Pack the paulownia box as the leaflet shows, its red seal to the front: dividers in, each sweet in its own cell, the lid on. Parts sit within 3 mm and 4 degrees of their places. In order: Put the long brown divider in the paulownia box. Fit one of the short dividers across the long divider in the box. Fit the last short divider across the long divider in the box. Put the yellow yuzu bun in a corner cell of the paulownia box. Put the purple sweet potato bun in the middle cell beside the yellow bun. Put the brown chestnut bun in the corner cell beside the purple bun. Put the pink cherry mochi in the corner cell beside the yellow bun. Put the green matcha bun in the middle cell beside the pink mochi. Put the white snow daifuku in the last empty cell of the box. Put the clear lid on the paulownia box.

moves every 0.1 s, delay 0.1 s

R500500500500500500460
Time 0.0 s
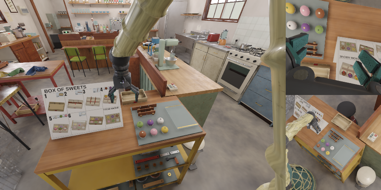C535 R477592375500600500400500493112e533462296

R502502503500497500460
R505506508500492500460
R510512516500484500500
R515517524500476500500
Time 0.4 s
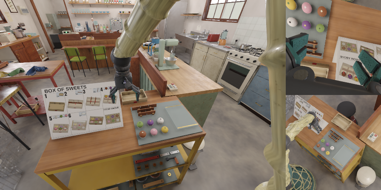C535 R479594378500600500401500484112e534463299

R518521529500471500500
R518521530500468500500
R517521528501467500460
R517521527501468500460
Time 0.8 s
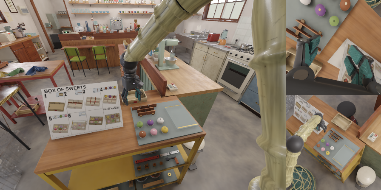C535 R486602390500600499418500443071e546471314

R517520527501468500460
R518520528500467500476
R517521528500468500500e531530531
R517522528501468500500
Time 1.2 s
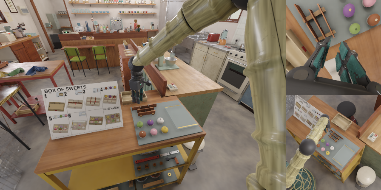C535 R494611402500600499455499411024e559482328

R518522528501468500500
R516520527501469500500
R515518524500474500500
R512515521500479500500
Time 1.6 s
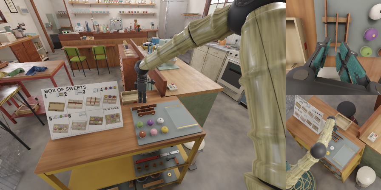C535 R502621414500600500500500400024e570496340

R509511515501485500500
R505507509501490500500
R502503505501495500500
hold
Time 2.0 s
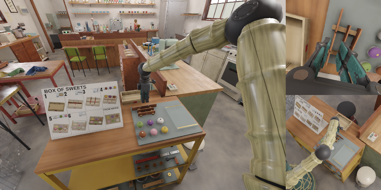C535 R505625420500600500520500402024e575504345

R500500500500500500500
R500499499
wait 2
R499506500
R499513500
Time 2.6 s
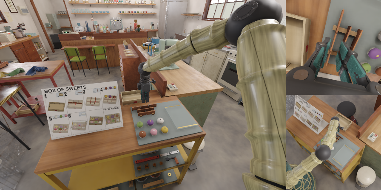C535 R506625420500600500521500402024e575504345

R499520499
R499524499e500513508
R500523499e500513508
R500519500e498509506
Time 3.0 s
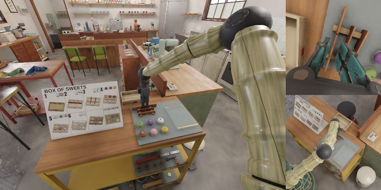C535 R505634420500600500521500402024e574508348

R499513500e498506504
R499508499e499504502
R500504499e499501501
hold
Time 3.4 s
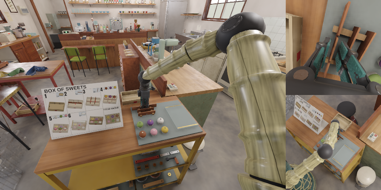C535 R505639419500600500521500402024e574511350

hold
R500500500500499500476
hold
hold
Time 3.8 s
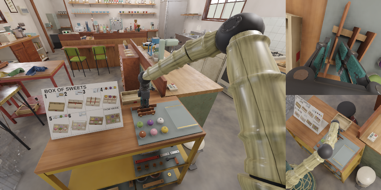C535 R505640419500600500521500402018e573512350

hold
hold
hold
R499493500
R499487500
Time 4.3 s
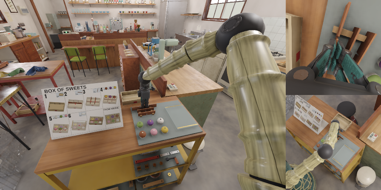C535 R505640419500600500521500402003e574512350

R500482499
R500479500
R497476503
R494476508
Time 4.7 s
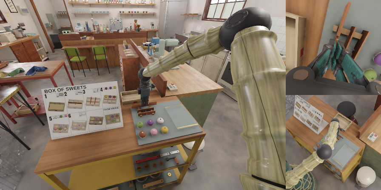C535 R505633419500600500522500402003e574508347

R484481522500500501500
R475487537500499502500
R470496544499499502500
R468501545500499502500e471534521
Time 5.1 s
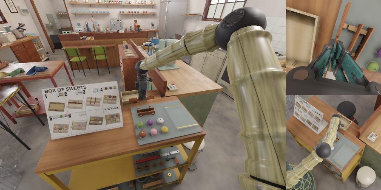C535 R499624429499600500522500402003e570510350

R470503541501499502500
R475504536501499502500
R480504529
R484505523501499501500
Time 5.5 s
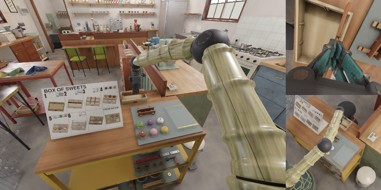C535 R487625447496600498524499403003e557524358

R489504515
R494502509
R497500504
hold
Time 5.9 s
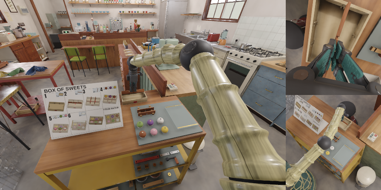C535 R482626454495600499524500403003e550531361

hold
hold
R501501500
R501503501
R501505501500501501500
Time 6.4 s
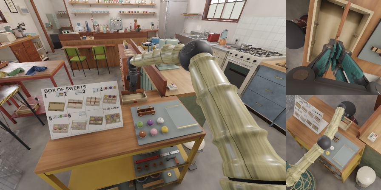C535 R482626454495600499524500403003e550531361

R501506501
R501505500
R501505500
R500505500
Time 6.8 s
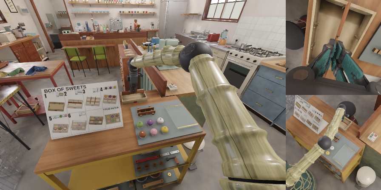C535 R483629455494600499524500403003e551533361

R500506500
R501505500
R502503501
R503501501
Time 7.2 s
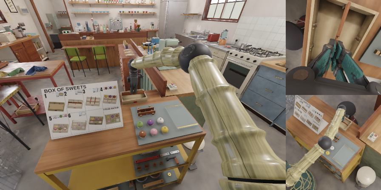C535 R483631455494600499524500403003e551534362

R502503500500500499500
R501504500500500497500
R499505500501500497500
R499505500501500497500
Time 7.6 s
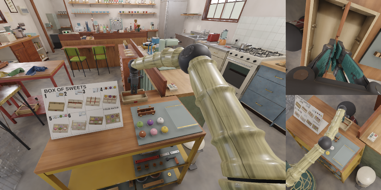C535 R484633455496600499524500403003e550534362

R500505499
R500505499
R500505500500500499500
R499505500
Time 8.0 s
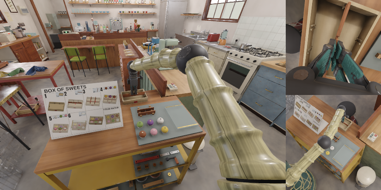C535 R484635455499600500524500403003e548535362

R499505500
R500506499
R500506499
R499505500
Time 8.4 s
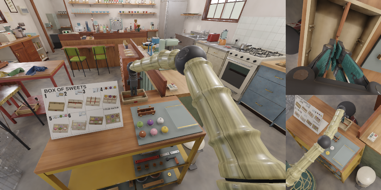C535 R484637455500600500524500403003e547536363

R499505500
R500505500
R500504500
R499503500
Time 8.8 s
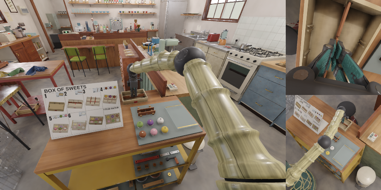C535 R484640455500600500524500403003e547538363

hold
hold
hold
R503500500e506502501
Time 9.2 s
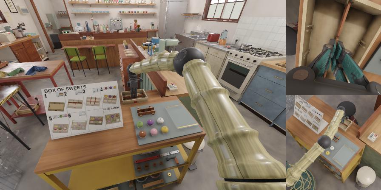C535 R484641455500600500524500403003e546538363

R505500501
R509500502
R513500503
R515500504
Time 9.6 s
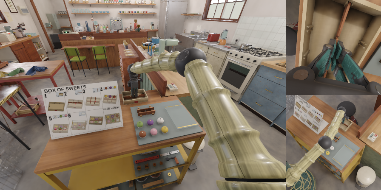C535 R485641456500600500524500403003e548538363

R515500504
R511500502
R506500501
hold
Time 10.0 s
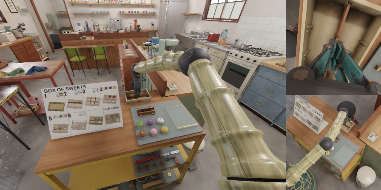C535 R491641457500600500524500403003e552538363

hold
hold
R500500500500500500518
hold
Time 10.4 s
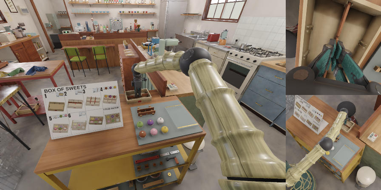C535 R492641457500600500524500403003e552538363

hold
hold
hold
hold
R500492500
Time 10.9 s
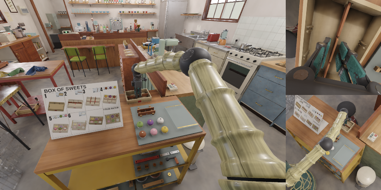C535 R492641457500600500523500403024e552538363

R500484499
R501476496
R503475490
R509480473e524470488
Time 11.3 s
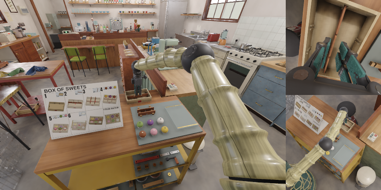C535 R492633456500600500524500403024e553534362

R516489454500501500500
R520495443
R520499440
R519503444499501500500
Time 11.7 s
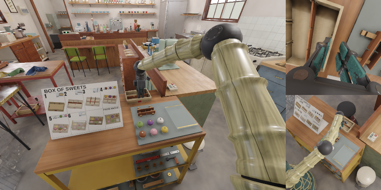C535 R499629436500600501523501403024e565518355

R517505450e524476482
R515505459e519483486
R511504468e513487489
R507503479499501500500e508492493
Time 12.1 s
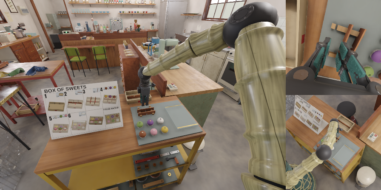C535 R505631416499600501522501402024e575506346

R504503487
R502501494
hold
hold
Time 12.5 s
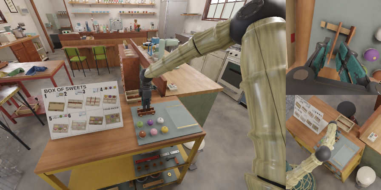C535 R507632411499600500521501402024e577503344

hold
R499505500
R499510499
R500514499
R500515499
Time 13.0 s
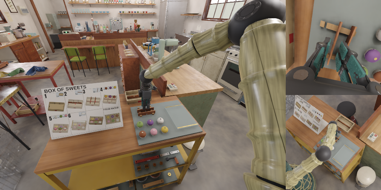C535 R507634411499600500521500402024e577504344

R500512500
R500508500
R500504500
hold
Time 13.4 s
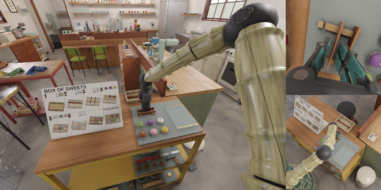C535 R507639411499600500521500402024e576507346

hold
R500499500500500499476
hold
R500500500500500500500
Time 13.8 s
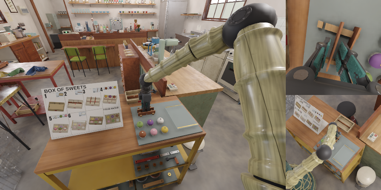C535 R507640411500600500521500402020e575507346

R500500500
hold
hold
hold
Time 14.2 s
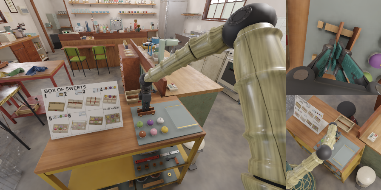C535 R507640411500600500521500402003e575507346

hold
R500493500
R500485500
R500479500
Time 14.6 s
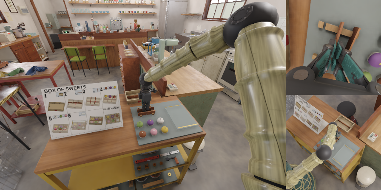C535 R507638411500600500521500402003e575506346

R500477500500501500500
R498476506500506500500e503492494
R497476514500513500500
R495484524500522501500
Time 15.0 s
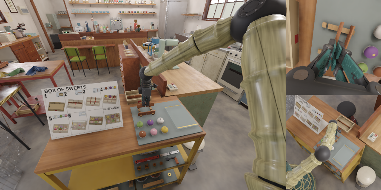C535 R507628413500600500515500401003e577502343

R493492532501529501500
R493497535501532501500
R494498535501533501500
R494499535502533502500
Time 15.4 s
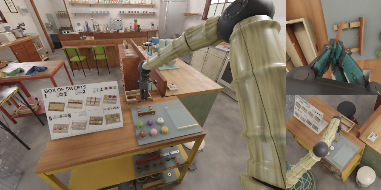C535 R505624426499600501472500404003e569502344

R494500536502533501500e476511509
R494503536502532501500
R494506535502532501500
R493505534502532501500
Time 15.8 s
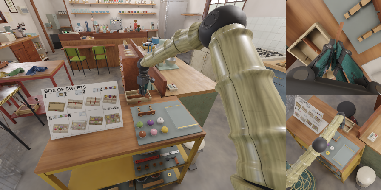C535 R502625442498600503430501429003e558507349

R493505532502531501500
R495505528501527501500
R496505523501522501500
R497504516501515501500
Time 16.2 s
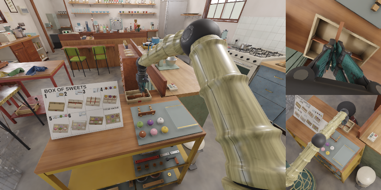C535 R500627455498600505406500465003e547515353

R498502509501509500500
R500500503501504500500
R500500500
hold
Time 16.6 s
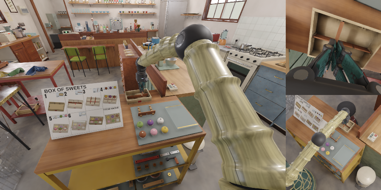C535 R500628459498600507403500477003e543519355

hold
R500501500
R500503500
R500505500
R500506501
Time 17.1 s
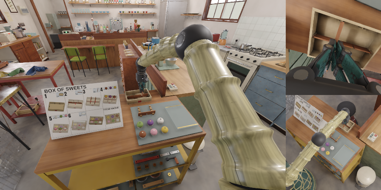C535 R500629459498600507403500477003e543519355

R500505501
R500504499
R501504498
R501503497
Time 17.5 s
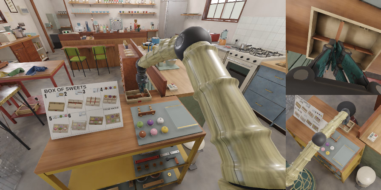C535 R500631459498600506403500476003e542520356

R501503497498500500500
R500503498497500499500
R500505500497501499500
R499506501497501499500
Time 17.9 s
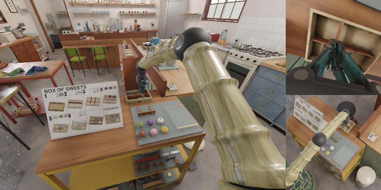C535 R500633458499600504403500476003e542521356

R500506501497500499500
R500505500
R500505500499500500500
R499505500
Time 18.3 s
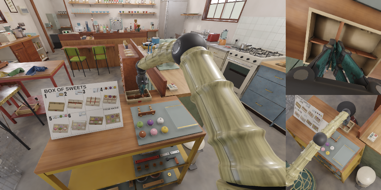C535 R500635458500600500403500477003e541525358

R499506500
R500506500
R500505500
R500504500
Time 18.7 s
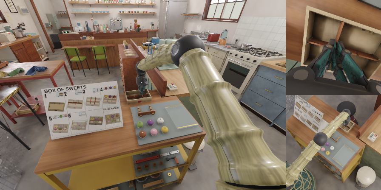C535 R500638459500600500403500477003e541527359

R500505500
R500505500
R500505500
R500504500
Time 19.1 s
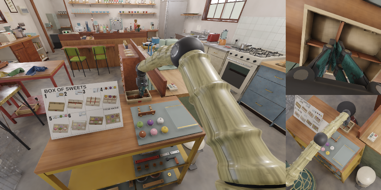C535 R500640459500600500403500477003e541528359

hold
hold
R500501499500500500518
hold
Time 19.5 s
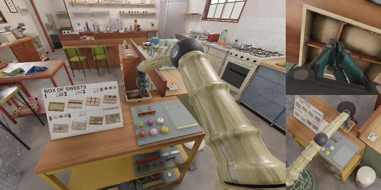C535 R500641459500600500403500477003e541529360

hold
hold
hold
hold
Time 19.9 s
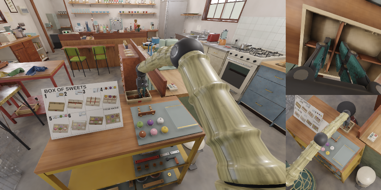C535 R500641459500600500403500477024e541529360

R499493500
R499485500
R500478499500499500500
R501476495500496500500e508485494
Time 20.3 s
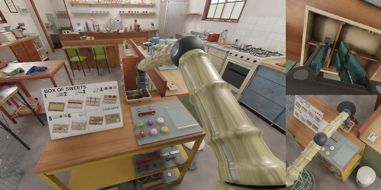C535 R500637459500600500403500477024e541527359

R503481483500486500500e516477491
R505487470500476500500e521470487
R507491463500471500500e525469485
R506493461500470500500e527473486
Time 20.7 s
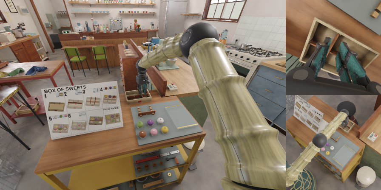C535 R501630450500600500412500453024e546518355

R507496461499469500500
R507499461499469500500
R507500461499469500500
R506501461499469500500
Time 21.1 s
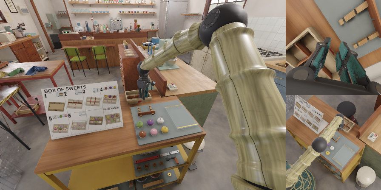C535 R504629433500600501442500419024e558507348

R507502461499469500500
R506503461499469500500
R506503463500470500500e527494492
R505504466500473500500
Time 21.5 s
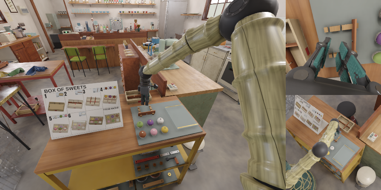C535 R506630416500600500485500401024e569501343

R505503472499477500500
R503503478499482500500
R502502485499488500500
R502502490500493500500
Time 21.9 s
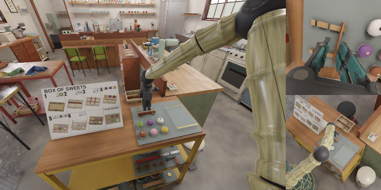C535 R508631404500600500517500401024e577499340

R501501496500497500500
R500500499
hold
hold
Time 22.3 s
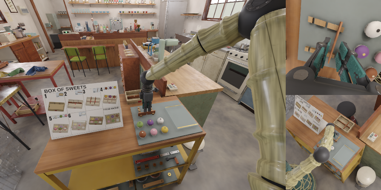C535 R508632403500600500521500402024e579499340

R501505499
R502511498
R501515499
R500515500
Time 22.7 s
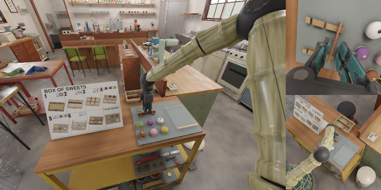C535 R509635402500600500521500402024e579500341

R499512500
R500507499
R500503499
hold
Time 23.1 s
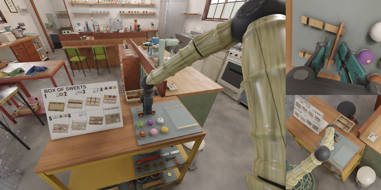C535 R509639402500600500521500402024e577502343

hold
R500500500500500500476
hold
hold
hold
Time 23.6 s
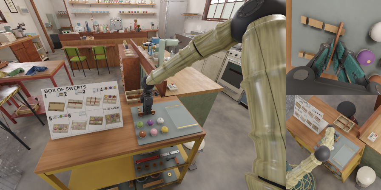C535 R509639402500600500521500402003e577502343

hold
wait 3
R500494500
R500487500e505496496
R499481500e506494494
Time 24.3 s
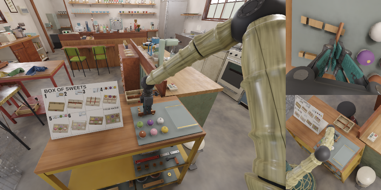C535 R509639402500600500521500402003e577502342

R499479500e505492493
R497477503500503500500e502491493
R495477509500508500500e498492494
R490481520500517500500
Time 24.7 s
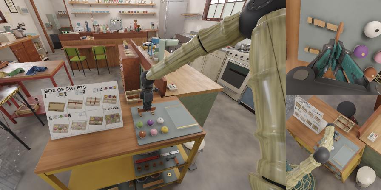C535 R509630403500600500519500402003e579498339

R485489529500525501500
R482495534501529501500
R482497535501530501500
R482498535501530501500
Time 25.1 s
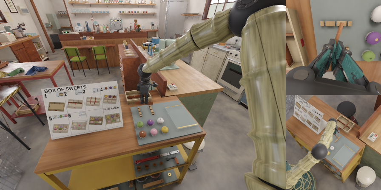C535 R503624414499600501486500401003e570498341

R482500536502530501500
R481502536502530501500e468512510
R481502535502530501500e469515511
R482504534502531501500
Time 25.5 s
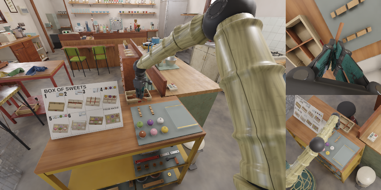C535 R496624430498600502444501417003e556502346

R482506534502530502500
R483507533502528502500
R485506530501526501500
R488505525501522501500
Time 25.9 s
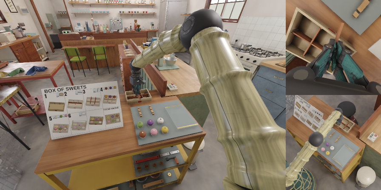C535 R488626445498600505414500450003e542511351

R490504519502517500500
R493503513501512500500
R496501508501507500500
R499501504
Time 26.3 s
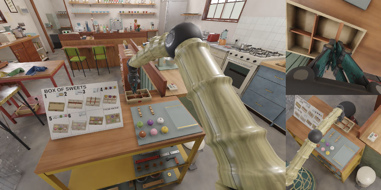C535 R484628454499600506403500475003e533518353

hold
hold
hold
R500501499
R500503499
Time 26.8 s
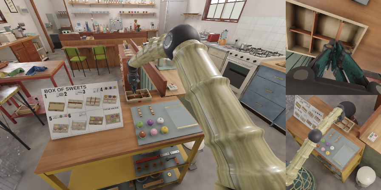C535 R484628455499600507403500477003e532519354

R501505499
R501506499
R500506500
R500505499
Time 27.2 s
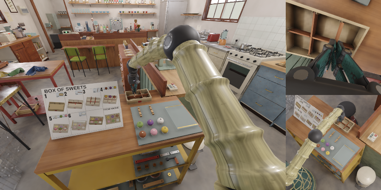C535 R484630455499600507403500477003e532519354

R500503497
R501502497
R501502498498500500500
R500504499497500500500
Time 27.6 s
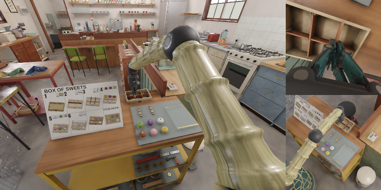C535 R484632454499600507403501477003e532520354

R499505500496500499500
R499505501497499499500
R499505501498499499500
R500506500
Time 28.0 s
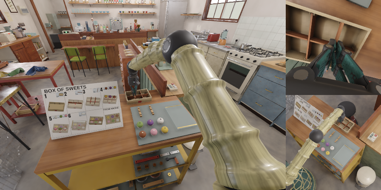C535 R484634454500600502403500476003e532523356

R500506500499501500500
R500505500
R500505500
R500505500
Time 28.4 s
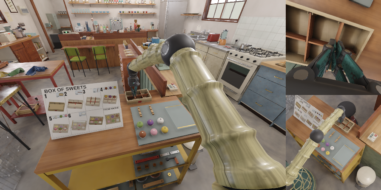C535 R484637454500600500403500477003e531526357

R500505500
R500506500
R500506499
R500505499
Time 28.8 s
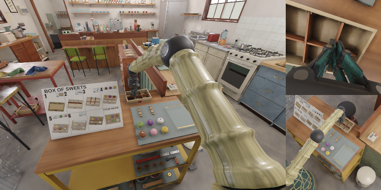C535 R484639454500600500403500477003e531527357

R500504500
hold
R499501500
R500500500
hold
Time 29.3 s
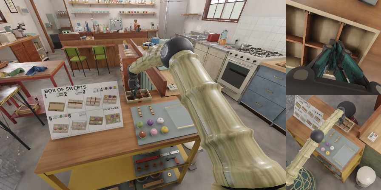C535 R484641454500600500403500477003e531528358

hold
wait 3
R499500500500500500518
hold
hold
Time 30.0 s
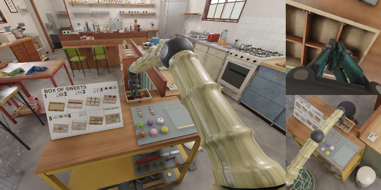C535 R484641454500600500403500477013e531528358

hold
hold
hold
R500493499
R500485499
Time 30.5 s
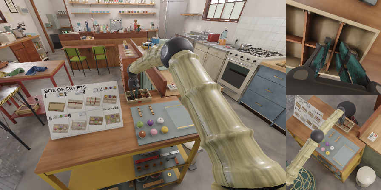C535 R484641454500600500403500477024e531528358

R501478497500499500500
R504476493500499500533
R513480478500498500500
R523487462500496500500
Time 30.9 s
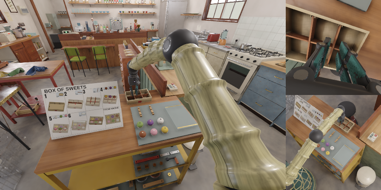C535 R485632452500600501403500476029e532522355

R529491453500495500500
R531493451499495500500
R530495450499495499500e529463477
R531496449499495499500e528466476
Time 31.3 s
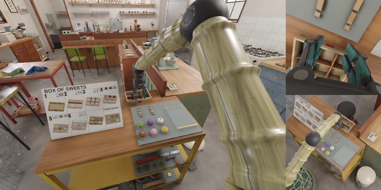C535 R497628432500600501405500469057e542503346

R531497449499495500500
R530498449499495500500
R530500449499495500500
R530502450499495499500
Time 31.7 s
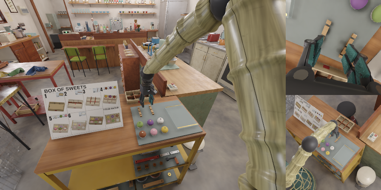C535 R510627409500600501408500462057e553489334

R530503450499494499500
R530503449498494500500
R531503449499495500500e524482478
R531505451499495499500e520484479
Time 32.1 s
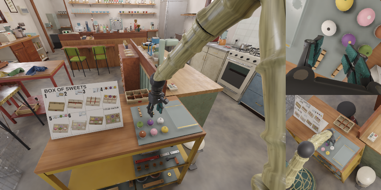C535 R523628387499600501411500454057e562479323

R528506455499495499500
R524506460499496500500
R519504468499497500500
R516503475499498499500
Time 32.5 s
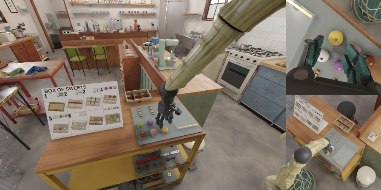C535 R534631368499600500414500448057e570473315

R510502482499498499500
R505501489
R503500496
hold
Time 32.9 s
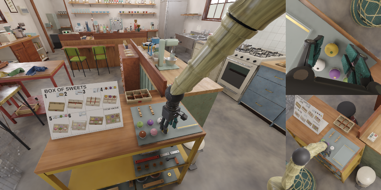C535 R538632362500600500416500446057e571470311

hold
hold
R499506499
R498512499
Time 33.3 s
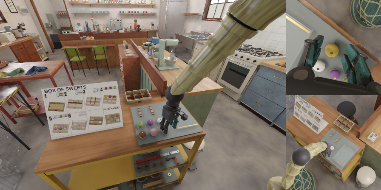C535 R538632362500600500416500446057e571470311

R498515500
R498516501
R499513500
R500508500
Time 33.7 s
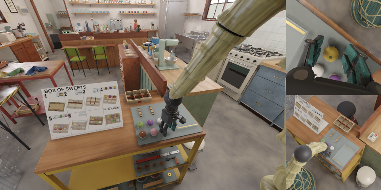C535 R537639361500600499416500446057e568473316

hold
hold
R500500499500500500483
hold
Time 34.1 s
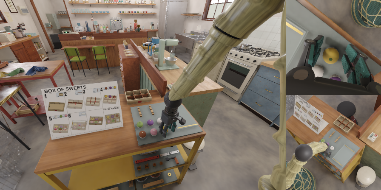C535 R537640362500600500416500446057e566474317

R499500500
hold
R500500500500500500497
hold
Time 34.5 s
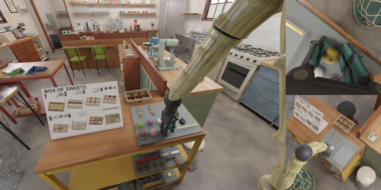C535 R537640361500600500416500446041e566474318

hold
hold
R500493500
R500485500
R499478499
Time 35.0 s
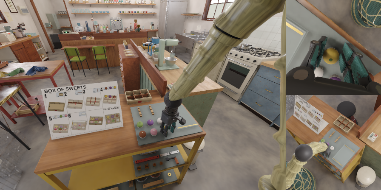C535 R537639361500600500416500446041e567474316

R498475501
R492475512500498500500
R484478525500496500500e510501500
R476486538500495500500e503510514
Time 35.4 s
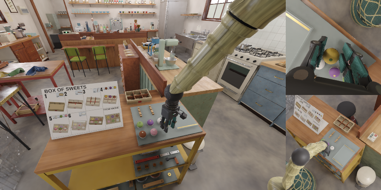C535 R536629364500600500416500445041e571470310

R471493547500494500500
R469495549500494500500
R468495549500494500500
R469496548501493501500
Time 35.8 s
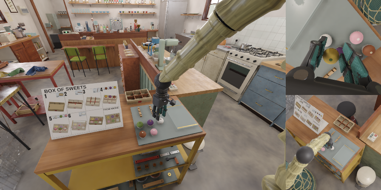C535 R525624382501600499421500439041e570476318

R469498548501493501500
R469500548501493500500
R468502548501493500500e484528529
R468503548501493500500
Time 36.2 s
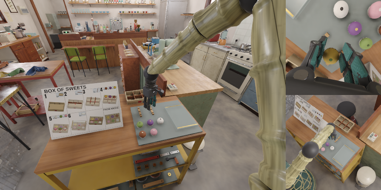C535 R512623403500600499428500431041e564486331

R470504549501493501500
R469505550501493501500
R467506549501493500500
R467507548501494500500
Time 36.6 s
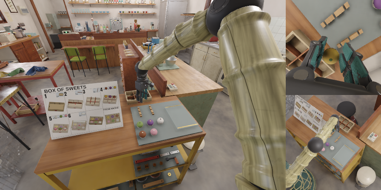C535 R499625425500600499436499424041e556500344

R468508547501494500500
R473508544501494500500
R476507539502494501500e479540519
R480506531502495501500
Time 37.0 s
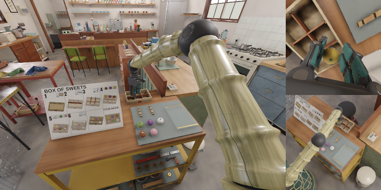C535 R486628445501600498443499418041e544518355

R485505524501497500500
R489503516501498500500
R494502509
R498500504
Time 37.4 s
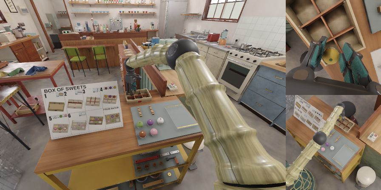C535 R479630456500600499447499415041e537531360

hold
hold
hold
R500505500501499500500
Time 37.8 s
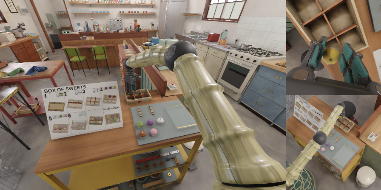C535 R479630457500600500448500415041e536532360

R500509500
R500513500
R500513500
R500511500
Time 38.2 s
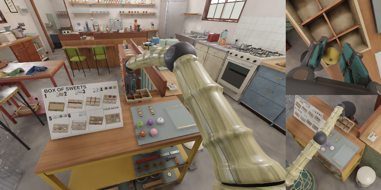C535 R479633458500600500448500414041e536533360

R500507500
R500503500
hold
hold
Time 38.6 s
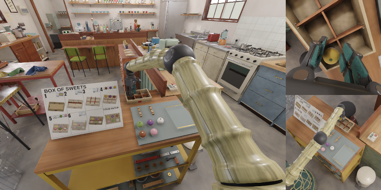C535 R479637458500600500448500414041e535535361

R500499500500500500508
hold
hold
R499500499
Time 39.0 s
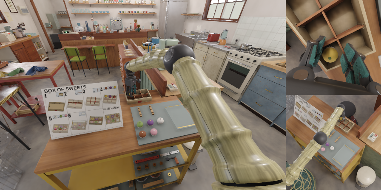C535 R479637458500600500448500414049e535535361

hold
hold
hold
R498497502497500496460
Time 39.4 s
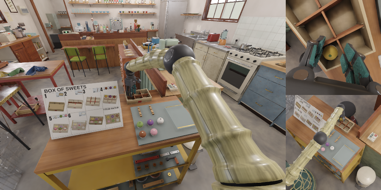C535 R478637458500600500448500414049e535535361

R496494505495501492460
R494495505495501491460
R496496503496500493474
R498497501498500496500
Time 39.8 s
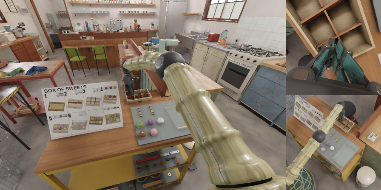C535 R477635459510599494448500415009e528541362

hold
R500503500
R500506500
R500507500
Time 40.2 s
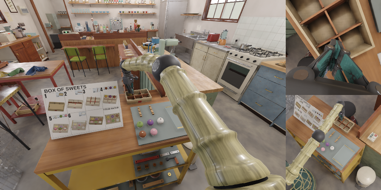C535 R477635460512599493448500415000e524544362

R500506499
R499504498
R499503497
R499503497
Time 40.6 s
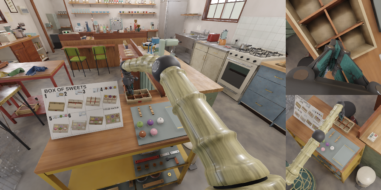C535 R477637460512599493447500415000e524545362

hold
R500499498
R500495498500500501540
R500491500503500505540
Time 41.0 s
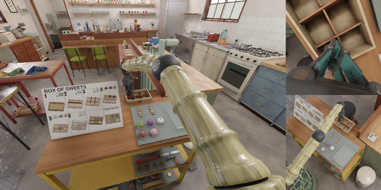C535 R477636459512599493448500415000e525544362

R500489500505500509540
R500491500504500508540
R499495500503500506518
R499499500
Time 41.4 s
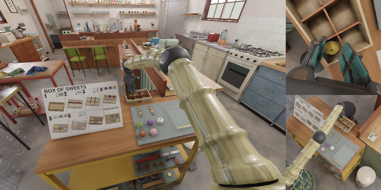C535 R476633459502600499447500415048e531536361

hold
hold
R500499500
hold
hold
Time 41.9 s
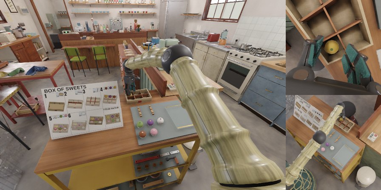C535 R476633459500600500447500415057e533535361

R504498492500502500500
R508497482500504500500e515478494
R516493468500508500500e523463489
R523491456500512500500
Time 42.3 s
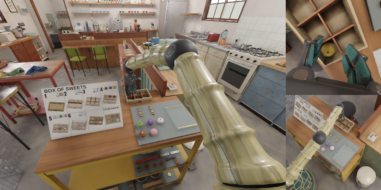C535 R479632454500600500444500417057e536530359

R526491448500515500500
R527493444499515500500
R527495443499515500500
R527496444499516500500
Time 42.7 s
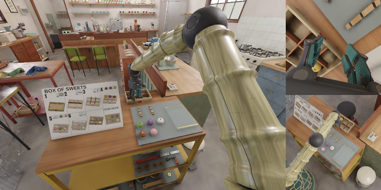C535 R489629431500600501427500431057e546508349

R528497444499516500500e514462471
R528499444499516500500e513465471
R528502443498515500500e508468471
R527504445498515499500e504471472
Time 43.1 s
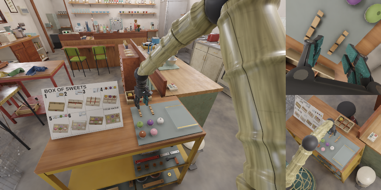C535 R501629407499600501413500450057e551490336

R524505448499514499500
R522505453499513499500
R519505462499511500500
R514505471499508500500
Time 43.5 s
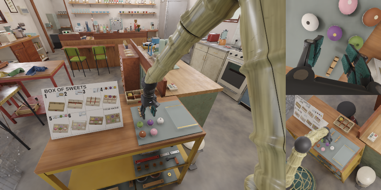C535 R511631385500600501405500469057e552479324

R509503481499505499500
R505501489499503499500
R502500495
hold
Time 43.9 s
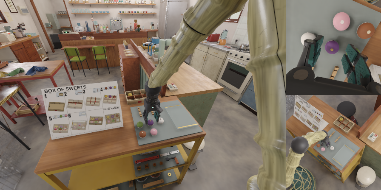C535 R514632378500600500403500476057e551475320

hold
R500500500
R500501499
R500505499
R500511499500501500500
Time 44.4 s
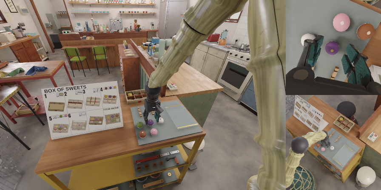C535 R514632377500600500403500476057e551475320

R500515499
R499516500
R499513500
R500508499
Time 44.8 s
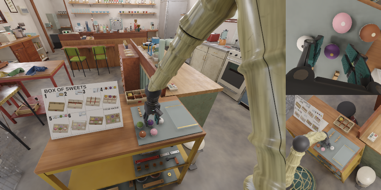C535 R514638377500600500403500477057e548478323

R500503499
hold
hold
R500500500500500500482
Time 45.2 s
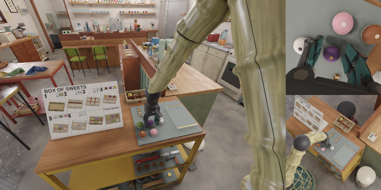C535 R514640377500600500403500476057e547479325

hold
hold
hold
hold
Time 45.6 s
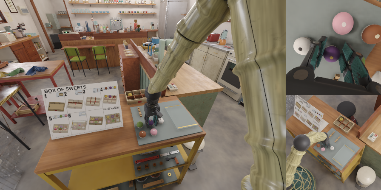C535 R514640377500600500403500476041e547479325

hold
R499493500
R499485500
R500478500
R499475502
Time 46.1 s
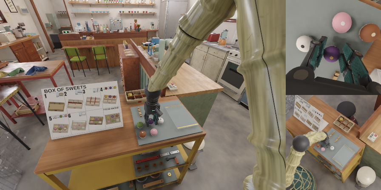C535 R514636377500600500403500476041e548478323

R495475514e513494494
R491478529e511502503
R488485543e503511514
R485491551
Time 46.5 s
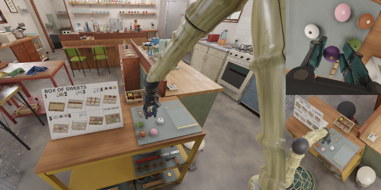C535 R512626386500600500403500476041e553475320

R483494555
R482497555
R483500555
R484502555
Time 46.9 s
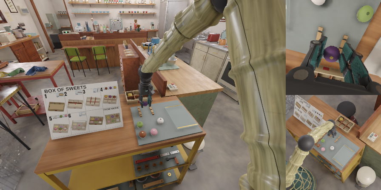C535 R505624409500600499403500477041e550484330

R484504555
R484506554
R484507554e489540529
R484508554e488543528
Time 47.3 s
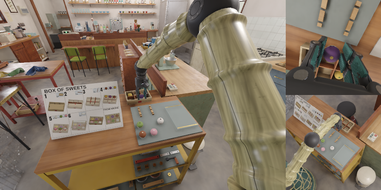C535 R499625433500600499403500476041e545499343

R485509550
R485508543
R488506534
R491505527
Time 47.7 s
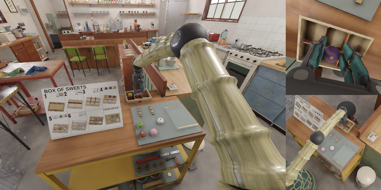C535 R493629453500600499403500477041e539518354

R494504519
R497503511
R499501505
hold
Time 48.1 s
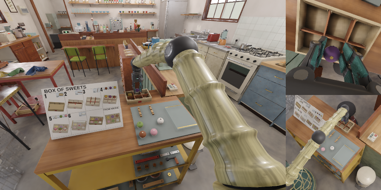C535 R491631461500600499403500477041e535528358

hold
hold
R499504499
R499508499
R499512498
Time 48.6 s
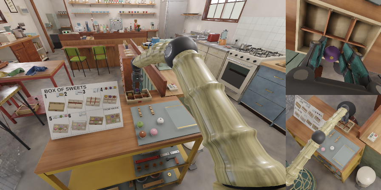C535 R491631461500600500403500477041e535528358

R500513499
R500511499
R500507500
R500503500
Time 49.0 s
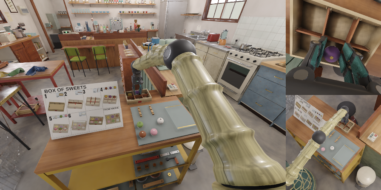C535 R491636460500600500403500476041e534530359

hold
hold
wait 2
R500500499500500500518
hold
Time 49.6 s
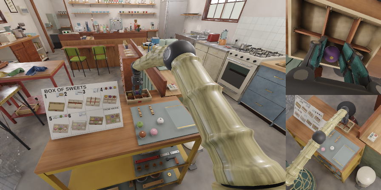C535 R491637461500600500403500476041e534531359

hold
hold
hold
hold
R499492500
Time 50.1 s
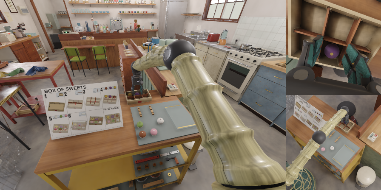C535 R491637460500600500403500476060e534531359

R500485497500500500497
R501483484500501500500
R503485468500503500500
R505488454500505500500
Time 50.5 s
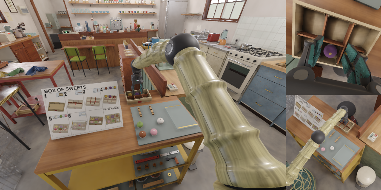C535 R491632456500600500403500478056e535525357

R506491444500506500500e512450473
R506493440500506500500
R507493439499506500500
R507495438499506500500
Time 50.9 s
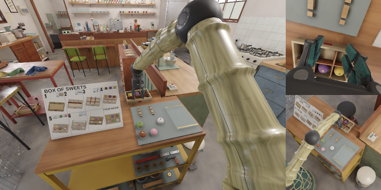C535 R493628432500600501401500486057e539504346

R506496438499506500500
R506498438499506500500
R506501438499506500500
R506503439499506500500e498474472
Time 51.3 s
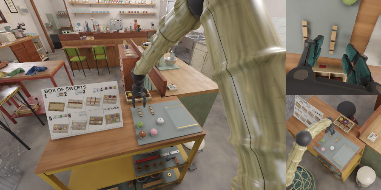C535 R496627406500600501400500495056e538487332

R505504439499506500500e497477473
R505504439498506500500
R505505439498506500500
R505505443499506500500
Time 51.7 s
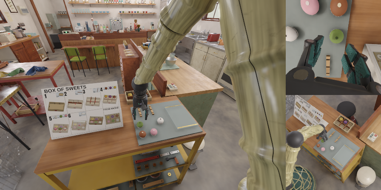C535 R498629379499600501400499504057e536476319

R505505448499505500500
R504505458499504500500
R504505468499503499500
R502503479499502500500
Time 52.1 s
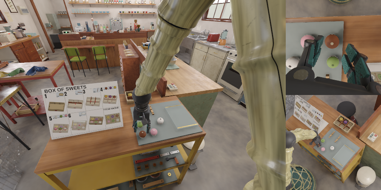C535 R499631359500600501401500511057e532469309

R501501486499502500500
R501500494
hold
hold
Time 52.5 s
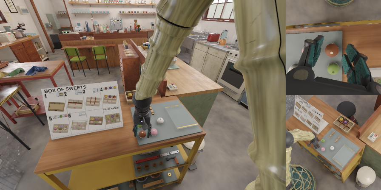C535 R500632353500600500401500514057e530468306

R499506500
R499512500
R499516501
R499517501
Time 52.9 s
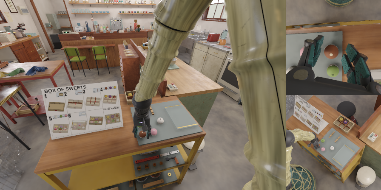C535 R500635354500600500401500514056e529469308

R500513500
R500508499
R500503499
R500501500
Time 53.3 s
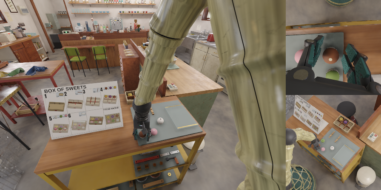C535 R499640354500600500401500513057e526473312

hold
R500500500500500500483
hold
hold
hold
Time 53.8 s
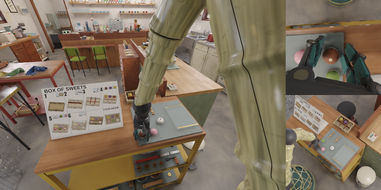C535 R500640354500600500401500513043e526473312

hold
hold
R500492500500500500497
R500484500
R500476500
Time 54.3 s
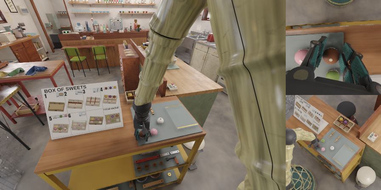C535 R500639353500600500401500513041e527472311

R500474503e515487485
R499476520500502500500e516493494
R500481538500504500500e513501506
R500487553500505500500
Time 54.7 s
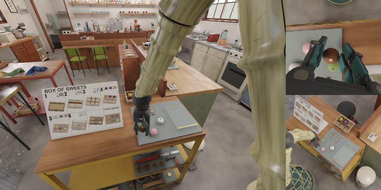C535 R500629357500600500401500515041e532467306

R500491559500506500500
R500494561500507500500
R500496562501507500500
R501498562501506500500
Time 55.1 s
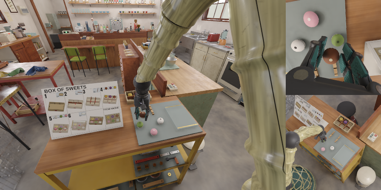C535 R500624381500600499403500523041e535473315

R501500563501506500500e500525531
R501502563501507500500e500528532
R501504563501507500500
R501505562501507500500
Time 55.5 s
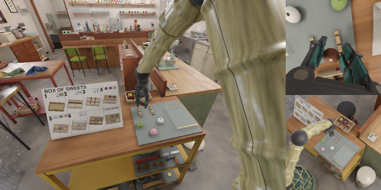C535 R501624408500600499406500533041e535484328

R501506561501506500500
R501507561501506500500
R501508561501507500500
R500508557501506500500
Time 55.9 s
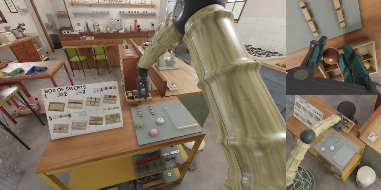C535 R503626435500600499409500542041e534500342

R500508551502505500500
R499507542502505500500
R499506533501504500500
R499504522501502500500
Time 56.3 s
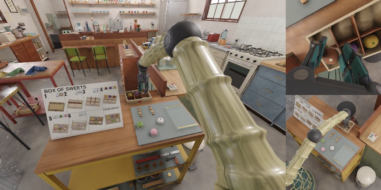C535 R503629457500600499413500549041e532518353

R499502513501501500500
R499500505
hold
R499500500501500500500
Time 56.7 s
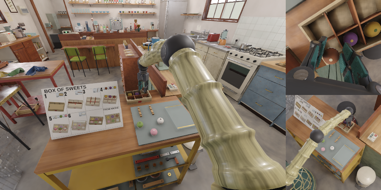C535 R503630464500600499414500551041e531526357

R500500500
R500500499
R500504499
R500508499500501500500
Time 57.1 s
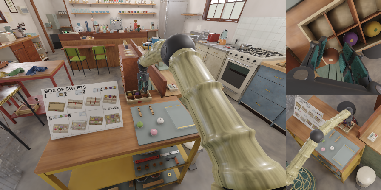C535 R503631464500600500414500551041e531526357

R500512499
R500513499
R499510499
R499506500
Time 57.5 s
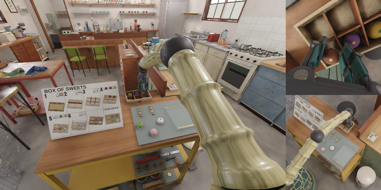C535 R503635464500600500415500552041e531528358

R500503500
hold
R500499500
hold
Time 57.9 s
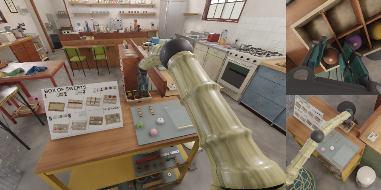C535 R503637464500600500415500552041e531529358

hold
hold
R500500500500500500508
hold
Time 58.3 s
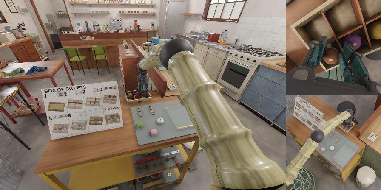C535 R503637464500600500415500552041e531529358

hold
hold
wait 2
R500493499
R500486497500500500507e504490496
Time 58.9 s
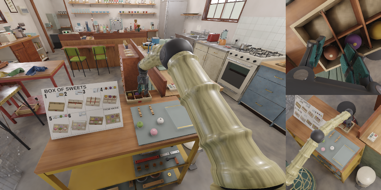C535 R503637464500600500415500552049e531529358

R502482488500499500500e506479492
R504484476500497500500e506468486
R507487462500495500500e508456479
R508491450500494500500e510452474
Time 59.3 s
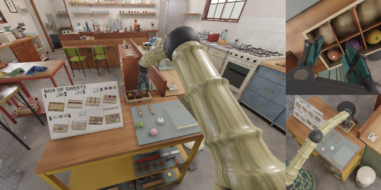C535 R504630457500600500413499549056e533520354

R510492444500493499500e511453472
R510494443499493499500
R509495443499493500500
R509498443499493500500
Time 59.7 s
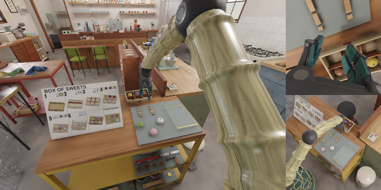C535 R508628433500600501409500540056e537499342

R510500442499493500500
R511502442499493500500
R510503443499493500500
R510504444499493500500
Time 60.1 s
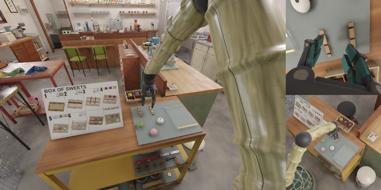C535 R512628408500600501405499531056e541485330

R509505444499493499500e509480479
R509505445499493499500e508482480
R508505450499494500500e506485482
R507505456499494500500
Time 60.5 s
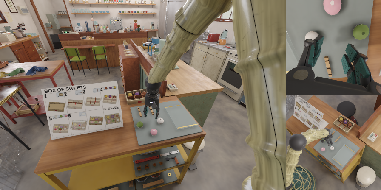C535 R516630384500600501402500521056e544476320

R506504464499495500500
R505503472499497500500
R503502482499498500500
R502501489
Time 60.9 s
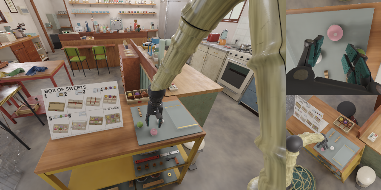C535 R518632369500600501401500514056e545471314

R500501495
hold
hold
hold
R500505500
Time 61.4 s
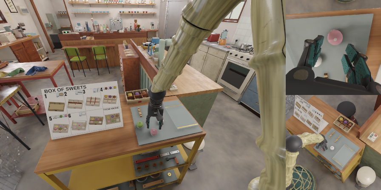C535 R518632367500600500401500514056e545470313

R501511500
R501516500
R500516500
R500513500
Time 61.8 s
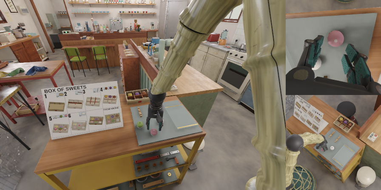C535 R518636367500600500401500514056e543473316

R500508500
hold
hold
R500500500500499500483
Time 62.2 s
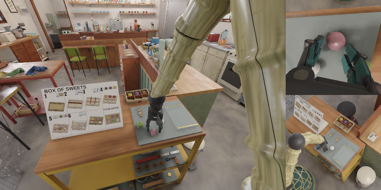C535 R518640367500600500401500514057e542475319

hold
hold
hold
hold
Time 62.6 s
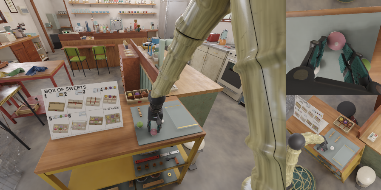C535 R518640368500600500401500513041e542475319

R500500500500500500497
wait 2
R500493500
R500485500
R500478499
R498475502500501500500
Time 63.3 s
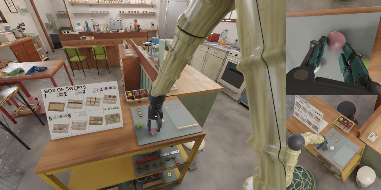C535 R518637368500600500401500513041e543473317

R492475513500503500500
R486477527500504499500
R480484541499505499500
R476490550499507500500e490515520
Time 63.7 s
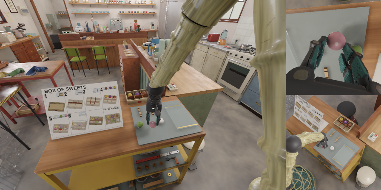C535 R515627373500600500401500517041e543470312

R475495554500508500500e487519524
R474496553501508500500
R473498552501508500500
R473500552501508501500
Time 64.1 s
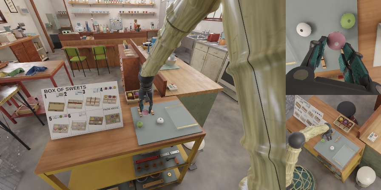C535 R505624396501600499404501527041e537478321

R473503554501508501500
R475506554501508500500
R474508553501508500500
R474509552501507500500
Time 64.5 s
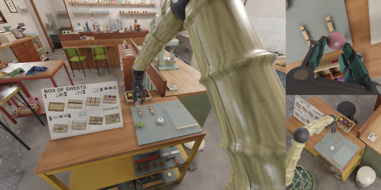C535 R494625419500600499408501539041e528491333

R477510548501507500500
R481511543501506500500
R484508534502505501500
R487505526502504501500
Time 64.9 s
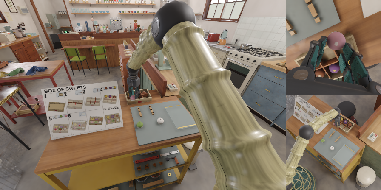C535 R485629440501600499412501548041e520508344

R491503517501503500500
R495502510
R498501505
hold
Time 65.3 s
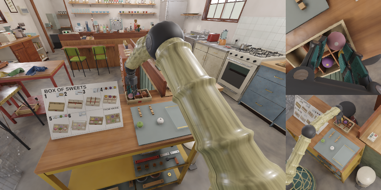C535 R481630448500600499415501552041e517517349

R500500500501500500500
hold
R500500500
R501504500
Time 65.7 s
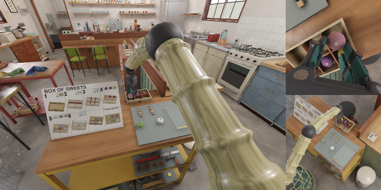C535 R481631449500600500415500552041e517517349

R501508500e504505504
R500512500
R500512500
R500509499
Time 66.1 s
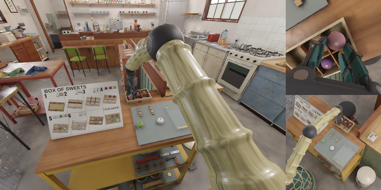C535 R481634449500600500415500552041e518519350

R500506499
hold
R500501500
hold
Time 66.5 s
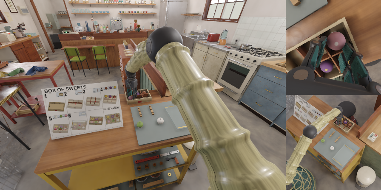C535 R481637449500600500415500552041e518520351

hold
R500500500500500500508
R500500500
hold
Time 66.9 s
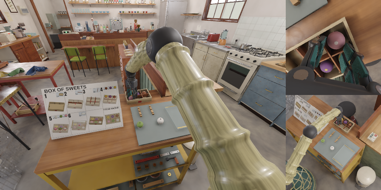C535 R481637449500600500415500552050e518520351

hold
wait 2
R500493500
R500486498500500500507
R503483489500497500500
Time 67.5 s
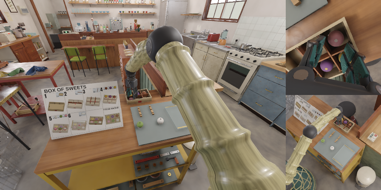C535 R481635449500600500415500552049e518520350

R506484477500493500500
R509488463500488500500
R511491452500483500500
R512494445499482500500
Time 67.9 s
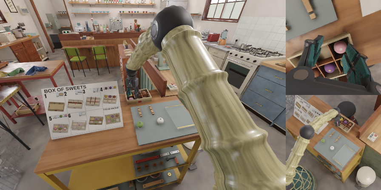C535 R484630437500600501408500540056e521508344

R512495443499482500500
R513499444499482500500
R513502444499481500500e522472481
R513504444499482500500e521476482
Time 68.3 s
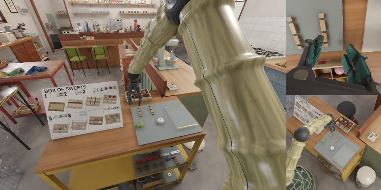C535 R489628413500600501401500514056e528491334

R512505446499483500500e517479483
R510505452499484500500e514483485
R508504459499486499500e512487488
R508504467499489499500e509490491
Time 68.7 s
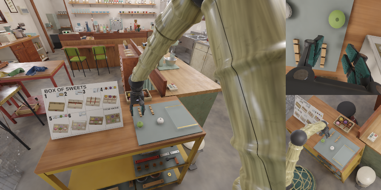C535 R493630391500600501401500489056e535482326

R507504474499492500500e507493494
R504503482499494500500e505496496
R502502489499496500500e503498498
hold
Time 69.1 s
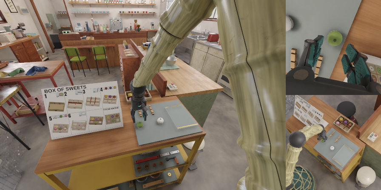C535 R495632381500600501403500477056e538478322

hold
R500500500
hold
R500500500
R500505500
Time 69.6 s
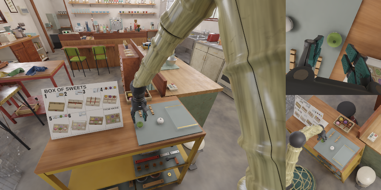C535 R495632380500600500403500476056e538478322

R501511501
R501515501
R500516500
R500513499
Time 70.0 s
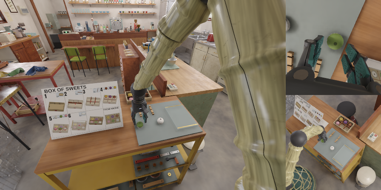C535 R496637380500600500403500476056e537480324

R500508500
R500503500
hold
R500500499500500500483
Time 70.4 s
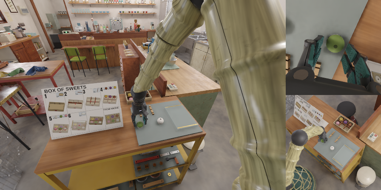C535 R496640380500600500403500476056e535482326

hold
R500500500
hold
hold
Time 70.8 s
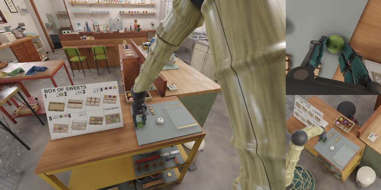C535 R496640380500600500403500476041e535482326

hold
R500493500500500500497
R500486500
R500479500
R499476501
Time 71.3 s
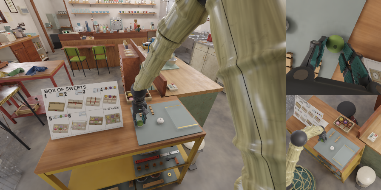C535 R496636380500600500403500476041e536481325

R498475512
R498477525
R498484540
R497491551
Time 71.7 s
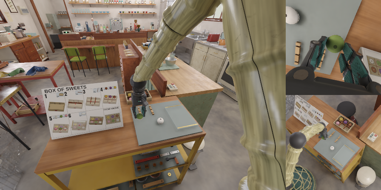C535 R495626388500600500403500476041e540478322

R497496555e504523526
R498498555e503526527
R498500556e500528527
R497503556e497531528
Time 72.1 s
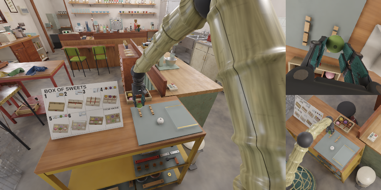C535 R495624411500600499403500476041e542487332

R496506556e495534528
R496508554e494537528
R497509549e494536525
R497509543e493534522
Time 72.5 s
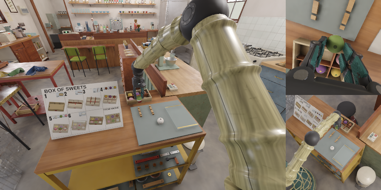C535 R494627435500600499403499476041e541502345

R497508535e494529517
R498506527e495523513
R499504518e496516508
R499502511e497509504
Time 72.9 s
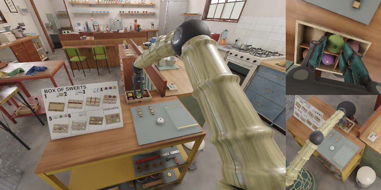C535 R494630449500600499403500477041e539515353

R499500505e498504502
hold
hold
hold
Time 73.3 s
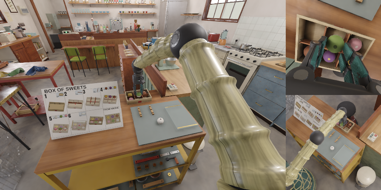C535 R493630452500600500403500476041e538518354

hold
R500505499
R499509499
R499513500
R500513501
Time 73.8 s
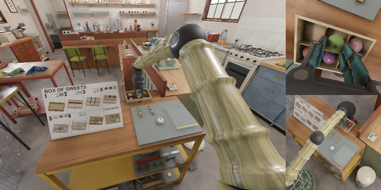C535 R493632451500600500403500476041e538519355

R500510500
R500506500
R500503499
hold
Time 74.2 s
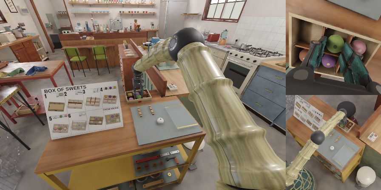C535 R493637452500600500403500476041e537521356

hold
hold
R500500500500500500518
hold
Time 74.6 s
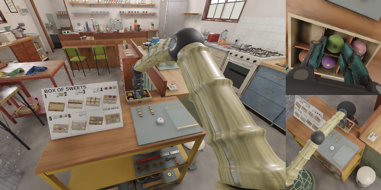C535 R493637451500600500403500476042e537521356

hold
hold
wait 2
R499493500
R500486498500500500497
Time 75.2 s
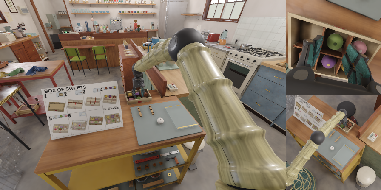C535 R493637452500600500403500476059e537521356

R505483489500499500500
R511484479500497500500
R519487466500495500500
R525491456500493500500e527461479
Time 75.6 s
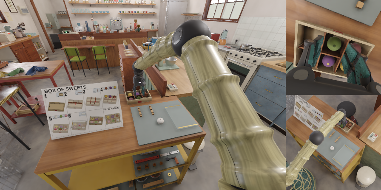C535 R495631447500600500403500474056e540514352

R528494450500493500500e529462477
R529496449500493500500e528465476
R529499450499493499500e526470477
R528501450499492499500
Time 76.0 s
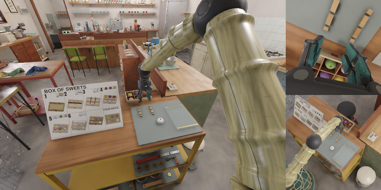C535 R506629427500600501406500465056e551497342

R527502451499492500500
R527503451499493500500
R526504455499494500500
R522505461499494499500
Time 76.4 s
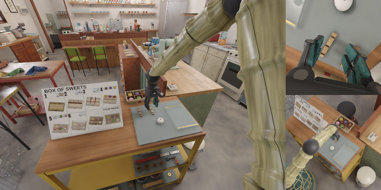C535 R518629405500600501411500454056e561486332

R517505469499495499500
R514504476499496500500
R510502485
R506502491
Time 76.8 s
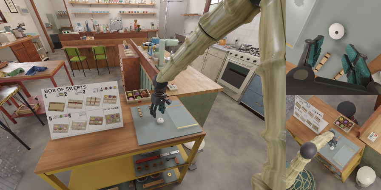C535 R526631391500600501415500448056e566481325

R502501496499499499500
hold
R499500500500500500500
hold
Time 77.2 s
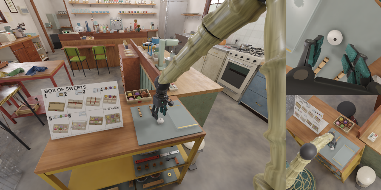C535 R528632388500600500416500447056e567480325

hold
R500505501
R501511501
R501515501
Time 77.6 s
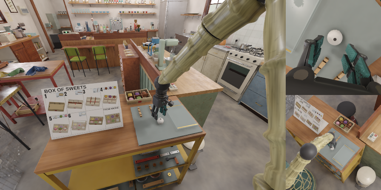C535 R528633388500600500415500447056e567481325

R500516501e498509510
R500513500
R500508500
hold
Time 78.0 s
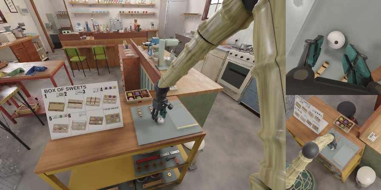C535 R528639389500600500415500447056e566484329

hold
R500500499500500500483
hold
hold
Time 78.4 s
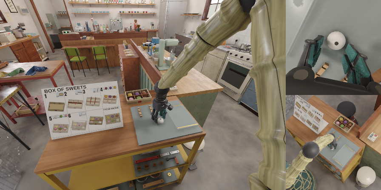C535 R528640389500600500415500447054e566485330

hold
hold
R499500500500500500497
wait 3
R500492500
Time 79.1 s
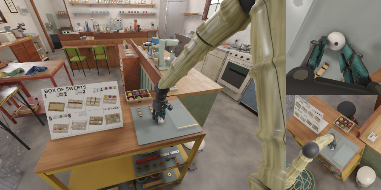C535 R528640389500600500415500447041e565485330

R500484500
R500476501
R499473504500499500500
R493474518500496500500
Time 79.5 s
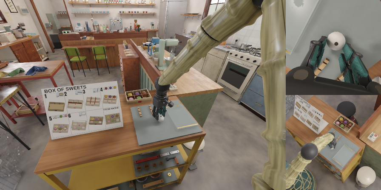C535 R528633389500600500415500447041e567482326

R486480534500493500500
R482487549500491500500
R480494556500489500500e498528529
R479498559500488500500e495533533
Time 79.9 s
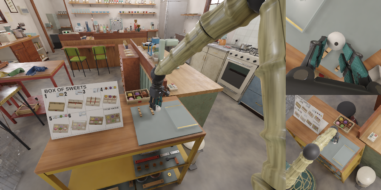C535 R522625405500600500422500438041e569484329

R478501559500488500500e490536533
R478505558501488500500e486539533
R479508557501489500500e484541532
R481509554501489500500e483542530
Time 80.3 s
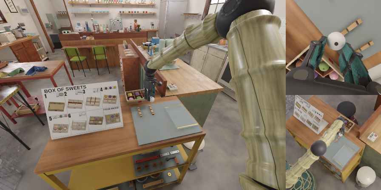C535 R514626431500600499434500425041e566500343

R483509549501490500500e483540526
R485508539502492500500e484534520
R488507530502494500500
R491504520501496500500
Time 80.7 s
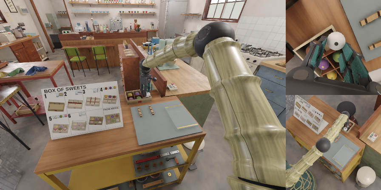C535 R507629450501600499445500416041e559517354

R495502512501497500500
R497501505
R499500501
hold
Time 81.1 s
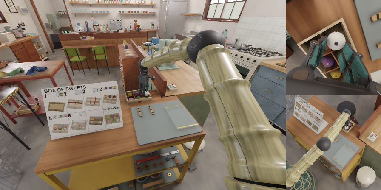C535 R505630455501600500448500415041e555523357

hold
R500505499
R500509499
R500513499
R500513500
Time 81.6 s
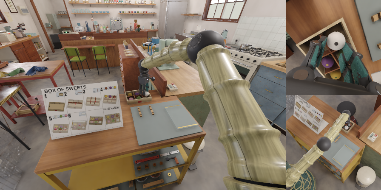C535 R505632455501600500448500415041e555524358

R501510499
R501506499
R500503500
hold
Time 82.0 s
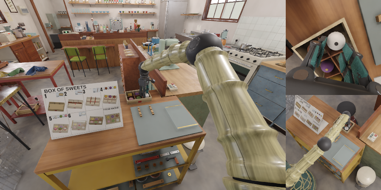C535 R506637455501600500448500415041e555526359

hold
hold
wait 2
R500500499500500500508
hold
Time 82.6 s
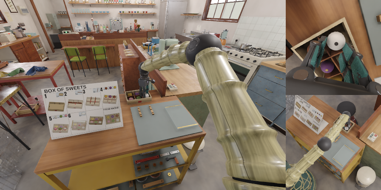C535 R506637455501600500448501415041e555526359

hold
hold
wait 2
R500493500
R501487499500501500492
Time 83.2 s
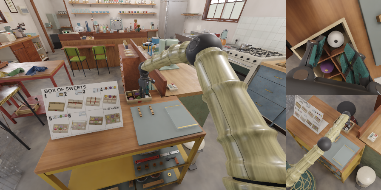C535 R506637455501600500448501415049e555526359

R508483491500503500500
R517485480500506500500
R527487469500510501500
R533491460500512501500
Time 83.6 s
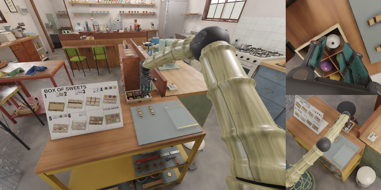C535 R509631451501600501444501417041e559519355

R536492457499513500500e530463475
R537493456499514499500e528466474
R537495456499514500500e525468473
R538498455499514500500e522470473
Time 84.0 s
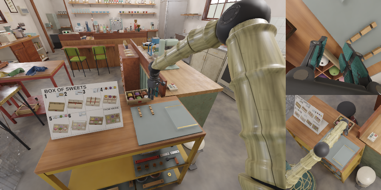C535 R524628433500600501429501429041e570502344

R538500455499514500500e521472473
R538502456499514499500e519475474
R538504456499514499500e517478474
R538505456499514500500e515480475
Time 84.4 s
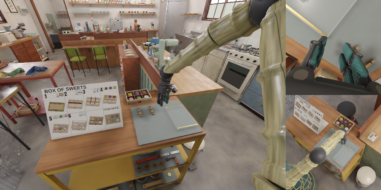C535 R540628413500600501416500446041e580490332

R537506456499513500500e513481476
R536506457499513500500e511483477
R532506462499512499500e509486480
R528506467499511499500e508489484
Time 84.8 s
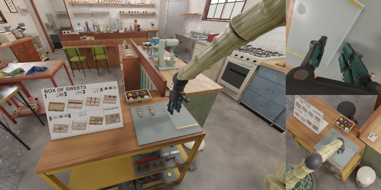C535 R556631394499600501407500464041e586481321

R523505474499509499500e506492488
R518505479499506500500e504494491
R512503486499504500500e501496494
R507502491e500498497
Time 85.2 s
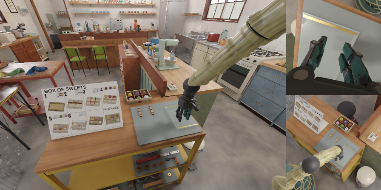C535 R566633382499600500403499477041e589478315

R502500497500501499500e500499498
Re499499500
R500500500
R500500500
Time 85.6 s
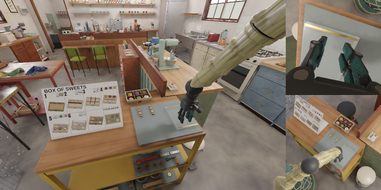C535 R568633379500600500402500479041e589477314

hold
R500503500
R500507500
R500511500
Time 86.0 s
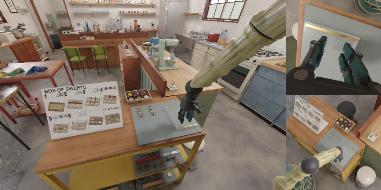C535 R568634379500600500402500479041e589477315

R501511499
R501509499
R500506500
hold
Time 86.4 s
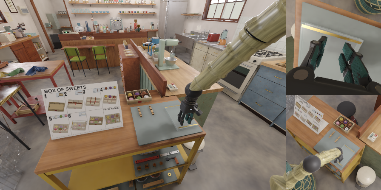C535 R568639379500600500402500479041e588479318

hold
R500501500
R502502500
R505502501
R510503502
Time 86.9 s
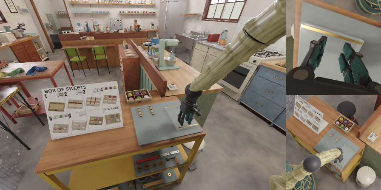C535 R569639379500600500402500479042e588480318

R514503503
R516503503
R516503504
R515503504
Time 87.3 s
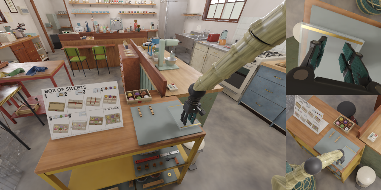C535 R574639381500600500402500479042e592481317

R515503503
R512503502
R508503501
R504503501
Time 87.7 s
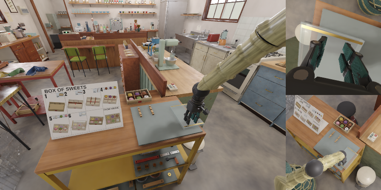C535 R580639382500600500402500479042e596482317

hold
hold
R500494500
R502488501500500501500
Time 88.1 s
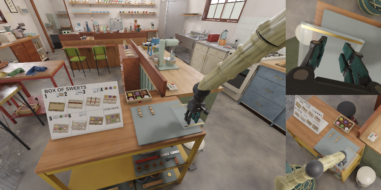C535 R580639382500600500402500479041e597482316

R509484504498500509500e536504483
R518485507496500517500e562518480
R525492509494500523500e572531482
R527498510494500526500e569540488
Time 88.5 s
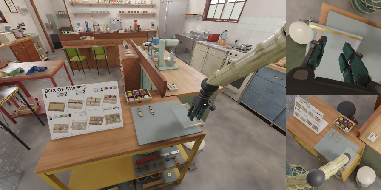C535 R585633384484599497404483479041e610484310

R526500511493500528500e560544494
R527500511493500528500e549546500
R528501513493500529500e548555501
R528502514493500530500e549564501
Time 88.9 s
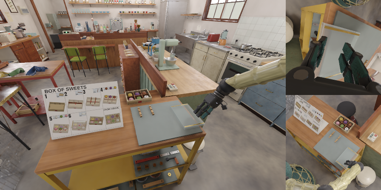C535 R597633388446583488419445483041e635502306

R526506511493500530500e543568504
R522510509494500529500e525559513
R514515506495500525500e512551519
R504519503495500520500e508546517
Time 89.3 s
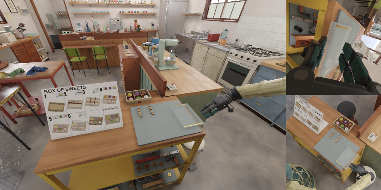C535 R607636393417552481449415489041e650528309

R499517500497501514500e506536512
R497511499498501509500e504525507
R497505499499500505500
hold
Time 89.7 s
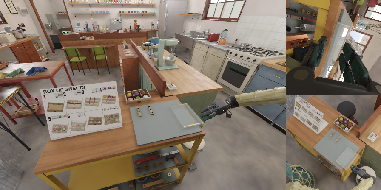C535 R607642393408535480466406493041e651542314

hold
hold
R497501499
R493503499
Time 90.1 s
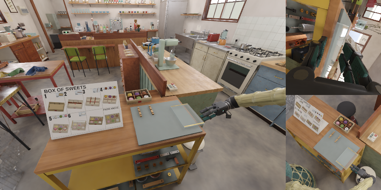C535 R608642393408534479467406493041e654543315

R490505498
R487504496
R485502496
R486502497
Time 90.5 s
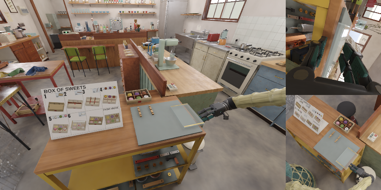C535 R603644392408534479467406493041e653543315

R489502497
R493502498
hold
R498500500
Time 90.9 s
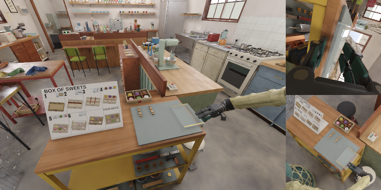C535 R599645391408534479467406493041e653543315

R498499500500500500473
hold
hold
hold
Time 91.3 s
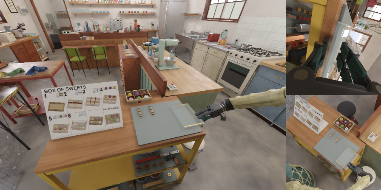C535 R599645392408534479467406493022e653543316

hold
hold
hold
R500501499500500499490
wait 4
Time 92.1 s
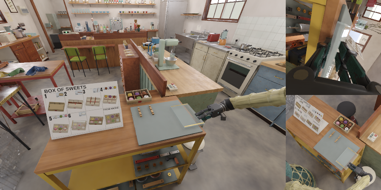C535 R599645392408534479467406493021e653543316

hold
hold
hold
R499493499
R497484499
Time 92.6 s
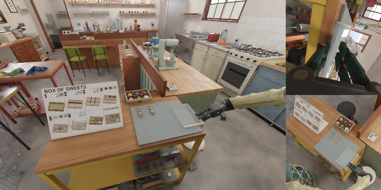C535 R599645391408534479467406493021e653543315

R495474499500501500500
R492467498500502501500
R484460498500505502504
R473456498499508505500
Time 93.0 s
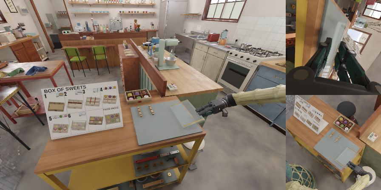C535 R597633391408533482467406494018e654537310

R464457498499513507500
R458461498499517509500e516491468
R456463498500519509500
R456464498500520508500
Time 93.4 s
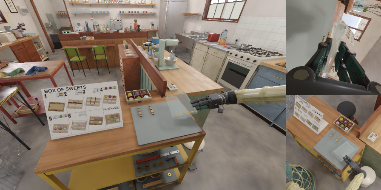C535 R581616391403524502476403501018e659530298

R456466498501520507500
R457469499501519505500
R463476500501517502500
R471482501501513500500
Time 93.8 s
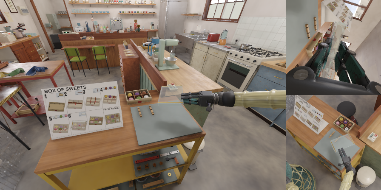C535 R562602391406516530485401505018e666532284

R480488500500509500500
R488493500500505501500
R495497500
R498499500501501500500
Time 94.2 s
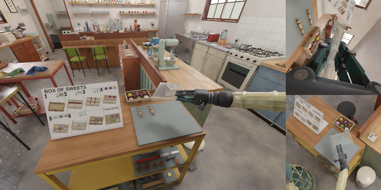C535 R555597391410516540486401507018e669535280

hold
hold
hold
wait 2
R498499500
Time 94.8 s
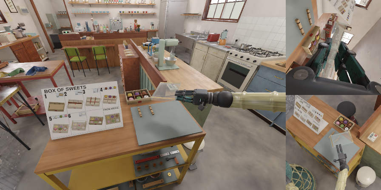C535 R555598391410516541485401507018e670536280

hold
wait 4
R499500500
R498501500
R497502500
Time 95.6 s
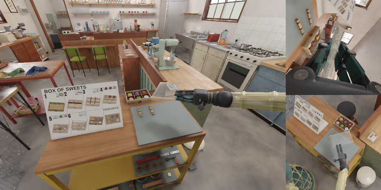C535 R554598392410516541485401507018e670536280

R497502499
R496502499e503508500
R496503499e504511500
R496504500e504512501
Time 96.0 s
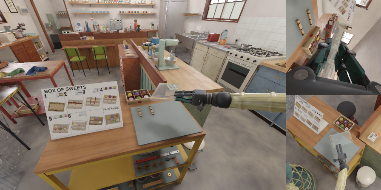C535 R553599391410516541485401507018e670538281

R495504500500501500500e504511500
R495505500e503514502
R494504500501501500500e504514501
R495504500e504515501
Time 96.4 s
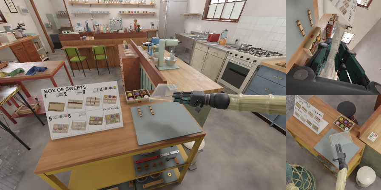C535 R551601392411517542485401507018e671542281

R495505500500501500500e504513500
R495505500e503513501
R494504500500501500500e504515500
R494505500500502500500e504516500
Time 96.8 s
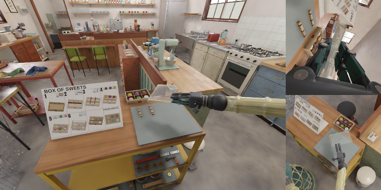C535 R549603392411517543485401507018e672548282

R495505500e503515501
R495504500501502500500e503514500
R495504501e503515501
R495504501500502500500e503516501
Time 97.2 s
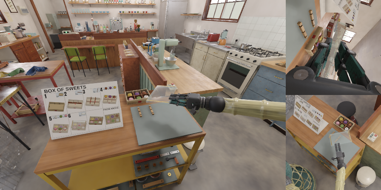C535 R547605392412517545485401508018e673553283

R495503501500502500500e502514501
R495503500500502500500e502514500
R495503500500502500500e502514500
R495503501e502514501
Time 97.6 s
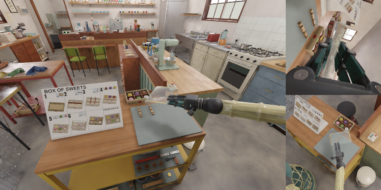C535 R545607393414518548485402508018e674560283

R495502501500502500500e501513501
R496502501e501513501
R496501501501502500500e501512501
R496501501501502500500e501511501
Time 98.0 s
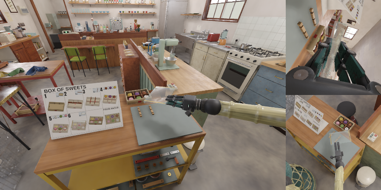C535 R543608393415518550484402509018e675565284

R496502501500502500500e501514500
R496501501500502499500e501513500
R496501501500502499500e500512501
R495500502501502500500e500511502
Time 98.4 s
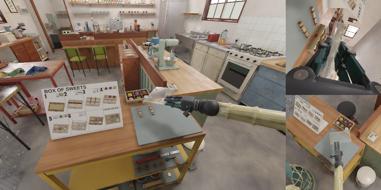C535 R541610394417519552484402510018e675570285

R494501502500503500500e500513503
R494500503500504500500
R493499503501504500500
R491498503500504500500
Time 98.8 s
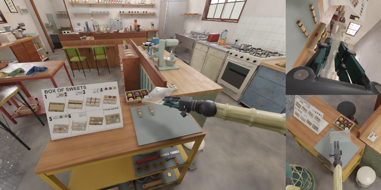C535 R539611395420519556484402510018e674575286

R490498504500505500500
R489497504500505500500
R489496504500505500500
R490495503500504499500
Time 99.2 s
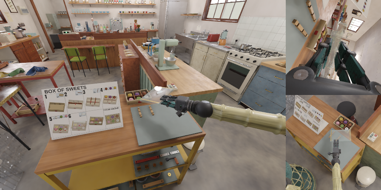C535 R535610397424520561484402512018e673577290

R491495502501503499500
R491494502501503500500
R491494503500504500500
R491493503500504500500
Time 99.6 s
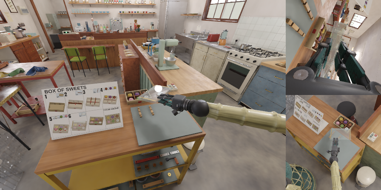C535 R532608399427520566484402513018e671577294

R491493502500503500500
R491493501500502500500e487439516
R491493501500502499500e479410520
R492489502500503499500e477410519
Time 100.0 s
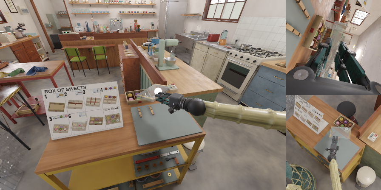C535 R528606400430521569485402514018e669574298

R492486501500504498500e478416516
R493486501e477427514
R494486502500504499500e479440511
R493487502500504499500e483454509
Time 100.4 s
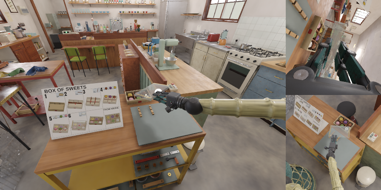C535 R524603400432521570484402515018e664555304

R492491501e488474507
R493493500500502499500e491484506
R495494500e493487504
R494494499e494489503
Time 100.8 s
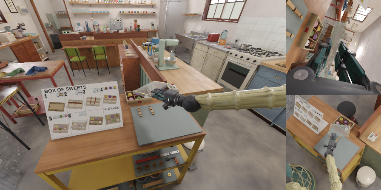C535 R522599401435522573484403516018e658540307

R494495499501501500500e494492504
R496496499e496493502
R498497500
R499498500
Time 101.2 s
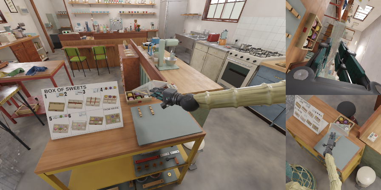C535 R520597400436522574484403516018e655536309

hold
R499499499
hold
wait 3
R494502502499502499500
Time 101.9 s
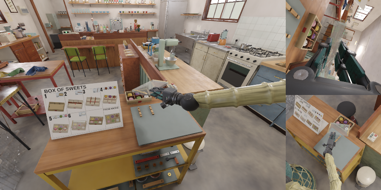C535 R520596400436522574484403516018e655535309

R487505505499505499500
R475509510498508497500e466487533
R466514513496511496500e453483543
R462517515495514495500e442482548
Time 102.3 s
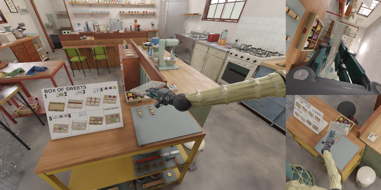C535 R513600404444526578483404520018e647531316

R460518516496514495500
R460519518495514496500
R460519522495515496500
R463519528495515496500
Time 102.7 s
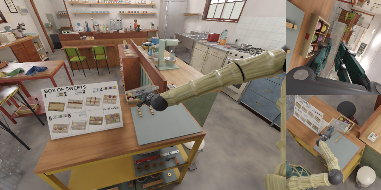C535 R496608412463536585483407532018e620523337

R467518534495513496500
R475514538496509498500
R482509540498506499500
R490506536499503499500
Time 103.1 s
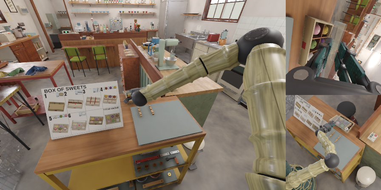C535 R484615427479543588485410541018e593521349

R495504530
R498501522
R500500514
R501499507
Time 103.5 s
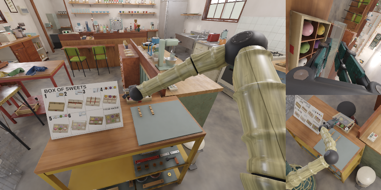C535 R482617439481544588485410542018e586523353

R500499502
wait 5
R500499499
hold
hold
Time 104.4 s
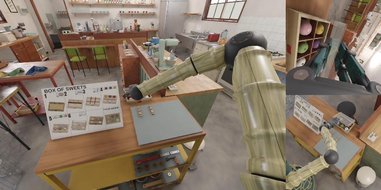C535 R482616440481544588485410542018e586524353

R500504500500501500500
R501509500501502500500
R500512500
R500510500
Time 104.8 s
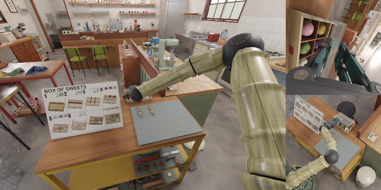C535 R482619440482544588486410542018e585525354

R501507499
R503504497
R504502497
R504501497
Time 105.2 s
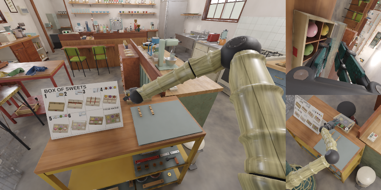C535 R483622440482544588486410542018e585527355

R504501497
R504502497500500500500
R504504498499501502500
R503507499499501503500
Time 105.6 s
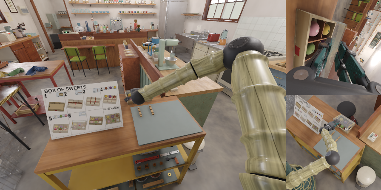C535 R485623439482543588486410542018e587528355

R503509497499500503500
R502510494
R502512492e505511503
R501514491e503510503
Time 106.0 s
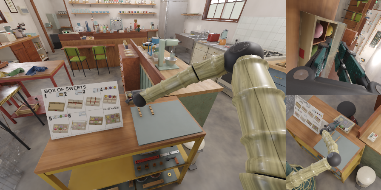C535 R486627437480543588490410542018e590532355

R501512493
R501509494
R500505496
hold
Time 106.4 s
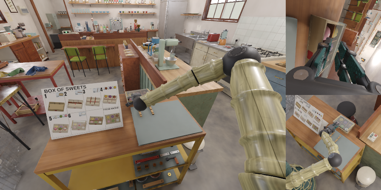C535 R487631435480543588490410541019e591536357

hold
hold
R500500499496500499500
R500501498491500498500
R501502497488500497500
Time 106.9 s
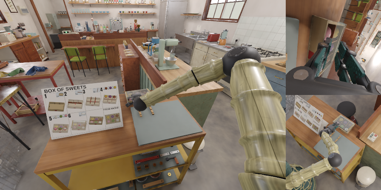C535 R487632434480544588490410543019e591535356

R501503496487500497500
R501504496490501498500
R500504497
R500504498
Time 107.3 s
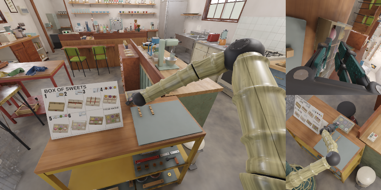C535 R487633433482557580487418556019e589529355

R501505498
R501505498500500501500
R500504498501500501500
R500504498501500501500
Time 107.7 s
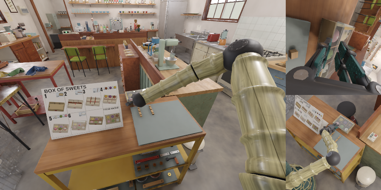C535 R487635432482557580487418556019e589530355

R500505497502500501500
hold
hold
hold
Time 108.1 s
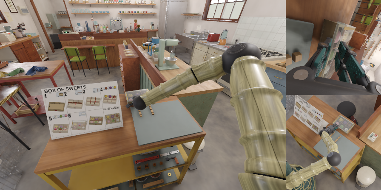C535 R487637432482554582488416553019e589533356

R500500499500500501514
R501500498500500501512
R501499499500500500500
hold
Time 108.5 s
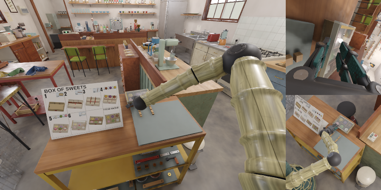C535 R487637431481554582488416553031e590533356

hold
hold
hold
hold
R499500500499500500500
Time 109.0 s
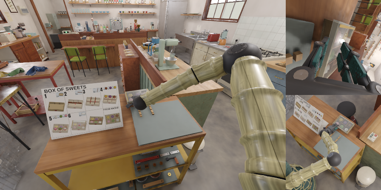C535 R487637431481554582488416553031e590533356

R499502500496499499500
R499505500493499498500
R499505500494499499500
R499506500496500499500
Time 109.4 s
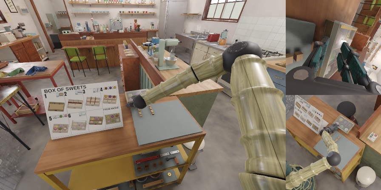C535 R487638432481559579486419557031e588531356

R500506501
R500505501
R500504500
hold
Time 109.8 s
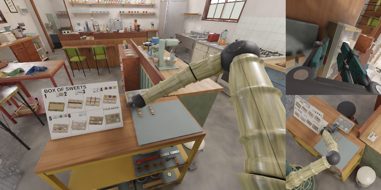C535 R487640432482562577486421560031e587531356

hold
R500495497
R502486495498500500510
R504473493494500499500
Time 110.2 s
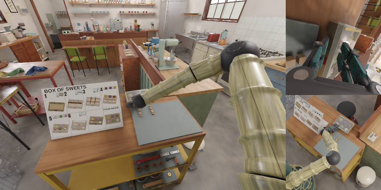C535 R487639431482562577486421560031e587530356

R507464490490500497539
R508460489487500496500e495448474
R507460489486500496500e495451473
R506465491488500497500
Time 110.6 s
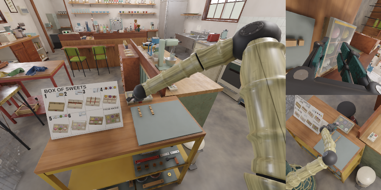C535 R490626428484571568483430569035e587514348

R505472493490500497500
R504481495493500498500
R502488497496500499500
R501494499
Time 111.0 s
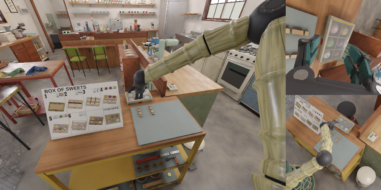C535 R492614425486581557481441579070e587502340

R500498500499500500500
hold
hold
hold
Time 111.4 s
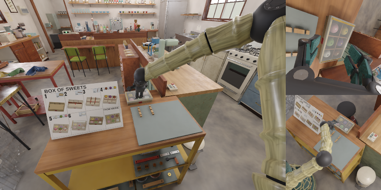C535 R492613424486582556481443580070e587501339

hold
hold
hold
hold
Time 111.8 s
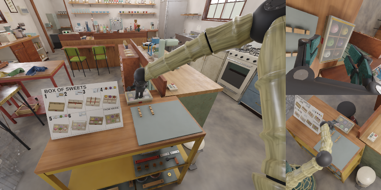C535 R492613424486582556481443580070e587501339

hold
hold
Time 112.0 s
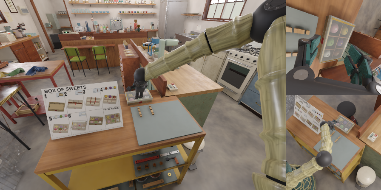C535 R492613424486582556481443580070e587501339

hold
hold
hold
hold
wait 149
done
